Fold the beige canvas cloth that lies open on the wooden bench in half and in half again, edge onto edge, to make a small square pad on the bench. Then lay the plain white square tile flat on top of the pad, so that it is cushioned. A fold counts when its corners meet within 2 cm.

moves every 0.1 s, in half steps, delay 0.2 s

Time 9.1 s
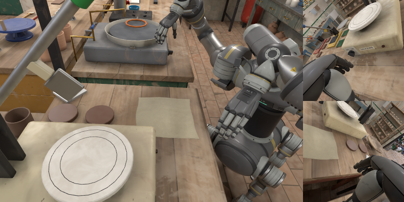C540 R526590478500600500429500430081t513490603i518589604m503590605r489590602l476588586e583603528 L562595349500600500571500570081t513510603i518411604m503410605r489410602l476412586e628571305

hold
L500502500
R500502500
Re503496503 L500502498e504496501
Re504492507 Le509490504
R500500500e504490509 Le511488503
Re504488509 L500504500e512488505
R497504497e505488511 L498506499e514484507
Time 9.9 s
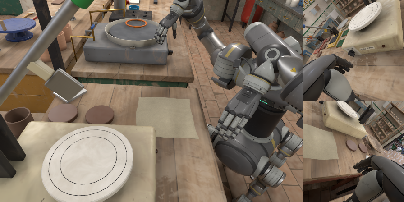C540 R526590477500600500429500430081t513490603i518589604m503590605r489590602l476588586e584602529 L562595348500600500571500570081t513510603i518411604m503410605r489410602l476412586e629570305

Re507486513 Le517480508
Re508482514 L500502502e517480510
Re508480516 Le519478511
Re509478518 Le522476515
Re509476520 Le523474517
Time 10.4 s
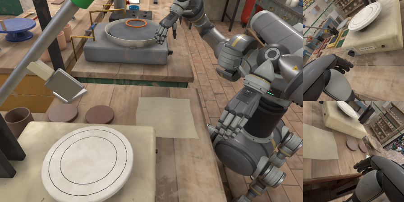C540 R526590477500600500429500430081t513490603i518589604m503590605r489590602l476588586e586598532 L562595349500600500571500570081t513510603i518411604m503410605r489410602l476412586e633565308

Re509472520 Le523472519
R500502500e509472520 Le523472519
Re509472520 Le522472521
Re509470520 Le522470523
Re507468521 Le521470524
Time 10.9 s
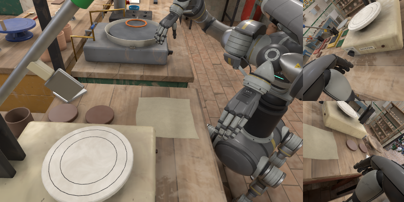C540 R525590477500600500429500430081t513490603i518589604m503590605r489590602l476588586e588591537 L562595349500600500571500570081t513510603i518411604m503410605r489410602l476412586e639557313

Re507468519 L500500500e519472524
Re506470517 Le518474522
R500500500e506472515 L500500500e516476521
R502498500e503476514 Le513478519
Re503478514 L500498500e511480518
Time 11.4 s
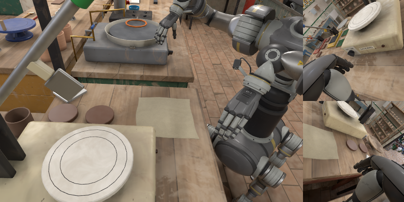C540 R525591477500600500429500430081t513490603i518589604m503590605r489590602l476588586e591583543 L562595348500600500571500570081t513510603i518411604m503410605r489410602l476412586e645549319

R500498500e503480512 L500498500e510482516
Re504482509 Le507486513
R500498502e504486507 L500498500e507488511
Re503492505 L500496500e506490507
Le503494505
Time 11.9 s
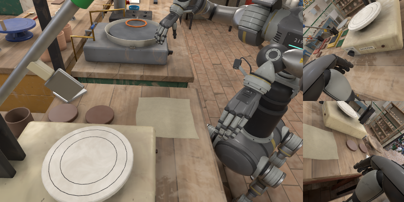C540 R526590477500600500429500430081t513490603i518589604m503590605r489590602l476588586e592576546 L562595349500600500571500570081t513510603i518411604m503410605r489410602l476412586e648544324

hold
hold
hold
hold
R501504487500486500500t500501500i500499500m500499500r500499500 L492502508500504500500t500499500i500501500m500501500r500501500
R501512473500468500500t500504501i500496501m500496500r500496500l500497502 L482508517500510500500t500496501i500504501m500504500r500504500l500503502
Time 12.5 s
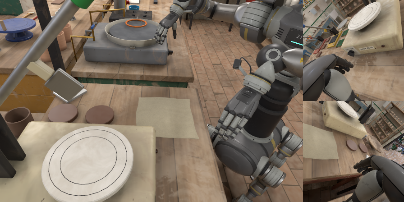C540 R526590477500600500429500430081t513490603i518589604m503590605r489590602l476588586e592575547 L562595349500600500571500570081t513510603i518411604m503410605r489410602l476412586e648543325

R498518459500452500500t500507501i500493501m500493500r500493500l500495503e464498487 L469516524500516500500t500493501i500507501m500508500r500507500l500505503
R500522451500442500500t500509501i500491501m500490500r500491500l500493504e452496481 L462518530500518502500t500491501i500509501m500510500r500509500l500508504
R499524447500438500500t500510500i500490500m500489500r500490500l501492504e447492481 L461520533499520502500t500490500i500510500m500510500r500510500l500508504
R501524446500438500500t500511500i500490500m500489500r500489500l501491503 L461518535498520500500t500490500i500510500m500510500r500511500l500509503
R501524446498438500500t500510500i500490500m500490500r500490500l500490502 L461520533500520500500t500490500i500510500m500510500r500511500l500510502
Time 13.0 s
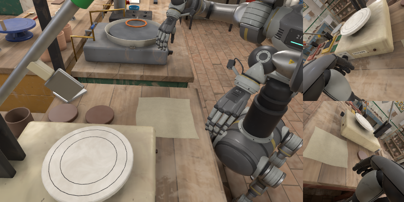C540 R526594469500600501457501410072t513497605i518581606m503582605r490582602l476583589e584574545 L556598354500600500578500563072t513503605i518419606m503418605r490417602l476417589e643546327

R499526447500438500500t500505500i500498500m500498500r500494500l500495500 L461520533500520502500t500495500i500502500m500502500r500506500l500505501
R499524447500438500500t500501500i500501500m500499500r500499500l499503499 L461520533500520502500t500499500i500499500m500501500r500501500l500497499e470510520
R501524446500438500500t500502500i500498500m500498500r500498500l499502498 L461520533500520502500t500498500i500502500m500503500r500501500l500498498
R501524446500438500500t500505500m500498500l499501499 L461520533498520500500t500496500m500502500l499499499
R501526446500438500500t500501500i500500499r500499500l500503499 L463520532498520500500t500499500i500500499l499496499
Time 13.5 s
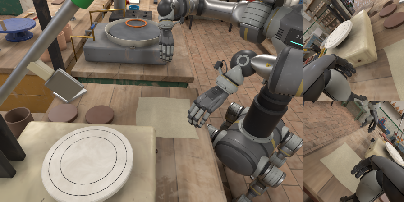C540 R525601454500600501516501401050t513508605i518571606m503571605r490570602l478569593e567567536 L545604363499600500589501546051t513492605i518429606m503428605r490430602l477431593e634550332

R499526447500438500500i500500499l500501499 L463522532500520502500i500500499l499498498
R499526449499438502500t500499500i500499500m500499500 L463524532500520502500t499500500i500501500m500501500
R500530451499436502500l500499500 L464528530500520502500l500501499
R500534452500436500500m500499500l500499500e446470413 L466532527500520502500t500499500e475518525
R499540457500438500500e452476409 L471538524500518500500e477518522
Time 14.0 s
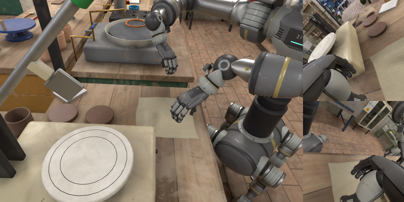C540 R525608439499600500569501428046t513510605i518569605m503569605r490569602l477571592e548557519 L535610372498600500596502528047t513490605i518431605m503431605r490431602l477430592e626555339

R499544463500438502500 L474540521498518500500
R501550471500438500500 L480546518500520502500
R500552475500442500500 L485550514500520502500
R500552485500458502500 L492550508500514500500
R500548494500476502500 L495544505500508500500
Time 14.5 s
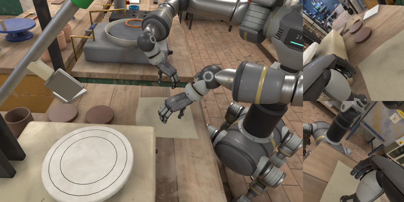C540 R525620428499600500598501480045t513510605i518568605m503568605r490569602l477570592e536552494 L527621379498600500600502509045t513489605i518432605m503431605r490431602l477430592e620562345

R500540498500490500500e496508476 L497538503
R500532498 L500530500
R500516500 L502516500
R500506502
R500500500
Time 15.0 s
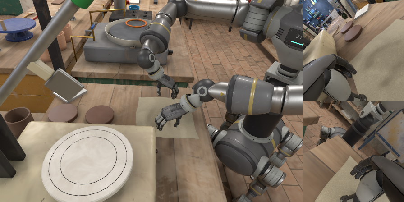C540 R525632426499600500600501502045t513510605i518568605m503568605r490569602l477570592e533556484 L525632380498600500600502502045t513489605i518432605m503431605r490431602l477430592e619569348

hold
R500502500 L500502500
R499514504 L496514501
R501528510 L497528503
R501536510 L497536505e502538508
R500534506 L499534502e504546507
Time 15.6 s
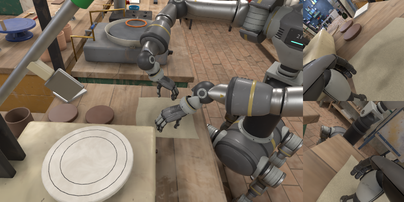C540 R525634426499600500600501502045t513510605i518568605m503568605r490569602l477570592e533557484 L525634380498600500600502502045t513489605i518432605m503431605r490431602l477430592e619571349

R500520500 L500520500e503528503
hold
L500504500
hold
Rt500501500i500498500m500498500r500498500l500498500 Lt500498500i500502500m500502500r500502500l500502500
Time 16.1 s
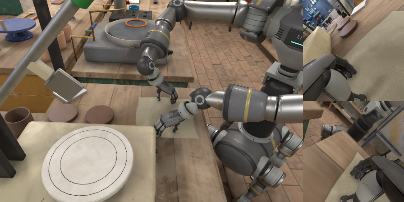C540 R525640427499600500600501502045t513510605i518568605m503568605r490569602l477570592e533559484 L525640381498600500600502502045t513489605i518432605m503431605r490431602l477430592e619578350

R498506500t500503500m500499500r500495500l500496500 L498506499t500496500m500501500r500505500l500505500
R494508500t500509499i500495500m500498500r500494500l500494500 L496508499t501490499i500505499m500503499r500506500l500506500e501516506
R492508500t501515498i500492500m500496500r500495500 L494508500t501484498i500507499m500504499r500505500e503520505
R492508500t501515497i500491499m500495499r500496500l500497500 L493508498t501484497i500507499m500504499r500504500l500503500e501518506
R492508500t501511498i500490499m500494500r500496500l500496500 L491506498t501487498i500507500m500505500r500504500l500504500e501516506
R492506500t500507499i500491499m500495500r500495500l500495500 L493506498t501491499i500506500m500505500r500505500l500505500e501514504
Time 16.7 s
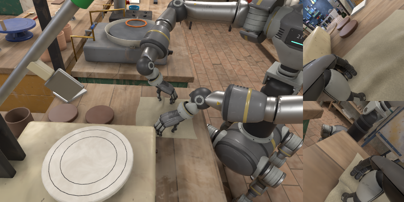C540 R525641427500600500600500502034t513519604i518565605m504566605r490563602l477564592e533560483 L524641381498600500600502502034t512483604i517437605m504435605r490437602l477436592e619580351

R492506500t500505499i500492499m500495500r500495500l500495500 L494504500t500494499i500505499m500505500r500505500l500505500
R492506500t500505499i500494499m500495500r500495500l500495500 L496506499t500495499i500505499m500505500r500505500l500505500
R492506500t500504499i500495499m500496500r500496500l500496500 L496504499t500496499i500505499m500504500r500504500
R492504500i500496500m500497500r500497500l500497500 L496504499t500497499m500503500r500503500l500503500
Rt500503499i500496500m500498500r500497500l500497500 L494504500t500497499i500503500m500503500r500503500l500503500
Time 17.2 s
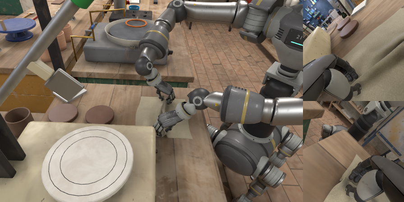C540 R523641427499600500600501502011t514532601i518554604m504557604r490556602l477558592e533560483 L523641381497600500600503502011t514468601i518446604m504442604r490444602l477443592e619583352

R494504501t500503500m500498500r500497500l500497500 L494504500i500503500
R492504500t500503500i500497500m500498500 L496504499t500498500m500501501r500502500l500502500
Rm500498501r500498500l500498500 L496502499t500498500i500501500m500501501r500502500l500502500
R494504500t500503499i500497499m500498500r500497500l500497500 L494504500t500497500i500501500m500501501r500502500l499503500
R494504501t500504499i500496499m500497500 L494504500i500502500r500502500
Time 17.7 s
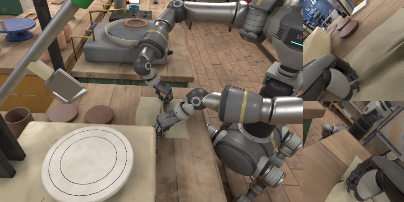C540 R522641427499600500600501502002t514536601i518549603m504553604r490551602l477553592e533560482 L521641380497600500600503502002t514464601i517452603m504448603r490448602l477447592e618583354

R494504501r500498500l500498500 L494504500t500496499i500503500m500501501r500502500l500502500
R492504502r500498500 L494504500r500502500l500502500
R492504500t500504499i499496499m500498500l500498500 L494504500t500495498i500503499m500501500r500502500
R494504500i499495499 Lt500494498i500504499m500501500r500502500l500502500
Rt500505498r500499500 L498504499
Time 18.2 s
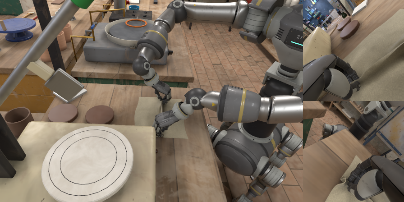C540 R521641427499600500600501502000t514537601i518548604m504550604r490548602l476549592e532560481 L520641380497600500600503502000t514464601i518453604m504451604r490452602l477450592e617582355

R498502500i500494499m500498500r500498500l501499500 L498502499
R496490501t501506498 L496490499m500501500r500501500l500501500
R494476501l500499500e501484504 L494476500t500494498
R496466499t501506498i500494498m500498499r500499500l500498500 L496466501t500494498i499505499r500501500
R498468500r500499500 L498468500m500501500r500501500l500501500
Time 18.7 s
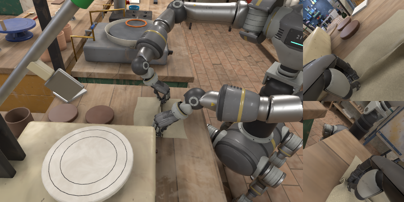C540 R520640427499600500600501502000t513537601i517547605m504548604r490545602l477547592e532560481 L519640380498600500600502502000t514464602i518452604m504452604r490454602l477452592e617582355

R498482500r500499500 L498482499t501493498r500501500
Rt501506498m500498500 Li500506498m500502500r500501500l500501500
Lr500501500l500501500
Rr500499500 Lt501492497i500507498r500502500l500501500
Rt501506498i499493498l500499500 Lm500502499l500501500
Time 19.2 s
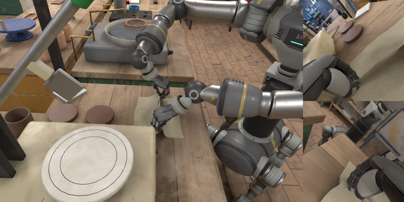C540 R519634427499600500600501502000t513538602i518547605m504547604r490544602l477545592e533557483 L518634380498600500600502502000t513463602i517452605m504453604r490455602l477454592e616579355

Rm500498499r500499500 Ll500501500
Rt501507497l500499500 Li499508497l500501500
Ri500492497m500498499r500499500l500499500
R500494500 L498492500
R496480499 L496480499
R494462500 L494464500
R492450500 L494450500
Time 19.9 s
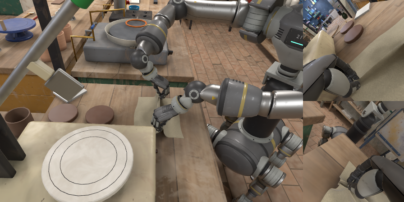C540 R519633427499600500600501502000t513538602i518546605m504546604r490543603l477544592e533557483 L518633380498600500600502502000t513463602i517453605m504454604r490457602l477455592e616578355

R490444501e501476506 L490442501
R485442500e500476500 L485442500
R479446499e501480498 L479446499
R469452500 L469452500
R484470500500498502500 L484470500499500502500
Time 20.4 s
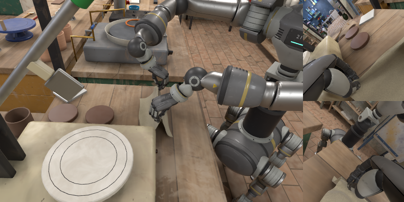C540 R516620427499600500600501502000t513538602i518546605m504546604r490542603l477544592e533552485 L516620380498600500600502502000t513463602i517453605m504454604r490457602l477455592e614572355

R518498499500498506500 L516498500500500508500
R545516499499500513500 L545516497501500512500e540510438
R554524501500500515500 L556526500499500513500
R554528503500500515500 L555528504500500515500
R556532502500500515500 L557532504500500515500
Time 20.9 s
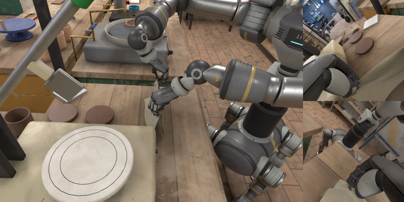C540 R517615427494600500600506503000t512539601i518546605m504545604r490542603l477544592e534550488 L516615380492600500600508502000t513463602i517453605m504454604r490457602l477455592e616569351

R558532502500500515500e506502525 L558532502500500515500
R558532502500500515500e505502521 L558532502500500515500
R556534502500500516500e505508519 L556536502500500515500m500502500
R554538503498500517500e504518517 L554540501500500516500
R552540503498500517500 L552544501500500516500
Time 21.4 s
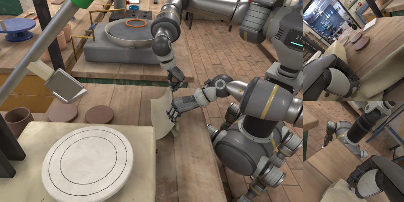C540 R532623427479598500598521503000t512539601i518546605m504545604r490542602l477544592e536551495 L532623381478598499598522502000t513463602i517453605m504454604r490457602l477455592e630579338

R550542502500500516500 L550544502500500516500t501491496r500501500l500501500
R544540501500500515500 L544540501500500515500
R540534502499500513500 L539534500499500513500
R532526502499500511500 L532528502501500510500
R523518500500500506500e499516496 L523520500500500508500
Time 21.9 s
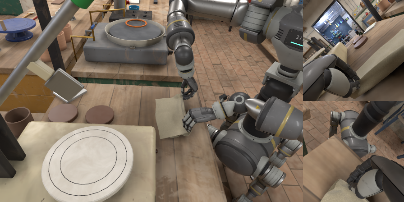C540 R546634428463593499593537502000t512539601i518546605m504545604r490542602l477544592e536555496 L545634381463593499593537502000t513463602i517452605m504455604r490458602l477456592e646594334

R515512500499500504500t501504499i499495498m500500501r500501500l500501500e500516500 L512512499t501493498i500506498m500500499r500498500l499498500
Rt501494501i500502499m500506501r499508500l499507501 L504504501t500503500i500499499m500495500r499492500l498492501
Rt501484503i500510500m500511501r500515501l499513501 Lt499513502i500492500m500489501r500488500l499488500
Rt500481503i500514501m500512501r500512500l500514500 Lt499517502i500489500m500488501r500486500l500487500
Rr501509499
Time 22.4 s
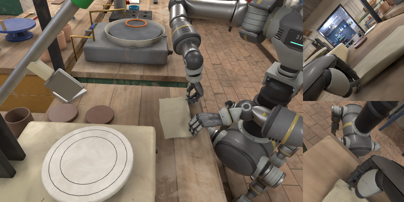C540 R551638428457590499590543502000t512539602i518545604m504547605r489545602l476546592e536558495 L551639381458591499591542502000t513463602i517452605m504453604r489455602l476453592e653600334

Rl501505499 Ll501494500
Rr500503500 Lr500498500
hold
Rl500501500
hold
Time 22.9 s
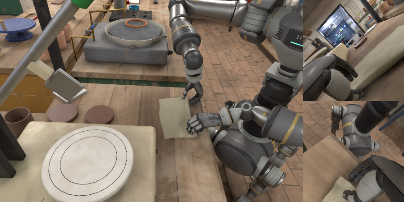C540 R551638428458591499591542502026t513520604i518559605m504558606r490559602l477560592e536558495 L551639381458591499591542502026t512480604i517441605m504441605r489441602l477439592e653600334

hold
R506488500t500497500i500503500m500503500r500503500l500503500 L504492501t500505500i500497500m500497500r500496500l500497500
R510474499500502498500t500494500i500506500m500506500r500506500l500506500 L508480500500504500500t501508500i500494500m500494500r500494500l500494500
R514460497497518497500 L515470500497518497500t500505500
R510452491494534493500 L517466504494534493500e497424464
R495454481491546490500 L515464511491546490500
R478462473488556487500 L515464519488556487500
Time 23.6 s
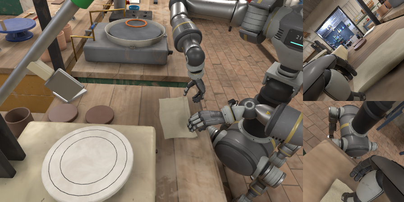C540 R553633428459591500591541496036t512515605i518564605m504563606r490564602l477566592e536556497 L553635381459591500591541496037t513486604i517436605m504436605r489436602l477434592e654596331

R463476468488560487500 L515470525488560487500
R454486466488560487500 L510474532488562487500e431326514
R453494469486558487500 L508482537490560486500
R453498471487554489500 L503486534489554488500
R453500471489556488500 L498490533487554489500e397342636
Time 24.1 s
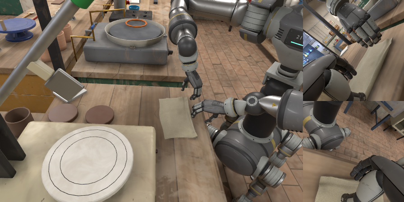C540 R547624421472596509580528447038t512514604i518565605m504564606r490565602l477567592e538556502 L557626388471595509579529446039t512486604i517435605m504435605r489435602l477433592e644560326

R452498467488558487500 L499496535488558487500e413402636
R452498467486558487500 L500504541488560485500e431460611
R452498467487560489500 L494508543488560485500e443500585
R457506468487560489500 L487516538488560485500e451530564
R462514466487558489500 L479522532488558487500e453552551
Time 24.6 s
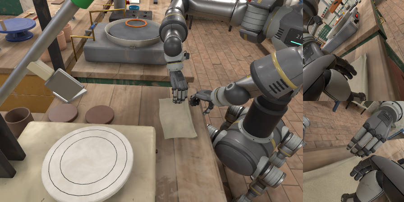C540 R534624412490599508542511410038t512514604i518565605m504564606r490565602l477567592e539557502 L558624398488599509541513410039t512486604i517435605m504435605r489435602l477433592e619526357

R485526473492538492500e494500483 L476526521492540492500e466558529
R508536482497514497500 L476526510e482550509
R518532491 L480522503e489540499
R520526499 L484518502e493532498
R513514501 L490510501500500500500e498518499
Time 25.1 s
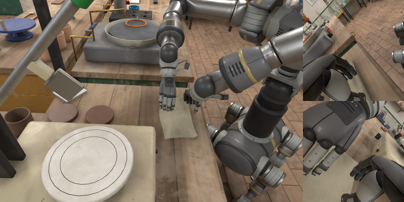C540 R528629404500600501503501400038t512514604i518565605m504564606r490565602l477567592e537557498 L553630405500600503502503400039t512486604i517435605m504435605r489435602l477433592e609538368

R506504500500500500500 L496504501
hold
L500500500
Rt500502500i500499500m500498500r500499500l500499500 Lt500498500m500501500r500501500l500499500
R497500505t500506500i500496500m500495500r500495500l500495500 L499498490t500495500i500504500m500504500r500505500l500503500
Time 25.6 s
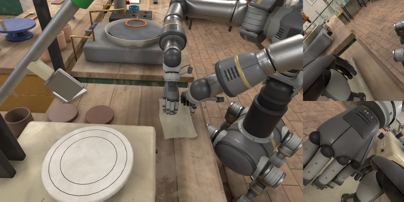C540 R531632404500600501502501400038t512514604i518565605m504564606r490565602l477567592e537558498 L550633405500600503502503400039t512486604i517435605m504435605r489435602l477433592e608543368

R492500510i500495500m500494500 L500498477t500494500m500505500l500506500
R488500516500486498500t500505500i500495500m500494500r500495500l500495500 L501498465498490500500i500504500m500505500r500505500l500505500e512502468
R487500520497468497500t500504500i500495500r500496500l500496500 L503498456498476499500t500496500i500504500m500505500r500504500l500503500e520496456
R485500522495454495500t500504499i500498499m500498499 L504498451497466497500i500504500l500503500e524492457
R484498525494446493500t500499500i500499500l500499500e500524500 L502498452495460495500t500497499i500501500m500501500e526490458
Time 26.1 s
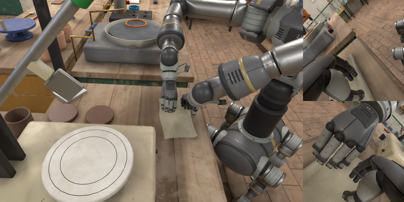C540 R529633406501600501510501401025t513520605i518559605m504557606r490560602l476561592e537558499 L551633399500600502508502400028t513480604i517439605m504441605r489441602l477438592e609543365

R484498525494440491500t500499500m500501500 L494498454493456496500t500501500m500501500l500499500e522492465
R483500523494438491500t500500501i500499500m500501500 L485500456493456496500t500499500i501500500l500501500e516496475
R482498519492438492500t500501500i500499500 L471500466495456495500t500494499i500504500m500502500e506502490
R485498522492438494500 L460504479495456495500t501488497i500506499m500503499e493508506
R483498523492440494500 L452506490493456496500t500501500i500501500m500499500e485508520
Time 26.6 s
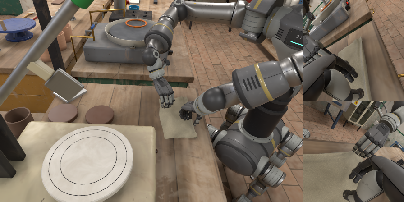C540 R525632413509600497560493420023t512521605i518557605m504557605r490558602l476559592e537563497 L549632386504600497546495411023t513478604i518442605m504444605r489443602l477440592e615540354

R483502523494440493500 L451506494493456496500e481506530
R485502522494440493500 L452504498495456497500e478506537
R487502522494440493500 L450504498495456497500t500503501e476508541
R490508519494438493500 L450506498493456496500e475512548
R496516516496440493500 L452508498493456496500e474516550
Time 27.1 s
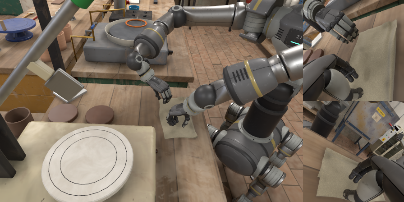C540 R521632419517599497593483467022t513522604i518557605m504557605r490558602l476559592e534566485 L536634384510599495578489439021t513477604i518444605m504443605r489443602l477441592e611543360

R500518508497454495500 L454508497495466497500e479526540
R503522503497472497500 L461512500498480499500e482542527
R500520500500488498500 L471518499498490500500e489542515
R500516500 L485520500
R502516500500500502500 L496520499500500500500
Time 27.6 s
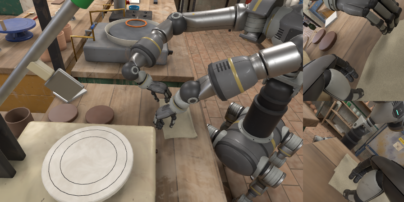C540 R520637422523597501597477508022t513522604i518557605m504557605r490558602l476559592e532570473 L523636384515599495592484465022t513478605i518444605m504443605r489443602l477441592e605550371

R500518500 L498520500
R500512500 L500514500
R500506500
hold
Li500499501
Rt500498501 Li500498501
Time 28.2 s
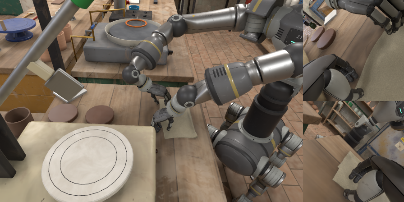C540 R520640422522598502597478508021t513523604i518557605m504557605r490558602l476559592e533572471 L522640383515599495593484466021t513478605i518444605m504443605r489443602l477441592e605556373

R506504500 L504504499e502502491
R511504501 L508504500e505498486
R513504503500502498500 L511504501e505494488
R516504504500504498500 L511506503500502498500i500499500e504494491
R516506506 L512506505500504498500e504496491
R516506504502504500500t500501500 L512506505500506498500e504498491
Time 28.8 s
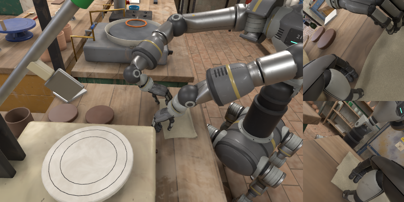C540 R522639422521598501597479508024t513520605i518557605m504557605r490558602l476559592e533571472 L523640383514599495593485466022t513478605i518443606m504443605r489443602l477441592e605556371

R516506506 L512506505500506498500e504498491
R514504507500504498500t500502499 L512506505e503498489
R509504504 L507504504500504498500e502500493
Rt502502500 Li501500500
hold
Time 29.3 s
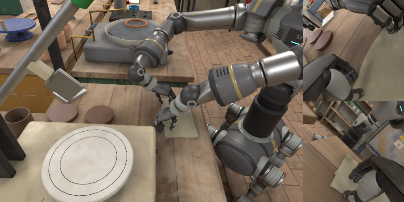C540 R526639423521598501598479505023t511521605i518557605m504557605r490558602l476559592e533571477 L525640384514599494592484463022t513478605i517442605m504443605r489443602l477441592e606555368

Li501500501
L502504501i500500501
R502504501
R507504502502502500500 L507506502
R511504503 L509506502500502500500
R514504505500502498500t501500500 L509506502
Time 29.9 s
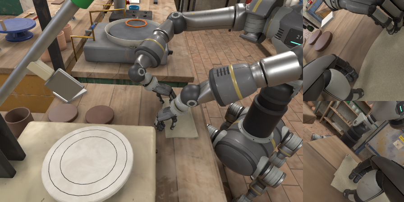C540 R526640423522598500598478504022t512523604i518557605m504557605r490558602l476559592e533571477 L526640385515599494591484462022t513478605i518444606m504443605r489443602l477441592e606554368

R516504504500504498500 L509506504500504498500e505506488
R516504504 L509506504
R514502505502502500500t501499500 L509506502501504498500
R513502503500502500500 L509506502i500500499
R511502501500504500500 L509506504500502498500e505504488
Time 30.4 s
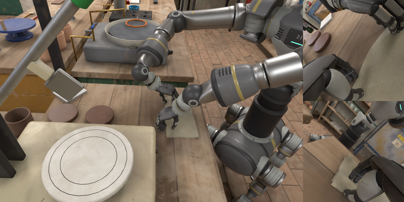C540 R530640424522598500598478502022t513523604i518557605m504557605r490558602l476559592e533571481 L527640385514599493590484460022t513478605i518443606m504443605r489443602l477441592e607554366

R509502502 Le504506491
L504504499500502500500
hold
Li501500501
hold
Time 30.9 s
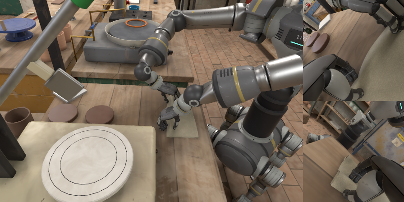C540 R532640425521598500598479500023t513521604i518557605m504557605r490558602l476559592e534570483 L528640386514599493590485459022t513478605i517443605m504443605r489443602l477441592e608555363

R502500500499500513500t500501500 L504502499504500509500
R504498501499500527500 L506500499512500522500e522496459
R508494500501500535500 L510496499514500531500
R510494498499500537500 L513494501515500533500i499499500
R514496497499500535500 L520494505514502529500i499500500
R521498495499500529500 L528498511512500524500
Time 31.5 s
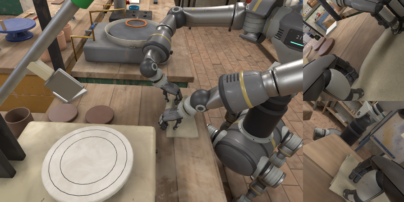C540 R532639425504600500600496500022t513522604i518557605m504557605r490558602l476559592e534567487 L529640386499600500591501458022t513478605i518444606m504443605r489443602l477441592e612553357

R524498490500500516500 L535500514508500514500e507470496
R523500492 L536500518e503470503
R519502493 L531502515e500476506
R515502494500500500500 L521502511e500482506
R509502496 L512500505e500492502
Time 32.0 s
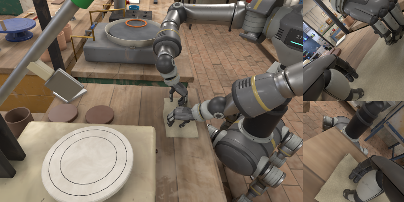C540 R537638423483598500598517500022t513522604i518557605m504557605r490558602l476559592e535565491 L536639389481598509589521459022t513478605i517444606m504443605r489443602l477441592e615546353

L504500501e500498500
Le500502500
hold
hold
R511500501 L513502501
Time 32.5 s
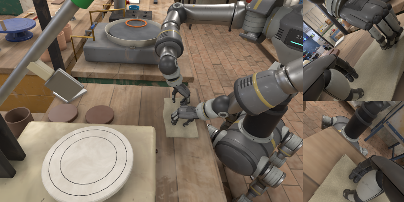C540 R539639422483598500598517500022t513522604i518557605m504557605r490558602l476559592e535565491 L539639390481598509589521459022t513478605i517444606m504443605r489443602l477441592e615543354

R521500501 L527502501e508488492
R525500502 L532500502e510488489
R523500502 L527498501e508490490
R521500501e500494500 L523500500e508492492
R519500501 L523502500e508494492
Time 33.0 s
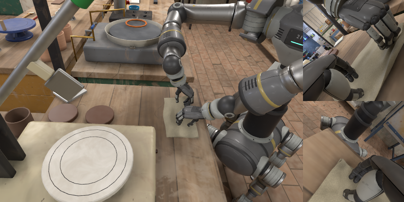C540 R544639422483598500598517500022t513522604i518557605m504557605r490558602l476559592e535565491 L545639391481598509589521459022t513478605i517444606m504443605r489443602l477441592e616542353

R513500501 L517500502e505496495
Le501500498
hold
R500500500
hold
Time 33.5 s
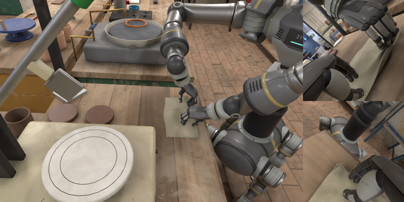C540 R547639422483598500598517500022t513522604i518557605m504557605r490557602l476559592e535564492 L548639391481598509589521459022t513478605i517444606m504443605r489443602l477441592e618540351

hold
hold
R506500500 L506500500
R513500501 L515500500e506498492
R515500500 L515500500e508500490
R513500501 L513500501e506500492
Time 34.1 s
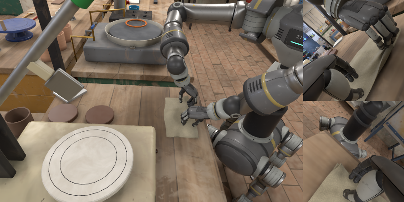C540 R547639422483599500599517500022t513522604i518557605m504557605r490557602l476559592e535564492 L549639391481598509589521459022t513478605i517444606m504443605r489443602l477441592e618540351

L506500500e503500495
Le501500498
hold
hold
R500492500t499497500i500502500m500502500r500502500l500502500 L500496500t500502500i500498500m500499500r500499500l500499500
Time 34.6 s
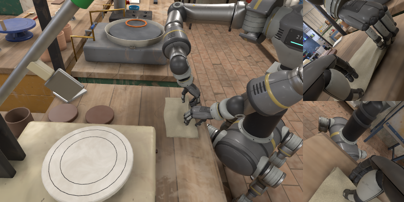C540 R550639423483598500598517500022t513522604i518557605m504557605r490557602l476559592e535564492 L552639391481598509589521459022t513478605i517444606m504443605r489443602l477441592e619540349

R498484499t499494500i500506500m500506500r500506500l500505500 L500492500t500505500i500495500m500495500r500495500l500495500
R493478498t500492500i500507500m500507500r500507500l500507500 L502486501t500508500i500492500m500492500r500492500l500492500e507492494
R488478495 L503484503m500494500e509492494
R479482491500508500500t500497500i500503500 L503484503500506500500e509490494
R473486491500518498500 L505484505498514499500
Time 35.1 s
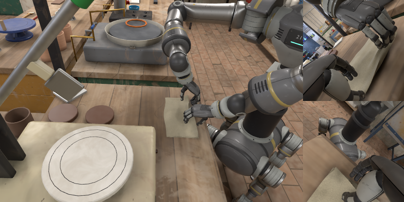C540 R549635422483598500598517500034t513516604i518563605m504563605r490564602l476565592e535563492 L552637391481598509589521459034t512484605i517437606m504437605r489437602l477435592e620539348

R470492489497534497500 L508488506495524497500
R470496487495548497500 L508490508495534497500
R470500489495554497500 L511492510495538497500
R468500490497554495500 L513494509495538497500
R468500490497552495500 L511496512495538495500
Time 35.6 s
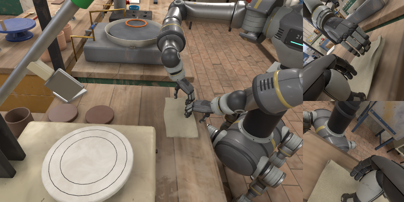C540 R541632419485599502594515470038t513514604i518565605m504564605r490565602l476566592e536563495 L554633393485598509578518440038t512486605i517435606m504435605r489435602l477433592e624539344

R468498490495554497500e507494519 L509498512495538495500
R470498489495554497500e507492519 L506498515495538497500
R470498489495552495500e506496517 L503500518495540497500
R470500487495552495500 L499502519495540495500
R471500485495554497500 L494500518495538495500
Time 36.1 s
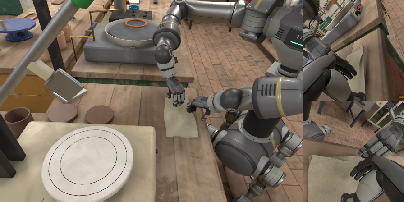C540 R533632416492600505568509427038t513514604i518565605m504564605r490565602l476566592e538562500 L557632397491599508551511415038t512486605i517435606m504435605r489435602l477433592e628551338

R480500480495554497500 L490500517495538497500
R491500473495552495500 L489502515495538497500
R501504473497552495500 L487502514495538495500
R512504474497552497500 L487502514495536495500e471528539
R519500477498538499500 L487500514496526499500e479528530
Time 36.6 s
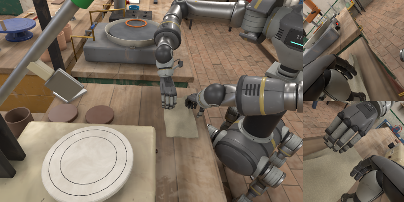C540 R528632411498600503523503403038t513514604i518565605m504564605r490565602l476566592e539562503 L555633401498600505516505401038t512486605i517435606m504435605r489435602l477433592e622559343

R519500479498520499500 L490500511498514499500e485520522
R514502482498508499500 L491502506500506498500e491514515
R512504489 L491502506e496512507
R507500494 Le499508502
hold
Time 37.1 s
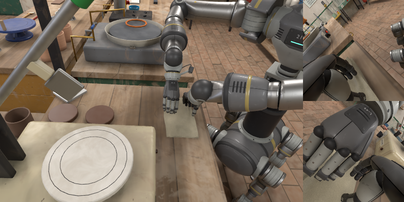C540 R532633405500600501499501400038t513514604i518565605m504564605r490565602l476566592e538562501 L552633404500600503499503400038t512486605i517435606m504435605r489435602l477433592e616566351

L500500498
R500502500
hold
hold
R500516500 L500516500498500500500e500518502
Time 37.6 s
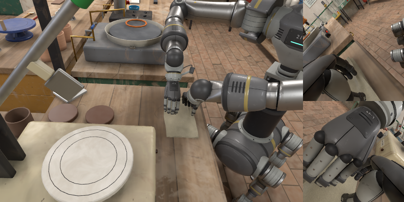C540 R532633404500600501499501400038t513514604i518565605m504564605r490565602l476566592e538562500 L552633404500600503499503400038t512486605i517435606m504435605r489435602l477433592e616567351

R500532500 L500534500e503536503
R500538500498500500500 L500540500e504544507
R500536500 L498534500498500500500e504538507
R500522502 L500520502e503522505
hold
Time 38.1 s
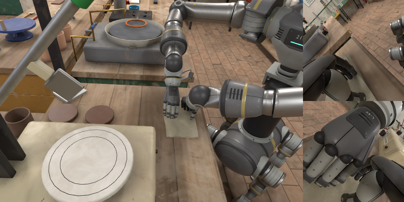C540 R532639404500600500499500400038t513514604i518565605m504564605r490565602l476566592e538564499 L551640404500600502499502400038t512486605i517435606m504435605r489435602l477433592e617573352

R500506502500500498500
Rm500500501 L500508500
hold
Rt501502500i500499500r500498500l501498500 Lt500497500i500502500m500501500r500502500
R499506504t501503500r500496500l501496500 L500508502t500495500r500505500l500503500
R500506506t501509499i500496500m500498500r500495500l500495500 L501510504t501489499i500505499m500502500r500506500l500507500e502514501
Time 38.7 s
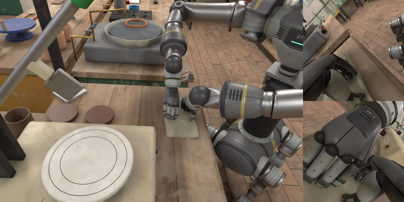C540 R533640404500600499499499400038t512514604i518565605m503564605r490565602l476566592e537565499 L551640404500600501499501400039t512487604i517436606m504436605r489435602l477433592e617576353

R500508506t501514497i500493499m500496499 L501510506t501483497i500508498m500503499e504520501
R500508506t501515497i500492499m500495499r500497500l500497500 L501510506t501483497i500508499m500504500r500503500e502518501
R500506508t501511498i500493499m500495500r500497500l500497500 L500508506i500506499m500504499r500503500l500503500e503516503
R501506510t501507499i500494499m500496500r500496500l500497500 L501506504t501493498i500505499m500503500r500504500l500504500e503514503
R500504508t500505499i500495499m500496500r500496500l500496500 L501506504t501495499i500505499m500503500r500505500l500505500e503512503
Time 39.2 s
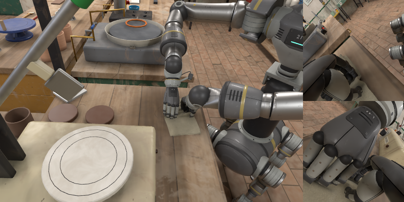C540 R533641405500600499499499400018t513529602i518558604m503560604r490559602l477560592e538565499 L551641406500600501499501400017t513471602i517443604m504441604r489442602l477440592e617578353

R500504506i500496499m500497500r500496500l500496500 L501506504i500504500e502512501
R499504504t500503499i500496500m500497500 Lt500497500i500504500m500502501
Rr500498500l500497500 Lt500497500i500503500m500502501r500502500l500502500
Rt500502500m500498501r500498500 Li500503500r500503500l500503500
R499504502t500502500i500498500r500498500l500498500 Lt500499500m500501500r500503500l500503500
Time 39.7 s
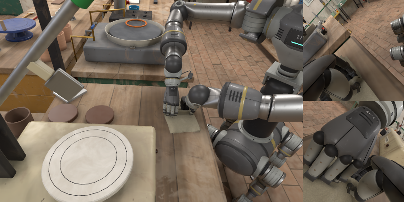C540 R533641407500600499499499400005t514535601i518551604m504554603r490553602l477555592e538565501 L552641407500600502499502400005t514465601i517449603m504446604r489447602l477445592e618581353

Rt500501501m500498501r500498500l500498500 Lt500502501i500501501m500501501r500503500l500503500
Rt500498501i500499500r500498500l500498500 Lt500504502
Rt499496502i500500501m500500501r500497500l500498500 Lt500504502i500500501m500500501r500502500l500502500
Rt499496502l500498500 Lr500502500l500502500
Rt499496502i500501501 Lt499503501m500501501r500502500
Rm500500501r500498500l501498500 Ll500502500
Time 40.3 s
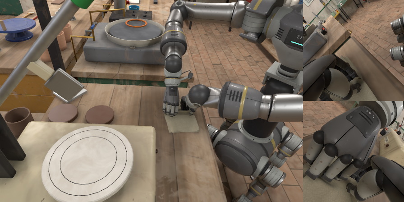C540 R533641407500600499499499400004t514534602i518550604m504552604r490550602l476551592e538565501 L552641407500600502499502400006t513467603i517450605m504448604r489451602l477450592e618581353

Lr500501500
Rl500498500 Lr500501500
Rr500499500 Lt500503501
Rt500498500
Rt500496501r500502500l500503500 L500508498t500504501i500498501m500499501r500497500l499497500
Rt500498501r500504500l500504500 Li500499500m500501500r500495500l500496499e503514503
R498506500t500503500i500499500r500500499l501500500 L500508498t499504501i501498500l500496500
Rt501509498i500496499m500498500r500498500l500498500 Li501498501r500498500
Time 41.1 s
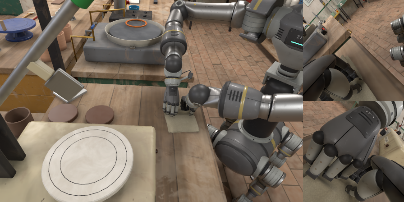C540 R533640407500600499499499400007t513531603i518550605m504551605r490547602l477549592e538565501 L552641407500600502499502400006t513469603i517451605m504449605r489453602l477452592e618581354

Rt501510496i500495498m500497499r500497500l500497500 Lt499504501
Rt501508497r500498500l500498500 L500506498t500500501i500499500r500503500l500502500
R500504500t501509496i500494498m500497499 Lt500494499i499502499m500501500r500505500l500505500
L500506500t501488496i499505498m500503499
Lt501487495i500506498m500504499r500503500
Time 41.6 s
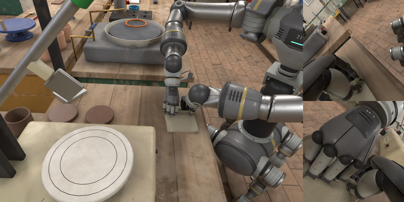C540 R533641407500600499499499400001t513535603i518549604m504550604r490546602l477548592e538565501 L552641407500600502499502400007t513470604i518450605m504450605r489450602l477448592e618582354

Lt501490496l500502500
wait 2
Li499506498r500501500
hold
R501498504 L500500502
R501484510 L500486508t501490496e500500500
R499470513 L500472515
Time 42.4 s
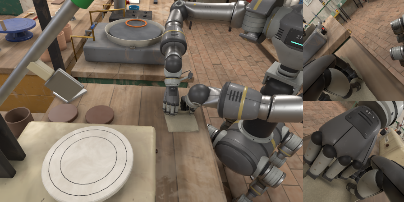C540 R533641406500600499499499400001t514536602i518548604m504549604r490546602l477547592e538565501 L551641407500600501499501400001t513465603i517452604m504452604r489455603l477453592e618582354

R500466515 L502466516
R501474512 L501474512
hold
L500498500
hold
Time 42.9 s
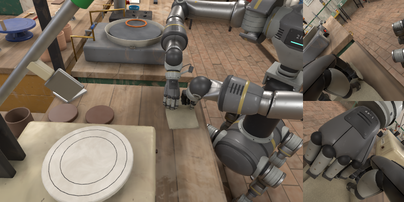C540 R533634410500600499499499400000t514536602i518548604m504548604r490546602l477547592e540563506 L552634410500600501499501400001t513465603i517452604m504452604r489455603l477453592e617580353

R500500500 L500500500
hold
hold
hold
R500484506 L500484506
R500464515 L500464515
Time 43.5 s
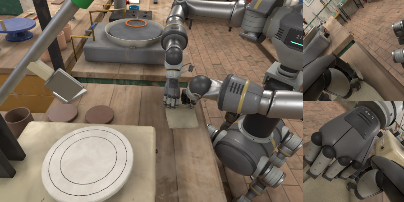C540 R533634410500600499499499400000t514536602i518548604m504548604r490546602l477547592e540563506 L552634411500600501499501400001t513465603i517452604m504452604r489455603l477453592e617579353

R500444523 L502444522
R501434529 L501434529
R501434537 L499434537
R500442548 L500442549
R501456560 L501456562
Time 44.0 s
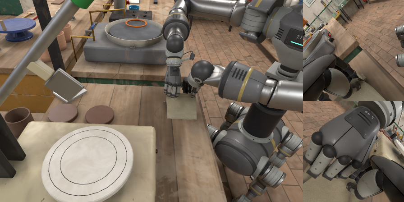C540 R533620415500600499499499400000t514536602i518548604m504548604r490546602l477547592e544560513 L552621416500600501499501400001t513465603i517452604m504452604r489455603l477453592e616573353

R501472560 L501472562502500500500
R499494519504500501500 L499492519506500500500
R499512471510500499500 L499512471510500499500
R498524445515500500500 L500526444512500499500
R498530445516500500500e451496430 L498530443515500500500
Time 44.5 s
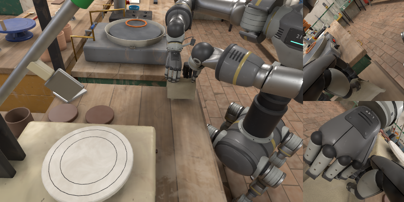C540 R533613426500600501499501400000t514536602i518548604m504548604r490546602l477547592e552559524 L552613427500600504499504400001t513465603i517452604m504452604r489455603l477453592e612568358

R501530446516500500500e454492425 L499530447515500500500
R500530442516500500500 L500532442515500500500
R502534442516500500500 L501532440516500500500
R500536442516500500500 L500536442516500500500
R498538445517500502500 L500538444516500500500
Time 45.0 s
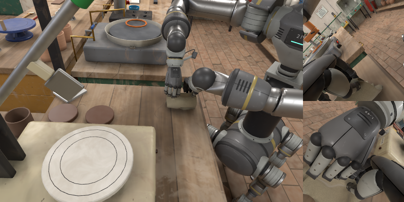C540 R533621410501599517499517401000t514536602i518548604m504548604r490546602l477547592e540558504 L552621411500598518499518402001t513465603i517452604m504452605r489455603l477453592e619577351

R501540446519500501500 L501542446516500500500
R499542449516500500500 L499544449516500500500
R498542453516500500500e489506418 L498542453516500500500
R500538459515500500500 L500538461514500498500m500503499
R501530463513500501500 L500532467512500499500
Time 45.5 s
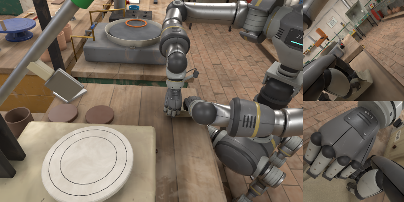C540 R532632396501594533499533406000t514536602i518548604m504548604r490546602l477547592e532560480 L551632396500594534499534406001t513465603i517452604m504452605r489455603l477453592e624587350

R502524475510500499500 L500524475508500500500
R499514482506500500500m500499500 L499514482504500501500i500506498
R500506492t500502499i499499499m500502500r500503500l500503500 L500506492t501496498i500502499m500499499r500497500l499497500
Rt499492501i499505500m500507501r500509500l499509500 L501502498t500507501i500495501m500493501r500492500l500494500
R500502500t499485502i500510501m500510501r500511500l500511500 Lt500514502i500491501m500490501r500488500l500488500
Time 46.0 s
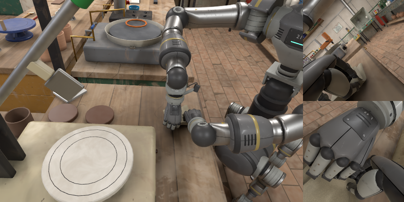C540 R532638388501591543499543409000t513536602i518548604m504548604r490546602l477547592e532562465 L551639389500591542499542409001t513465603i517451604m503452605r489455603l477453592e623591353

Rt500484502i500510501r500510500 Lt500515502i500490501m500491501r500492499l500492500
R500500500t500490502i500506501l501506500 Li500494500r500493500l500493499
Lr500496500l500496499
Rt500499500
hold
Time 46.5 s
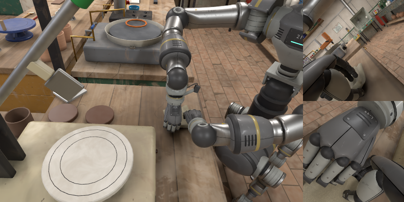C540 R532638388501591542499542409026t513520605i518559605m504558605r490559602l477560592e532562464 L551639389500591542499542409025t513479604i517441605m503441605r489442602l477441592e623592353

hold
Lt499502500
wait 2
R499486494t500498500i500501500m500502500r500502500l500502500 L498486492t499503500i500499500m500498500r500498500l500498500
R498470486t500495500i500505500m500506500r500505500l500505500 L498470486t500508500i500495500m500495500r500495500l500495500
R499456482t500493500i500507500m500508500r500507500l500507500 L503456479498496499500t500509500i500492500m500492500r500492500l500494500
R497448488498504500500 L509446473495488497500i500493500m500493500r500493500l500493500
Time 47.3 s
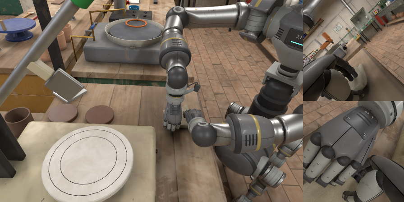C540 R532636388500591542499542409028t513519604i518560606m504560605r490561602l477562592e532562464 L551637388500591542499542409029t512482604i517440605m503440606r489440602l477438591e623591353

R489454513491516504500 L515444469486472493500t500503500e551464427
R486468541483530506500e499480575 L520444472477458491500e567454417
R484484560475542508500t500499500 L526446475475452490500
R483496564472546511500 L533450475475450490500
R484506566472548511500 L535454475477450490500
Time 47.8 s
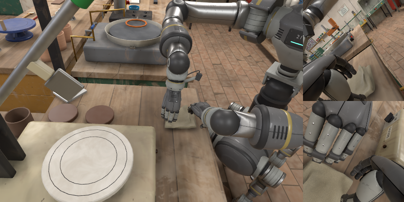C540 R530625391503594533482533407041t513513604i518566606m503567605r490567602l477568592e532557472 L555622380496596529524529407045t512489604i517432605m503432606r489432602l477430591e633582337

R485510564473548509500 L536456472477452490500
R490518556475544508500 L535460475477456490500
R492524550478540510500 L531462477479460491500
R495526536483528506500 L526470481488474493500
R498524523490514502500 L521478484
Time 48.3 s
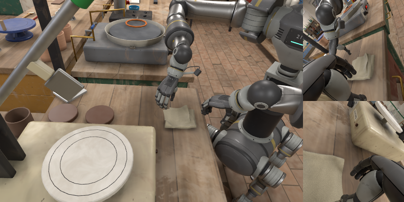C540 R526628407502600507441507419042t513512604i518566605m503567605r490567602l477568592e537560498 L564610372498600504565504424045t512490604i517432605m503432606r489432602l477430591e649562323

R499516513496506501500 L510488489
hold
L500500500
hold
hold
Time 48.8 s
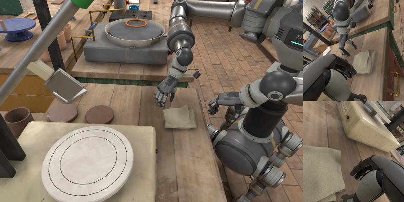C540 R526632412500600500433500426042t513512604i518566606m503567605r490567602l477568592e540563505 L568606369500600500570500429045t512490604i517432605m503432606r489432602l477430591e654555321

L500500500
R500506500500508500500m500499500
R498518500500520500500
R498528500500526502500
R500532500500526502500
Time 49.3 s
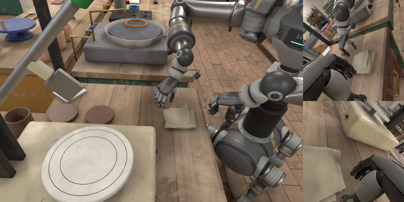C540 R526633412500600500430500429042t513512604i518566605m503567605r490567602l477568592e540563504 L568606369500600500570500429045t512490604i517432605m503432606r489432602l477430591e654555321

R500528500498520500500
R500522500e495504487
R500514502500502500500
R500506500
Rt500501500
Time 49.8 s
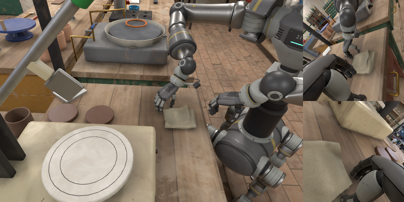C540 R525640412499600499419499442042t512512604i518566606m503566605r490567602l477568592e538566500 L568606369500600500570500429045t512490604i517432605m503432606r489432602l477430591e654556321

hold
hold
R500504502500496500500r500497500l500498500
R502504501500494500500t501505500i500497500m500499500r500494500l500494500
R502502501500492502500t500501500i500498500r500499500l500500499
R502502501500490502500t500504500i500496500m500496500r500498500l500499500
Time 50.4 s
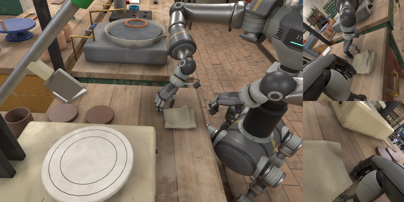C540 R525640412500600499420499440041t512512604i518566606m503566605r490565602l477567592e538566499 L568606369500600500570500429045t512490604i517432605m503432606r489432602l477430591e654556321

R502504501500490500500t500505500i500495500m500495500r500497500l500497500
R503504503500490500500i500494500m500495500r500495500l500494500
R503504503500488500500t500505500m500495500r500496500
R502504501500486500500t500504500i500496500m500495500r500496500l500496500
R500504502498484500500t500504500l500497500
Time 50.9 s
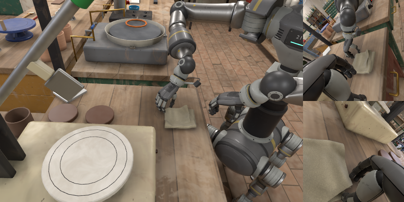C540 R526640412499600499425499434031t513516604i518559606m504560605r490559602l477561592e538566501 L568606369500600500570500429045t512490604i517432605m503432606r489432602l477430591e654556321

R500504502499484502500t500505500i500496500m500496500r500496500l500496500
R500504502500482502500
R502504501500478500500t499505500i500496500m500496500r500497500l500497500
R502504501498474500500t499505500
R500504502498474500500t499505500
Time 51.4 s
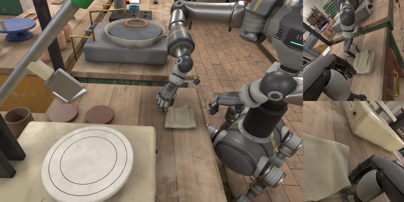C540 R527640412499600499437498423021t513521605i518554606m504554605r490554602l477556592e539565503 L568606369500600500570500429045t512490604i517432605m503432606r489432602l477430591e654556321

R499504502500484500500t500504499i500497499r500497500l500497500
Rt500509497i500493498m500497499r500494500l500493500
Rt500513496i500491498m500496499r500493500l500493500
Rt500510497i500494498
Rt500504499i500497499r500497500l500497500
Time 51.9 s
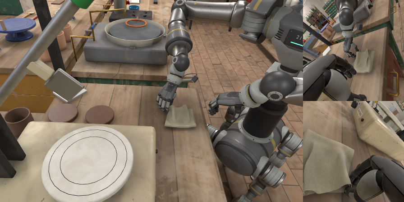C540 R527641412499600498448498414006t513530603i518547604m504550605r490549602l477550592e540564505 L568606369500600500570500429045t512490604i517432605m503432606r489432602l477430591e654556321

Rt500501500i500498499r500498500
Rt500499501i500499500r500498500
R500498500t500497501l500499500
R502492500t500497501i500500501m500500501
R502484500t500497501m500501501
R500478500t500496501i500504501m500503501r500505500l500505500
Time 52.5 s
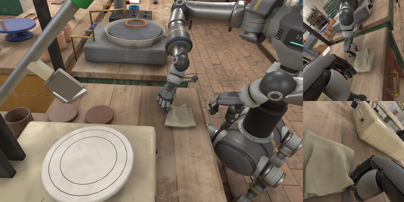C540 R527640412499600498448498414003t513531603i518546604m504548604r490544602l476545592e540564505 L568606369500600500570500429045t512490604i517432605m503432606r489432602l477430591e654556321

R500472506500506500500t500496501i500506500m500505500r500508500l500507500
R497464519502520500500t500493501i500510500m500508500r500509499l500512500
R492464535503532497500t500498500i500504500m500503500r500506500l500506500
R487472545503534497500t500496500i500504500m500504500r500507500l501506500
R487482538502526500500t500494500i500506500m500505500r500508501l501507500
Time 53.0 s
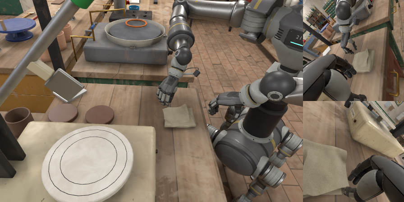C540 R527633415499600499440499420017t513525605i518554605m504555605r490552602l476555592e542563509 L568606369500600500570500429045t512490604i517432605m503432606r489432602l477430591e654556321

R492492518m500506500r500507500
hold
Rt500498500
hold
R500502494500496500500t500497500i500503500m500502500r500502500l500503500
R502504485500488500500t500496500i500504500m500504500r500504500l500504500
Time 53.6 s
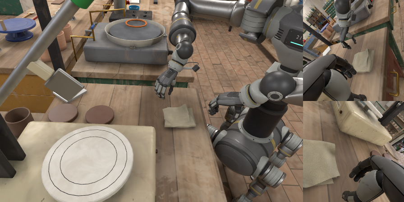C540 R525629422500600500429500430029t513519604i518560605m504561605r489561602l477563592e545562514 L568606369500600500570500429045t512490604i517432605m503432606r489432602l477430591e654556321

R504506474500478500500
R505508464498468500500e485496475
R507512461498464500500t500499500
R505518464498464500500
R504524474498468500500
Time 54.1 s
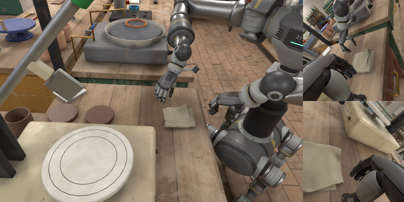C540 R526631416500600499441499419037t513515604i518564605m503565605r489565602l477566592e543561510 L568606369500600500570500429045t512490604i517432605m503432606r489432602l477430591e654556321

R501524487500476500500
R501524498500484500500
R502526500
R500524500
R500518500
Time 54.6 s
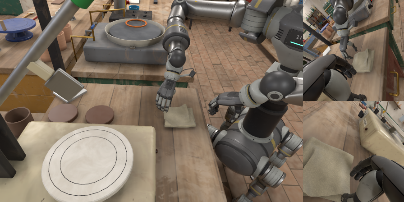C540 R527637410500600499464499407038t512514604i518564605m503565605r489565602l477566592e540562505 L568606369500600500570500429045t512490604i517432605m503432606r489432602l477430591e654556321

R500510500
R500504500
R500504502500496500500
R498504500500490500500
R496504501502488500500
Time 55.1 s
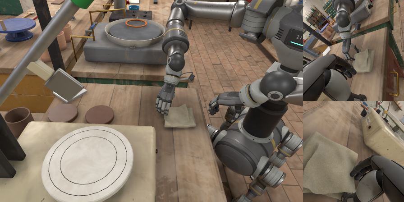C540 R527640410499600498464498407038t512514604i518564605m503565605r489565602l477566592e539564504 L568606369500600500570500429045t512490604i517432605m503432606r489432602l477430591e654556321

R496504501502486500500
R496504501500484500500t500503500i500497500m500497500r500497500l500497500
R496504501500484500500t500505500m500499500r500494500l500494500
R496504501500484500500t500511498i500495499m500498499
R496504501500482500500t500516497i500492499m500496499r500496500l500496500
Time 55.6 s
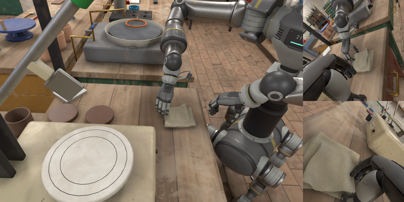C540 R526640410499600498476498403037t513515604i518564605m503564605r489564602l477566592e539563503 L568606369500600500570500429045t512490604i517432605m503432606r489432602l477430591e654556321

R496502501500482500500i500492499r500497500l500497500e496490491
R496502501500482500500t500506499m500497500r500497500l500497500
R496498501500486500500t500500501m500497500r500496500l500496500
R499492502t500497501i500500501r500496500
R500480502502506500500t500496501r500496500l500497500
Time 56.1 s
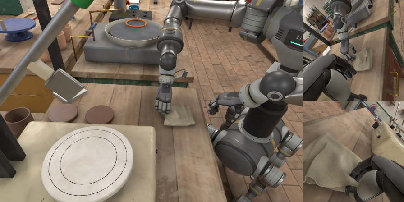C540 R525641410500600498492498400014t513530602i518555604m504559604r489557602l477559592e538561502 L568606369500600500570500429045t512490604i517432605m503432606r489432602l477430591e654556321

R502466500502522500500m500499501r500497500l500497500
R499460511502534500500t500497501
R497460536502536500500
R496468557500536500500t499493501i500505500m500503500r500507500l500507500
R497478567500536500500t500492501i500507500m500505500l501508500
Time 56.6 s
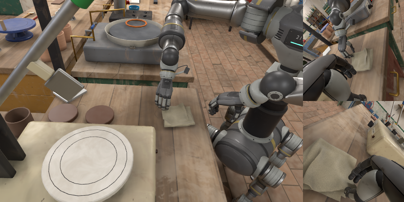C540 R525634411500600499480499402017t513526603i518555605m504557605r490552602l477554592e540559506 L568606369500600500570500429045t512490604i517432605m503432606r489432602l477430591e654556321

R498490548502524500500r500507500l500508500
R500498516502510500500r500505500l500505500
R500502500
Rt500499500
hold
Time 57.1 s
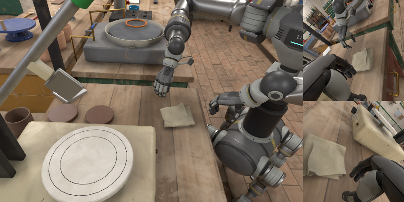C540 R524629424500600500456500410031t513518605i518562605m504561605r489560602l477563592e548560518 L568606369500600500570500429045t512490604i517432605m503432606r489432602l477430591e654556321

R500500500500500500500
R499500504
R500500506500502500500
hold
R500500502
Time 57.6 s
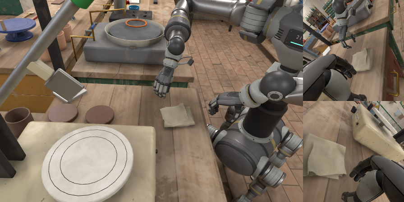C540 R524629424500600500456500410032t513517605i518562605m504562605r489562602l477564592e548560519 L568606369500600500570500429045t512490604i517432605m503432606r489432602l477430591e654556321

hold
hold
R505500497500512500500t500498500i500501500m500502500r500502500l500502500
R511500495502524501500t500495500i500505500m500505500r500505500l500505500
R516502492504534501500t500492500i500508500m500508500r500508500l500506500
R520502489502542501500t500490500i500510500m500510500r500510500l500510499
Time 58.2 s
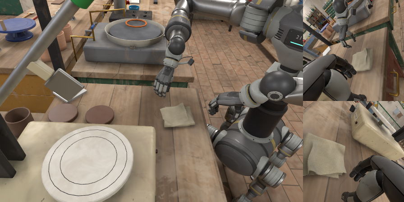C540 R524629424500600500452500412033t513517605i518562605m504562605r489562602l477564592e548560519 L568606369500600500570500429045t512490604i517432605m503432606r489432602l477430591e654556321

R522500488503546503500t500489500i500511500m500511500r500511500l500510498
R521500486503548503500t500491500i500508500m500508500r500508500l500508498
R519500487503548503500m500505500r500505500
R520502489503548503500
R522504488503548503500e468500434
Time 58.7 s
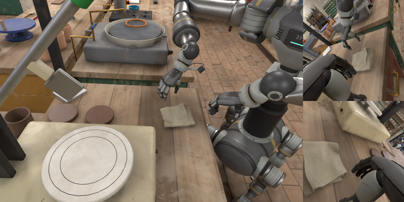C540 R530629422499600503422501438061t513503605i518576605m503576605r489577602l477578590e543561511 L568606369500600500570500429045t512490604i517432605m503432606r489432602l477430591e654556321

R520508489505546503500e469500429
R514512492505544503500e477506434
R509516496502540501500e484510444
R505514497502526501500
R501516498502514501500
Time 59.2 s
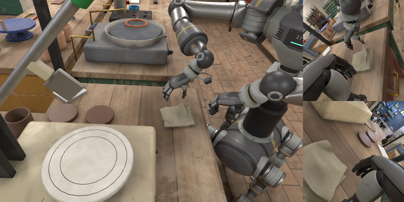C540 R535631419498600507402500478065t513500605i518578605m503578605r489579602l477580590e535562493 L568606369500600500570500429045t512490604i517432605m503432606r489432602l477430591e654555321

R500520500500506500500
R500524500
R500528502
R500526500
R500520500
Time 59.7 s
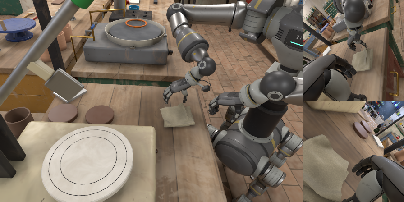C540 R536636418499600508400499492065t513500605i518578605m503578605r489579602l477580590e534565487 L568606369500600500570500429045t512490604i517432605m503432606r489432602l477430591e654556321

R500514500
R500508500
hold
hold
Rt500498500i500502500m500502500r500502500l500501499
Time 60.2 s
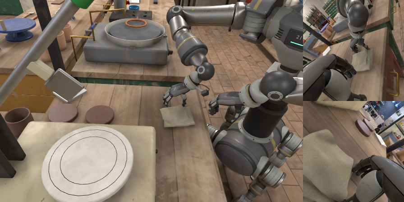C540 R536641418499600508400499492065t512500605i518578605m503578605r489579602l477580590e534567486 L568606369500600500570500429045t512490604i517432605m503432606r489432602l477430591e654556321

R502504501i500503500l500502499
R504504501t501496500i500505500m500503500r500503500
R506504500l501500500
R507504502t501494500i500504500m500503500r500503500l500501500
Rt501494499i500503500
R504504501t501493499i500504500m500503500r500503500l500503498
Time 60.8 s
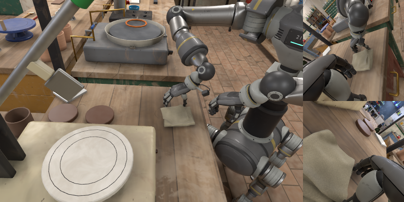C540 R536641418499600508400499492072t512498605i518583605m503582605r489582602l477581589e534567486 L568606369500600500570500429045t512490604i517432605m503432606r489432602l477430591e654556321

R506504500t502494498i499504499m500503500r500503500l500503498
Rm500503500r500503500l500503498
R504504501500502500500i500503499
hold
R502502501i500501500m500501500
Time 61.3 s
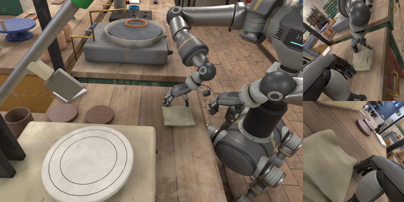C540 R537641419499600508400499492081t513489603i517588604m503586605r489587602l477583589e534567486 L568606369500600500570500429045t512490604i517432605m503432606r489432602l477430591e654556321

Rt500501500i500499500
hold
Rt500502501i500498501
Rt500503501
Ri500498501
R500494500t499504500i501498501
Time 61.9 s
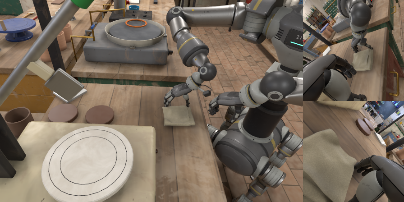C540 R538641419499600508400499492081t513489603i517589604m504587605r489587602l477583588e534567485 L568606369500600500570500429045t512490604i517432605m503432606r489432602l477430591e654556321

R499484502
R500470506t499502501
R497460513t500500501i500499500m500499500e504478522
R484460527496500499500t500496500i500503499m500502500r500503500l499505498e511474551
R467464541491500498500
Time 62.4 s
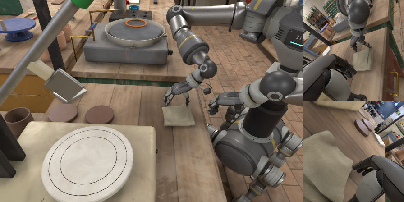C540 R538637419499600508400499493081t513493604i518586605m504587605r489587602l477583588e534566487 L568606369500600500570500429045t512490604i517432605m503432606r489432602l477430591e654556321

R448474546489500499500
R438484541489500499500m500501500
R458492523
R486498508
hold
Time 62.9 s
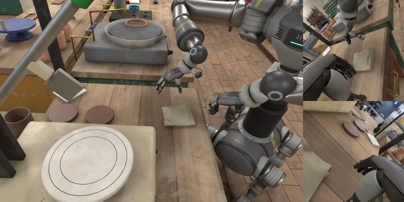C540 R527629429500600501400500493081t513490603i518589604m503589605r489590602l476588586e541561506 L568606369500600500570500429045t512490604i517432605m503432606r489432602l477430591e654556321

hold
R480486501500506500500 L505502488
R457470501500514500500 L511504472
R432462501500524500500 L516504457
R414462502500530500500 L518506450
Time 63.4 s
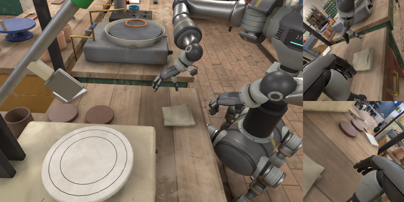C540 R524627430500600500400500494081t512489603i518589604m503589605r489590602l476588586e541561508 L568606368500600500570500429045t512490604i517432605m503432606r489432602l477430591e655556321

R402470503500530500500 L519508447
R398480504500530500500e485486467 L521506445
R396488504500532500500e481488459 L521504445
R396494504500532502500e479494452 L521506447
R393500503500530502500e480498445 L521510445
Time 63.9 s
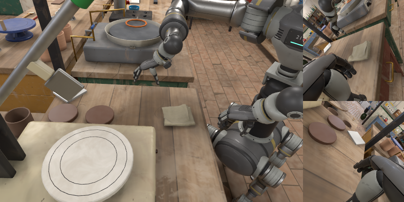C540 R500619431501600500402501521081t512489603i518589604m503589605r489590602l476588586e539558503 L573608354500600500570500429045t512490604i517432605m503432606r489432602l477430591e663558318

R395496502500530500500 L519504446
R403496507500528500500 L520504451
R410498505500526502500 L519506454
R426500502500522502500 L513506462
R444498500500516502500 L511504470
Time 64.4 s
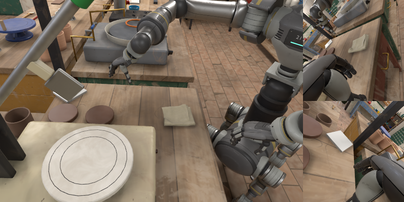C540 R471617432501600500412501548081t512489603i518589604m503589605r489590602l476588586e533557487 L579609340500600500570500429045t512490604i517432605m503432606r489432602l477430591e671561317

R469498502500508502500 L506500484
hold
hold
hold
R500500500
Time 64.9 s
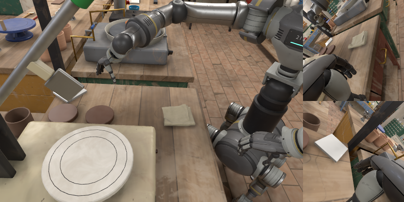C540 R458617433500600500419500559081t512489603i518589604m503589605r489590602l476588586e532559476 L582610333500600500570500429045t512490604i517432605m503432606r489432602l477430591e673561316

R500498500 L500498500
hold
R500498500e494502508 Le502504491
R500498500e490508511 L500498500e503510487
Re491514513 L500500500e502514485
R498492500e491514515 Le502514485
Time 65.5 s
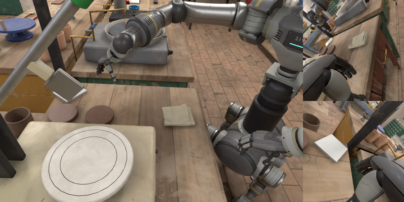C540 R459617433500600500419500559081t512489603i518589604m503589605r489590602l476588586e531559477 L582610333500600500570500429045t512490604i517432605m503432606r489432602l477430591e673562316

Re489518515 Le501518481
Re488522516 L500498500e501520479
Re488528516 Le500524477
Re488530516 L500496500e498526476
Re487534514 Le498528476
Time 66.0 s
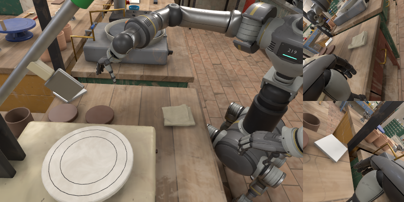C540 R458617433500600500419500559081t512489603i518589604m503589605r489590602l476588586e528564481 L582610333500600500570500429045t512490604i517432605m503432606r489432602l477430591e673567311

R500496500e487536512 Le496530476
Re488536511 Le494530477
R500498500e488536509 Le494530477
Re487538507 Le492532477
Re487542505 Le490534478
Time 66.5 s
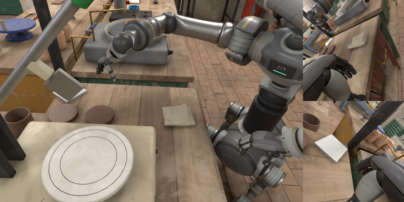C540 R458616433500600500419500559081t512489603i518589604m503589605r489590602l476588586e524573484 L582609333500600500570500429045t512490604i517432605m503432606r489432602l477430591e672575304

Re488542503 Le490532478
R500500500e488542501 Le488532478
Re487542499 Le486534479
Re487542497 L500502500e485534481
R500500500e488540495 Le485532483
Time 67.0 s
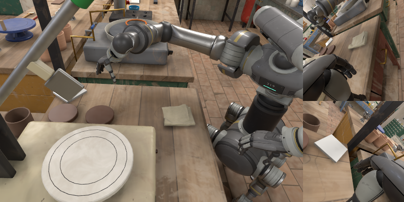C540 R458617433500600500419500559081t512489603i518589604m503589605r489590602l476588586e521585486 L582609333500600500570500429045t512490604i517432605m503432606r489432602l477430591e670584298

R500500500e488536495 Le486528485
R500502500e490534494 Le486526485
Re490532494 Le486524487
Re492526494 L498502500e489520490
R500500500e495518495 Le492514494
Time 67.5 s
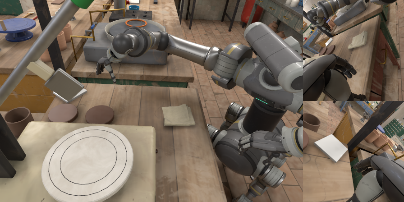C540 R458617433500600500419500559081t512489603i518589604m503589605r489590602l476588586e518596484 L582610333500600500570500429045t512490604i517432605m503432606r489432602l477430591e666592293

Re495512497 L500502500e495512495
Le495510495
R498506499
R500502500
hold
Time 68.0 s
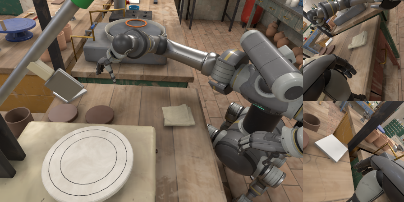C540 R458617433500600500419500559081t512489603i518589604m503589605r489590602l476588586e516601483 L581610333500600500570500429045t512490604i517432605m503432606r489432602l477430591e664596291

hold
hold
hold
R476500502
R449500503
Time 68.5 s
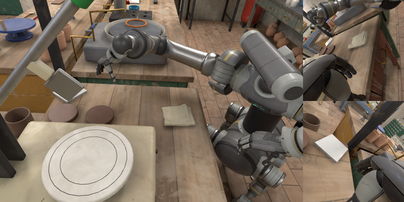C540 R458617433500600500419500559081t512489603i518589604m503589605r489590602l476588586e516601483 L581610333500600500570500429045t512490604i517432605m503432606r489432602l477430591e663596291

R424502501
R406500504
R400498503
R400500503
R406504504
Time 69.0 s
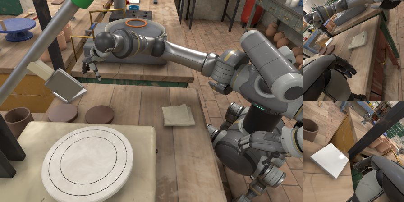C540 R440617434501600500419501559081t512489603i518589604m503589605r489590602l476588586e513600475 L582610333500600500570500429045t512490604i517432605m503432606r489432602l477430591e663596291

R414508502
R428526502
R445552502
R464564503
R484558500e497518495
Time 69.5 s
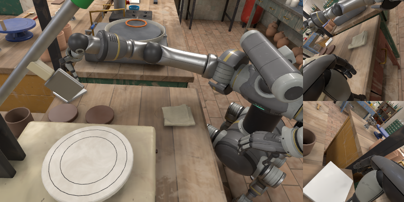C540 R417621435501600500419501559081t512489603i518589604m503589605r489590602l476588586e507596453 L582610333500600500570500429045t512490604i517432605m503432606r489432602l477430591e663596291

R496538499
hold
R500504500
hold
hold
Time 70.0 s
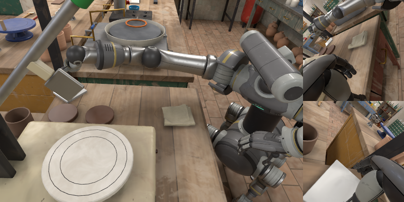C540 R414631435500600500419500559081t512489603i518589604m503589605r489590602l476588586e506600450 L582610333500600500570500429045t512490604i517432605m503432606r489432602l477430591e663596291

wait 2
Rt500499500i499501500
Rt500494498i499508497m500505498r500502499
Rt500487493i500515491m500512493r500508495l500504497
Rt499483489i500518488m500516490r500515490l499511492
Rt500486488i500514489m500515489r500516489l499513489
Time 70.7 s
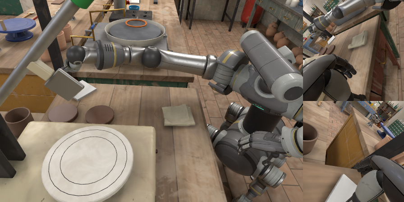C540 R414631435500600500419500559081t512486602i517593603m503592604r489591602l476588585e506600450 L581610333500600500570500429045t512490604i517432605m503432606r489432602l477430591e663596291

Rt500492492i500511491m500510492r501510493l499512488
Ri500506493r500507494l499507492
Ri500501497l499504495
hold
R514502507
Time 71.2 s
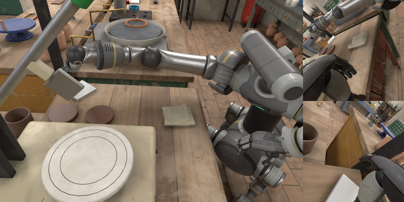C540 R414631435500600500419500559081t512469589i518611589m503610591r489610589l475604572e506600450 L581610333500600500570500429045t512490604i517432605m503432606r489432602l477430591e663596291

R537504517500502502500
R547514523
R542530518500502502500
R525540510
R509540504
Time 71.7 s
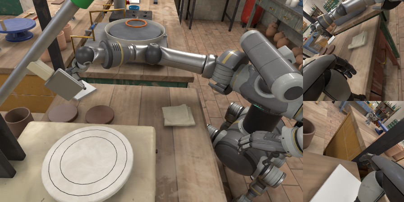C540 R421634438498600500420499560081t512469589i518610589m503611591r489611587l474605570e508603463 L582610333500600500570500429045t512490604i517432605m503432606r489432602l477430591e663596291

R502532501
R500522500
R500512500
hold
hold
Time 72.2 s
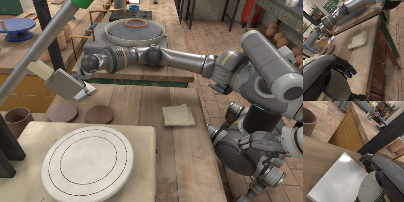C540 R423642439498600501420498560081t512469589i518610589m503611591r489611587l474605570e510606469 L581610333500600500570500429045t512490604i517432605m503432606r489432602l477430591e663596291

Rt500502502i500498502m500498502r500498502l501498503
Rt500505505i500495505m500494505r500494505l502495506
Rt500508507i500492507m500491507r500491507l502493508
Rt500510508i500490508m500489508r500490508l501492508
Ri500489507m500489507r500490507l501491508
Rt501497498i500495503m500494503r500495503l500495504
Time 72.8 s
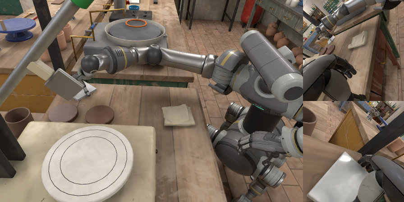C540 R424642439498600501420498560081t512474594i517603595m503603597r489604593l476599577e510607469 L582610333500600500570500429045t512490604i517432605m503432606r489432602l477430591e663596291

Rt500498497i500497501m500499499r500499500l500497502
Rt500506502i500496502m500499499r500499500
Rt500512506i500492503m500496500r500498501
Rt500511505i500491503m500495501
Rt500511505i500485506m500490504r500497501l500501499
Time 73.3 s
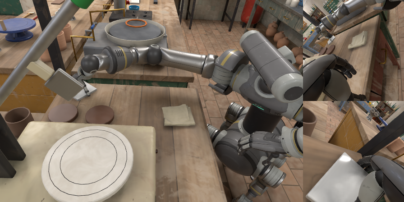C540 R423642439498600501420498560081t513476596i518599598m503598600r489599597l477590584e510607469 L582610333500600500570500429045t512490604i517432605m503432606r489432602l477430591e663597291

Rt499511504i500484506m500489504r500496502l500498501
Rt499510504
hold
Rr501495502l499502499
hold
Rt498509503
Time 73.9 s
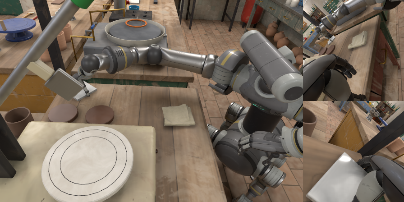C540 R424642439498600501420498560081t513479598i518599599m503598601r489598598l477585587e510607469 L582610333500600500570500429045t512490604i517432605m503432606r489432602l477430591e663596291

R500500498
hold
R500498500 L500500500
R500496500
R498490500t497508503i500484506r500495502
R500482500
R500474500
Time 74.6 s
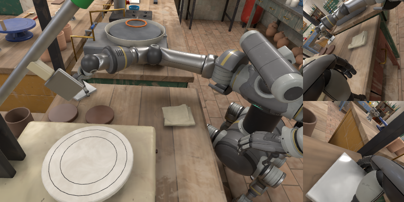C540 R424642439499600501420498560081t514479598i518598599m503597601r490598598l476588586e510606469 L581610333500600500570500429045t512490604i517432605m503432606r489432602l477430591e663597291

R500468500t497508502r500495502
R500468500
R500480500
hold
hold
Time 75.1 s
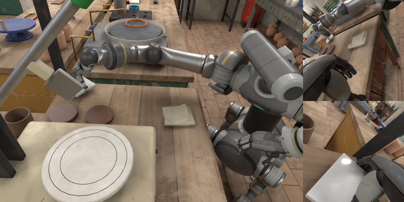C540 R423635439498600500420499560081t514480598i518598599m503597601r489597598l476588586e510605468 L582610333500600500570500429045t512490604i517432605m503432606r489432602l477430591e663596291

R521488493502496500500t495506502i500483506r501494502
R544478485502490500500e510492532
R563472480500486500500e521492550
R578474474498482500500
R588480471500480498500
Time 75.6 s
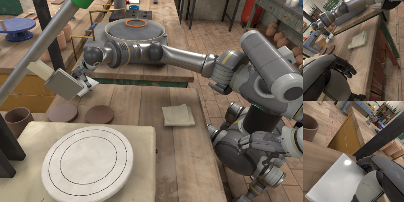C540 R430632437498600501417498556081t513479598i518598600m503597602r490597598l476588586e511604471 L582610333500600500570500429045t512490604i517432605m503432606r489432602l477430591e663596291

R591486468500480498500
R591490468500480498500
R588492471500482498500i499484505m501490502r500494502
R572494475500484498500
R551496483500488500500
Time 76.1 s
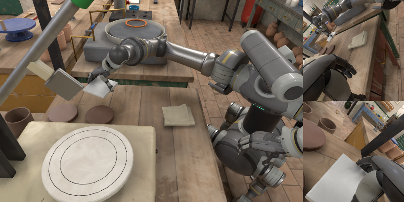C540 R454628429498600501408498539081t513479598i518598600m503597602r490597598l476588586e517604484 L581610333500600500570500429045t512490604i517432605m503432606r489432602l477430591e664596291

R527498491
R508498498
hold
hold
R500498498 L500502500
Re500492500
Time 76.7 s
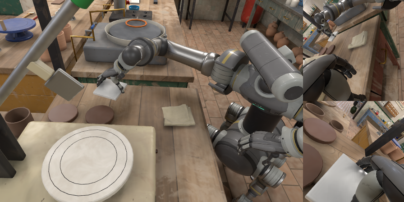C540 R463627425498600500406498533081t513479598i518597600m504597602r490597598l476588586e519605488 L581610333500600500570500429045t512490604i517432605m503432606r489432602l477430591e664596291

R500500500
Re502486501 Le505494503
R500502500e505480503 Le508490506
Re505476503 L500502500e510484508
R500502502501500498500e504474501 Le511482510
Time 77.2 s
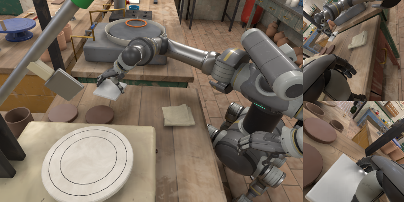C540 R463627425498600500406498533081t513479598i518597600m504597602r490597598l476588586e519603488 L581610333500600500570500429045t512490604i517432605m503432606r489432602l477430591e664596292

Rt497507502i500483505m501490502r500493503e506472500 L500506498e511482512
Re507468502 Le512476513
Re509464502 Le512472515
Rr500492503e509462502 Le513472517
Re508460500 Le513470519
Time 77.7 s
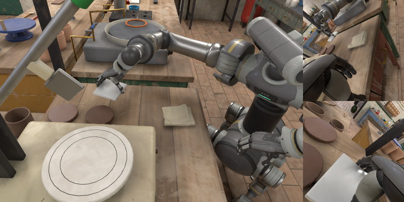C540 R463628425499600501406499533081t514479598i518597600m504597602r490597599l476588586e521595489 L582610333500600500570500429045t512490604i517432605m503432606r489432602l477430591e667590295

R502502500e510460499 Le511468520
Re510458498 Le511468520
R500500500e509462496 Le509470520
Re511464495 Le507470521
Re511462493 Le508470523
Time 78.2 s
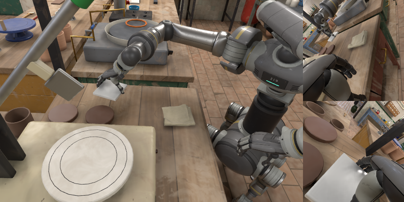C540 R463628425499600501406499533081t514479598i518597600m504597602r489596599l476588586e523584488 L581611333500600500570500429045t512490604i517432605m503432606r489432602l477430591e671581300

Re513460493 Le506468523
R502498500t495508502i500482505r501492503e512462491 Le506468523
Re512464491 L500500500e504470524
R500496500e513466488 Le504470524
Re513466488 Le503470526
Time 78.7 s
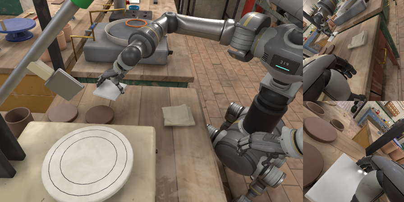C540 R463628425499600501406499533081t514479598i518597600m504597602r490597599l476588586e526574486 L581611333500600500570500429045t512490604i517432605m503432606r489432602l477430591e673573306

Re515466486 L502498501e503470526
R500498502499500502500e513472488 Le502476522
R500496500e510480491 Le500482516
Re506486492 L500500500e501488510
Le500490508
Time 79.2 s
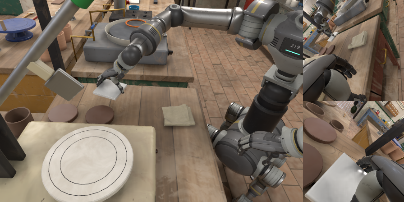C540 R463627426498600500406498533081t514479598i518597600m504597602r490597599l476588586e530565482 L582610333500600500570500429045t512490604i517432605m503432606r489432602l477430591e673565313

R500492502 L500494500
R502492501
R500496500
hold
L502496500
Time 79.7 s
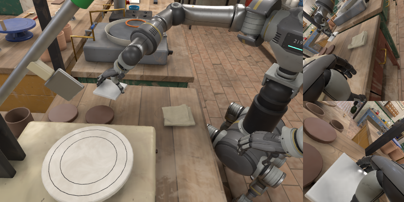C540 R463628425498600501406498533081t514479598i518597600m504597602r490597599l476588586e531562480 L581610333500600500570500429045t512490604i517432605m503432606r489432602l477430591e673563315

hold
R502496500
R517496494500496500500
R538496488500492500500
R563494482500488500500
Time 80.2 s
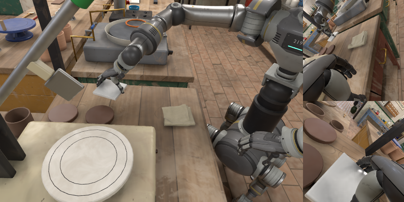C540 R464627425498600501405498533081t514479598i518597600m504597602r490597599l476588586e531562480 L582610333500600500570500429045t512490604i517432605m503432606r489432602l477430591e673563315

R581494477500484500500
R588494473498482500500 L500500500
R590494473498482499500e505492521
R590496473500482498500e503492514
R590494473500482500500e502496508
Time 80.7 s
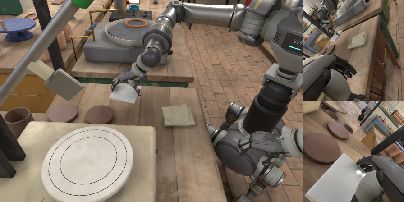C540 R483627419498600500402498519081t514479598i518597600m504597602r490597599l476588586e532562487 L582610333500600500570500429045t512490604i517432605m503432606r489432602l477430591e673563315

R591496475500482500500e501498504
R588496473500480498500e500498500
R588496473500480498500e499500494
R590496473498482500500e497500486
R590500471498484500500t494508502i499483505m501490502r501491503
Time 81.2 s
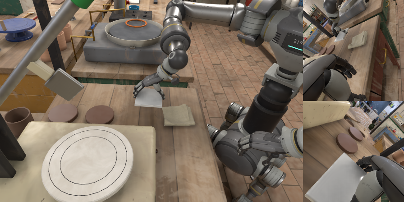C540 R508626411498600499400498501081t514479598i518597600m504597602r490597599l476588586e533561489 L582610333500600500570500429045t512490604i517432605m503432606r489432602l477430591e673563315

R588506471500484498500
R586516474500490498500
R581528477500496500500
R554534484e495516456
R519534493e498512476
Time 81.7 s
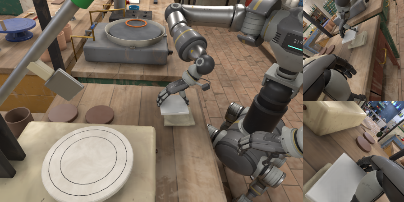C540 R533629404498600497401498488081t514479598i518597599m504597602r490597599l476588586e531563482 L582610333500600500570500429045t512490604i517432605m503432606r489432602l477430591e673563315

R502528500e500510492
R499520502
R500512502500502500500
R502508501500504500500
R502504500500506500500
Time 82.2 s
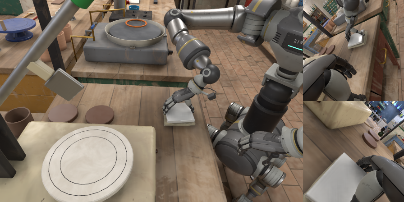C540 R538637402499600498401498488081t514479598i518597599m504597602r490597599l476588586e531567475 L582610333500600500570500429045t512490604i517432605m503432606r489432602l477430591e673562315

R502502501500508500500
R505502503500510500500
R505502503500510500500
R502504501500508500500
R502504501500506500500
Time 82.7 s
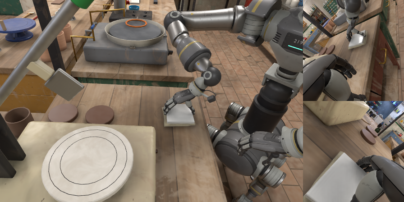C540 R538638403498600498400498495081t514479598i518597599m504597602r490597599l476588586e531569473 L582610333500600500570500429045t512490604i517432605m503432606r489432602l477430591e673563315

R502502501500504500500
hold
R500500500
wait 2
R500490500
R496480499
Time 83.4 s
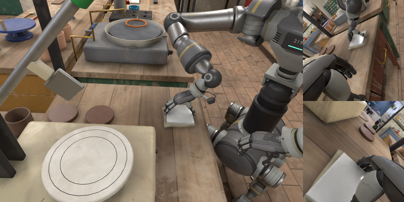C540 R539640403498600498400498499081t514479598i518597599m504597602r490597599l476588586e531570472 L582610333500600500570500429045t512490604i517432605m503432606r489432602l477430591e673563315

R471462499
R442450498e499466529
R417466497e501470529
R400488497e502484524
R394498498e503494518
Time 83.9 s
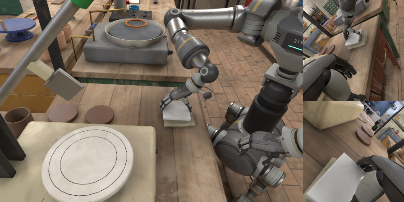C540 R532632403498600498400498499081t514479598i518597599m504597602r490597599l476588586e530566475 L582610333500600500570500429045t512490604i517432605m503432606r489432602l477430591e673563315

R396502498e502498508
R413524498e501506496
R434546499
R465544499
R489528499
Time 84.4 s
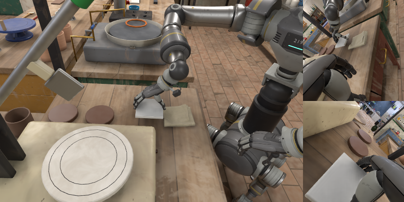C540 R505634402499600498400499499081t514479598i518597599m504597602r490597599l476588586e531564479 L582610333500600500570500429045t512490604i517432605m503432606r489432602l477430591e673562315

R502514500
R502508500
hold
hold
hold
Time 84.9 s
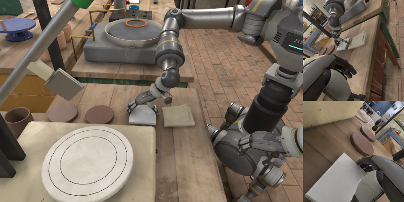C540 R500641402498600498400498499081t514479598i518597599m504597602r490597599l476588586e531567477 L582610333500600500570500429045t512490604i517432605m503432606r489432602l477430591e673562315

R502500500t500506503i500487505m500492502r501493502
Rt499502501i500496502m500497501r500498501
Rt499500500i500501500m500501500r500501500
Ri500501499m500501499r500501499l500501499
Rt498500499i500500499m500501499r500501499
Rt499499499i500500499r500501499l500502498
Rt500497497i500502498m500502498r500503498l500504498
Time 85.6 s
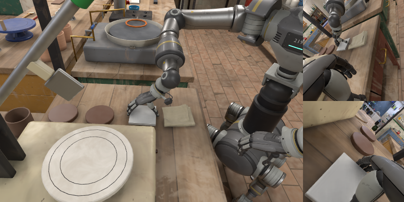C540 R500642402498600498400498499081t515478598i518600598m504599601r490598598l477587586e531568477 L582610333500600500570500429045t512490604i517432605m503432606r489432602l477430591e673562315

Rt498494494i499506495m500507493r500507494l500508495
Rt498493493i499509493m500510492r500507494l498514489
Rm499508494r500508493l498514487
hold
Rl499505494
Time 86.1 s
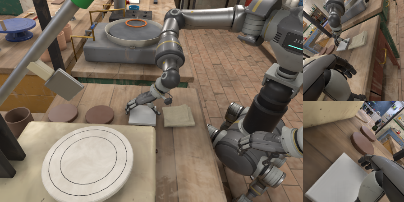C540 R500642402498600498400498499081t513470591i518607592m504607594r490606592l476597579e531568477 L582610333500600500570500429045t512490604i517432605m503432606r489432602l477430591e673562315

R500498500t500500501
R500488500
R500476500
R500468500
R500462502t500501501i500499502m500498502r500498501l501498503
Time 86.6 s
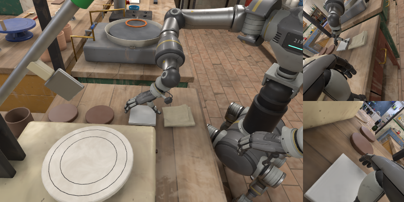C540 R500640402498600498400498499081t513470590i518609590m503610592r490610588l475603572e531567477 L582610333500600500570500429045t512490604i517432605m503432606r489432602l477430591e673562315

R510460506502502500500t500505503i500495504m500494504r500495504l501495506
R523462510503504497500t500508506i500491507m500491507r500492507l501492508e500478508
R535476516503504497500t500510507i500490507m500490507r500490508l501491508
R542492520503504497500t500508506i500489507m500489507r500489507l501491507
R547500523505504497500t500506503i500489506m500489506r499489506l500491506
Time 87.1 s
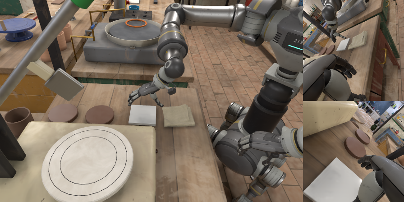C540 R504630403499600499400499501081t513476595i517603596m503602598r490604594l476597579e531563480 L582610333500600500570500429045t512490604i517432605m503432606r489432602l477430591e673562315

R549502522505504497500t500505503i500489506m500489504r499489505l500492505
R549502522503504497500t500506503i500490504m500489502r500489503l500492505
R549502522503504497500t500507503i500489502m500489500r500490501
R549502522506504499500t500507503i500491501m500489500r500490500l500496502
R547502523506504499500t500508502i500492500m500490500r500490500l501495502e500496506
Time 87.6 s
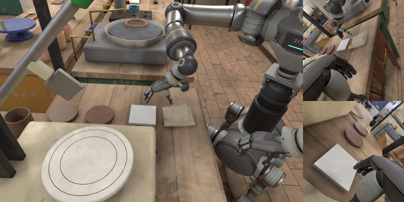C540 R517630410502600503400502505081t513486602i517585605m503585605r489586602l476583588e532563484 L582610333500600500570500429045t512490604i517432605m503432606r489432602l477430591e673562315

R547504523503504497500t500509501i500491500m500495500r500490500l501493503e501496504
R547506523503504497500t500509501i500496500m500495501r500495500l500492502
R542516518503504497500t500509500i500496500m500495500r500496500l500494501
R530524513503502497500t500509500i500496500
R517528508503502497500t500502500i500499500m500499500r500498500
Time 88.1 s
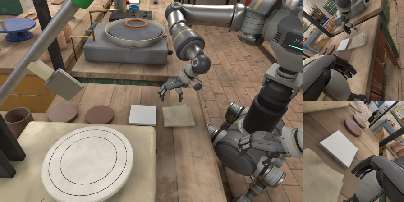C540 R531631416504600506400503509061t513499605i517573605m504572605r489572602l477573592e532563485 L582610333500600500570500429045t512490604i517432605m503432606r489432602l477430591e673562315

R507526504t500507500i500495500m500497500
R502514501502502500500t500502500i500499500m500499500
R502504500t500502500i500499500
Rt500501500m500501500
hold
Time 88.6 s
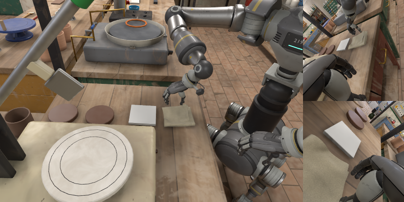C540 R534637418506599509401505511048t513508605i517569605m504568605r489570602l477572592e532566483 L582610333500600500570500429045t512490604i517432605m503432606r489432602l477430591e673562315

R498502500
R497506497500498500500t500501500
R497512497500496500500
R499512496
R500510498
R500508500
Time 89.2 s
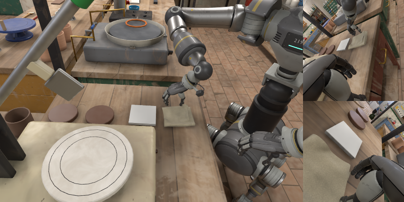C540 R534638417505599509401505509047t513509605i517569605m504569605r489570602l477572592e532567483 L582610333500600500570500429045t512490604i517432605m503432606r489432602l477430591e673562315

Rt500498500i500502500m500502500r500502500l500502500
R502502500500498500500i500503500m500503500
R504502501m500502500
R506500500500498502500t500497500i500504500m500503500r500503500l500502500
R504500501500498502500i501504500
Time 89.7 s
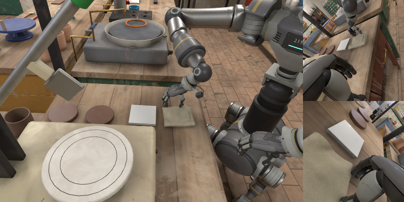C540 R534640417505599509400505509050t513508605i517570605m504571605r489572602l477573592e532568482 L582610333500600500570500429045t512490604i517432605m503432606r489432602l477430591e673562315

R502502500500498500500
Ri500501500l500501500
R500500500t500499500
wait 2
R500502500499500502500
R500506500t500497500i500502500m500503500r500502500l500502499
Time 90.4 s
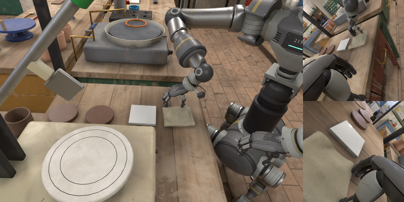C540 R535640417505599509400504507056t512505605i517574605m504574605r489574602l477576591e532568482 L582610333500600500570500429045t512490604i517432605m503432606r489432602l477430591e673562315

R502506501500498502500
R504504501i501503500m500502500
R506504500t501495499i501505499m500503500r500503500l500505498
R506504500500498500500t501494499i501505499
R504504501t501494500i500505500
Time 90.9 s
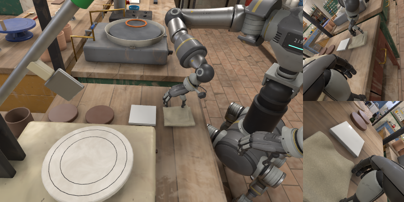C540 R535640417503600509400502506059t512504605i518576605m503576605r489576602l477575592e532568482 L582610333500600500570500429045t512490604i517432605m503432606r489432602l477430591e673562315

Rt501495500
Ri500502500
Ri500501500
hold
Ri501500500
R500498500i500499500e497492497
R500492500
R500486500t500499500
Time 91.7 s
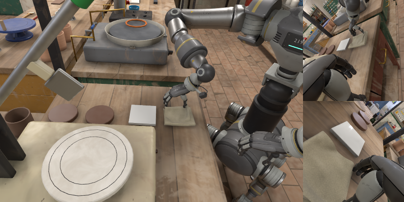C540 R536640417502600508400502505068t513499604i518580605m503579605r489579602l477578590e532568482 L582610333500600500570500429045t512490604i517432605m503432606r489432602l477430591e673562315

R500478500t500501500i500499500
R500472500t500502500
R500472500t500503500
R500482500
hold
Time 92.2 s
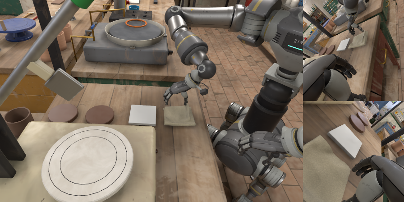C540 R536636417502600508400502505067t513499604i518579605m503579605r489579602l477579590e532566483 L582610333500600500570500429045t512490604i517432605m503432606r489432602l477430591e673562315

hold
hold
R488496495t499497500i500502500m500503500r500503500l499503499
R474492488498500500500t499493500i500506500m500506500r500507500l499506497
R460490481496498501500t500491499i500508499m500509500r500508500l499507497
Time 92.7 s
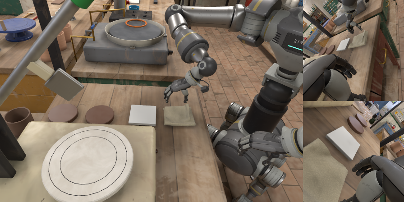C540 R536633417502600509400502505066t513501604i518579605m503579605r489579602l477579590e532565483 L582610333500600500570500429045t512490604i517432605m503432606r489432602l477430591e673563315

R451490478496498501500t500490498i500509498m500510499r500510499l500508495
R446492477497498503500t500490496i500510496m500511497r500511497l500511493e499488496
R446494477497498503500t500489495i500511495m500511495r500511495
R446496477496498501500t501489493i500511493m500511493r500509495l500510493
R446502477496496501500t498489493i500511492m500511492r500508494l499510491
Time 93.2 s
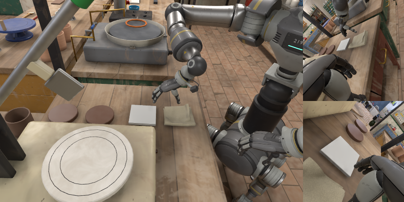C540 R523631411501600506400501504081t513486602i518592602m503593603r489594600l477589585e532563483 L582610333500600500570500429045t512490604i517432605m503432606r489432602l477430591e673562315

R446504475495496503500t498489492i500511492m500511492r501508494l498511490
R446506477t500492493i500509493m500509494r500510492
R451510478496498501500m500505496e497498482
R456512480496498501500t501498497l499504496
R463508485497498503500l499503496
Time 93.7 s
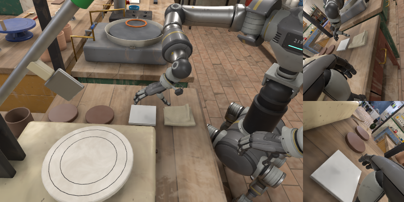C540 R508632405500600502400500501081t512470591i518609591m503610592r490608590l475602574e531564480 L582610333500600500570500429045t512490604i517432605m503432606r489432602l477430591e673562315

R474508488
R486504493498500500500
hold
R500500500
R500500500
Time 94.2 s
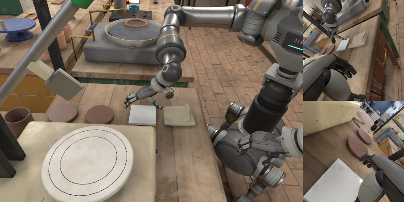C540 R501634401499600500400499500081t512469589i518610590m503611591r489611588l474605570e531564477 L582610333500600500570500429045t512490604i517432605m503432606r489432602l477430591e673562315

R500502500
R500512500
R500524498
R500532498
R500534500
R500528500
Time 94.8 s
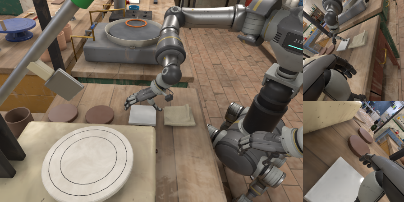C540 R501637401499600500400499500081t512469589i518610590m503611591r489611588l474605570e531565476 L582610333500600500570500429045t512490604i517432605m503432606r489432602l477430591e673562315

R500518500
R500510500
hold
hold
Rt500501502i500498502m500498502r500498502l500499501
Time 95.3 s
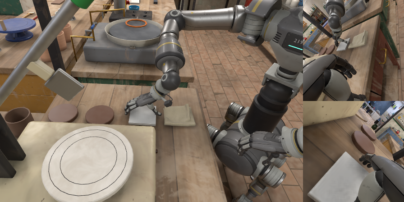C540 R501643401499600500400499500081t512469589i518610590m503611591r489611588l474605570e531568475 L582610333500600500570500429045t512490604i517432605m503432606r489432602l477430591e673562315

Rt500505505i500494505m500494505r500495504l501496505
Rt500508507i500491507m500491507r500492507l502494507
Rt500510507i500489507m500490507r500490507l502492508
Rt500507505i500489507m500490507r500489507l501491508
Rt500498499i500499500m500499500r500494504l500495505
Rt500500499i500498501r500499500l500498502
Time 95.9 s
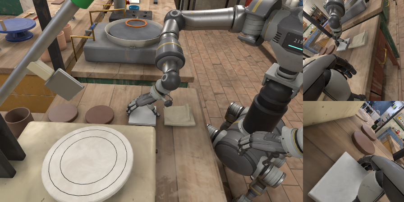C540 R501642401499600500400499500081t512475595i518601597m503601599r489601596l476597578e531568475 L582610333500600500570500429045t512490604i517432605m503432606r489432602l477430591e673562315

Rr500499500
Rt500507503i500495502m500497501l500497502
Rt500507505i500495503r500501500
Rt500507504i499494503r501500500
Rt499508504i499491505m500494503r500498501l499500500
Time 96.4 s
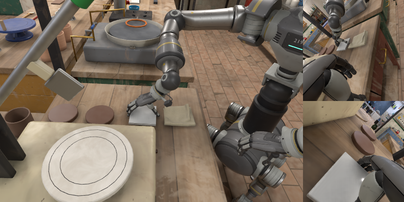C540 R501642401499600500400499500081t513477596i518600598m503599599r489599597l477591584e531568475 L582610333500600500570500429045t512490604i517432605m503432606r489432602l477430591e673562315

Rt499509503i500489505m500493503r500497501
Rt499509503i500488505m500492503
Rt499509503i500487505r500497501l500501500
R498502500
Rt499510504i500486506m500491503r501496501
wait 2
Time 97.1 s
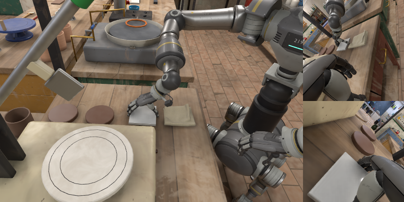C540 R501642401498600500400498500081t513481598i518600598m503599600r489599597l476589585e531568475 L582610333500600500570500429045t512490604i517432605m503432606r489432602l477430591e673562315

R500500500
R500496500t498511504i500486505r500498501
R500492500
R500484500
R500476500e499484502
R500470500
R500466498t498511504m501492502r500497502
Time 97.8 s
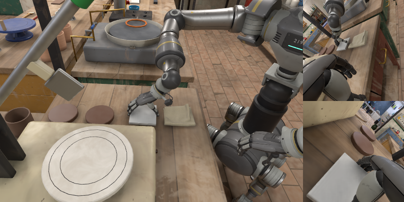C540 R501641401499600500400499500081t513480598i518599599m503598601r490599597l476589585e531568476 L582610333500600500570500429045t512490604i517432605m503432606r489432602l477430591e673562315

R500478500
R500492500t498510504r500496502
Rr500495502
hold
R504496501
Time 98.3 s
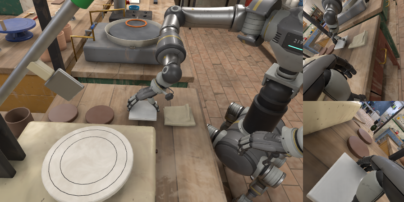C540 R501635401499600500400499500081t512479598i518598599m504598601r490598598l476589585e531565477 L582610333500600500570500429045t512490604i517432605m503432606r489432602l477430591e673562315

R523488500
R544482501500498500500
R571484504500496500500
R592488505500494500500e501496504
R598492504500494500500e499498496
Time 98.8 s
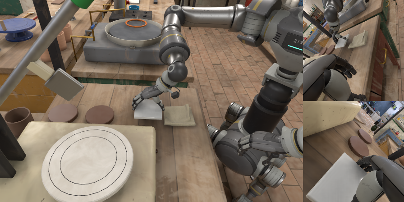C540 R508633401499600500400499499081t512478598i518598599m504598601r490598598l476589585e531564478 L582610333500600500570500429045t512490604i517432605m503432606r489432602l477430591e673562315

R598498504498494500500e499502488
R596514504500494498500
R585526503500496498500t499510503i499489504r499495502
R552528503
R516524500500498500500
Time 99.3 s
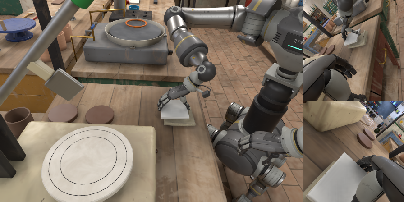C540 R534634403499600499400499494081t512478598i518598599m504597601r490598598l476589585e531565476 L582610333500600500570500429045t512490604i517432605m503432606r489432602l477430591e673563315

R502520500
R500516500t496509503i500487505m500492502r501494502
R498512500
R498508500
hold
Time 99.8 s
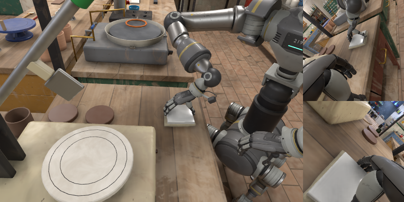C540 R539640403499600499400499493081t514480598i518599599m503598601r489598598l476589585e531569473 L582610333500600500570500429045t512490604i517432605m503432606r489432602l477430591e673562315

Rt495508503i500487505
hold
hold
hold
R500502500t497505502i500494503m500496501r500498501
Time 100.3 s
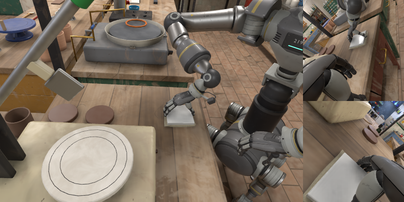C540 R539641403499600499400499493081t512479598i518598599m503598601r490597598l476589585e531570473 L582610333500600500570500429045t512490604i517432605m503432606r489432602l477430591e673563315

Rt501500500i500501500m500501500r500501500
Rt500499500
Rt500499499i500500499m500500499r500500499l500501499
Rt499499499m500500499r500500499l500502499
Rt497500499i500501499m500501499r500501499l500502498
Rt499496496i500505497m500505496r500506496l500505496
Rt498493493i500508493m500508493r500508494l500509492
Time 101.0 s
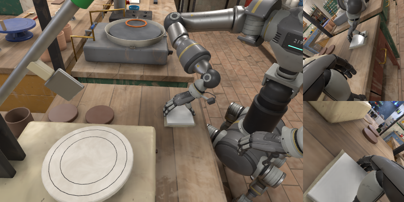C540 R539641403499600499400499493081t513476597i518601597m503600600r489599597l476591584e531570473 L582610333500600500570500429045t512490604i517432605m503432606r489432602l477430591e673563315

Rt501493493i500507494m500509493r500509493l498512489
Rt501497496
Rt501500500m500502498l499506494
hold
R500488500l499504496
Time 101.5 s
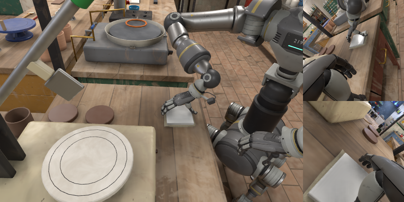C540 R539641403499600499400499493081t512469589i518609591m503609592r489609589l475600576e531570473 L582610333500600500570500429045t512490604i517432605m503432606r489432602l477430591e673563315

R500466500e499478502
R498442500
R497422503
R485416512
R465424525
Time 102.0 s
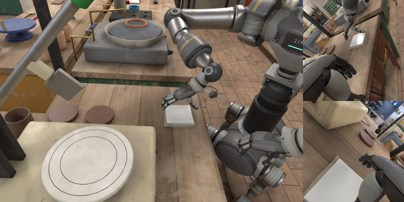C540 R538631403499600498400499493081t512470590i518609591m503609592r489610589l475603572e530566474 L582610333500600500570500429045t512490604i517432605m503432606r489432602l477430591e673562315

R450440538e511468567
R437456545
R430466549
R429470551
R431472551
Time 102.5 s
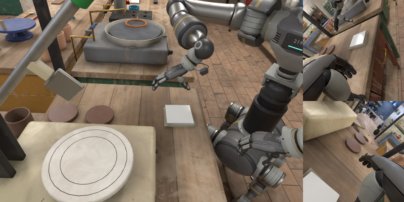C540 R526614412499600499400499493081t512470590i518609591m503609592r489610589l475603572e533558490 L582610333500600500570500429045t512490604i517432605m503432606r489432602l477430591e673563315

R436472548
R446476539
R457482532
R471488522
hold
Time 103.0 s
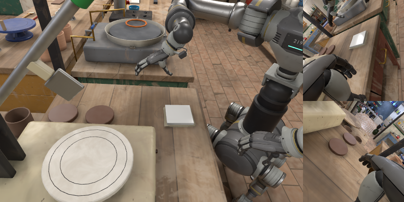C540 R509607425499600499400499493081t512470590i518609591m503609592r489610589l475603572e540558506 L582610333500600500570500429045t512490604i517432605m503432606r489432602l477430591e673563315

hold
R500500498
hold
hold
hold
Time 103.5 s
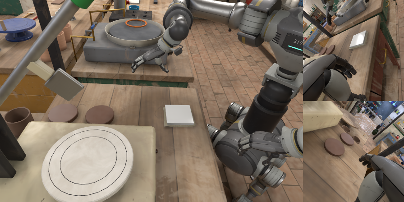C540 R506606427499600499400499493081t512470590i518609591m503609592r489610589l475603572e541558509 L582610333500600500570500429045t512490604i517432605m503432606r489432602l477430591e673563315

hold
hold
hold
hold
hold
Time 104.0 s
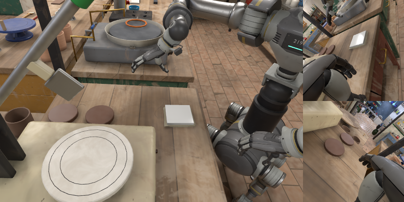C540 R506606427499600499400499493081t512470590i518609591m503609592r489610589l475603572e541558509 L582610333500600500570500429045t512490604i517432605m503432606r489432602l477430591e673563315

done
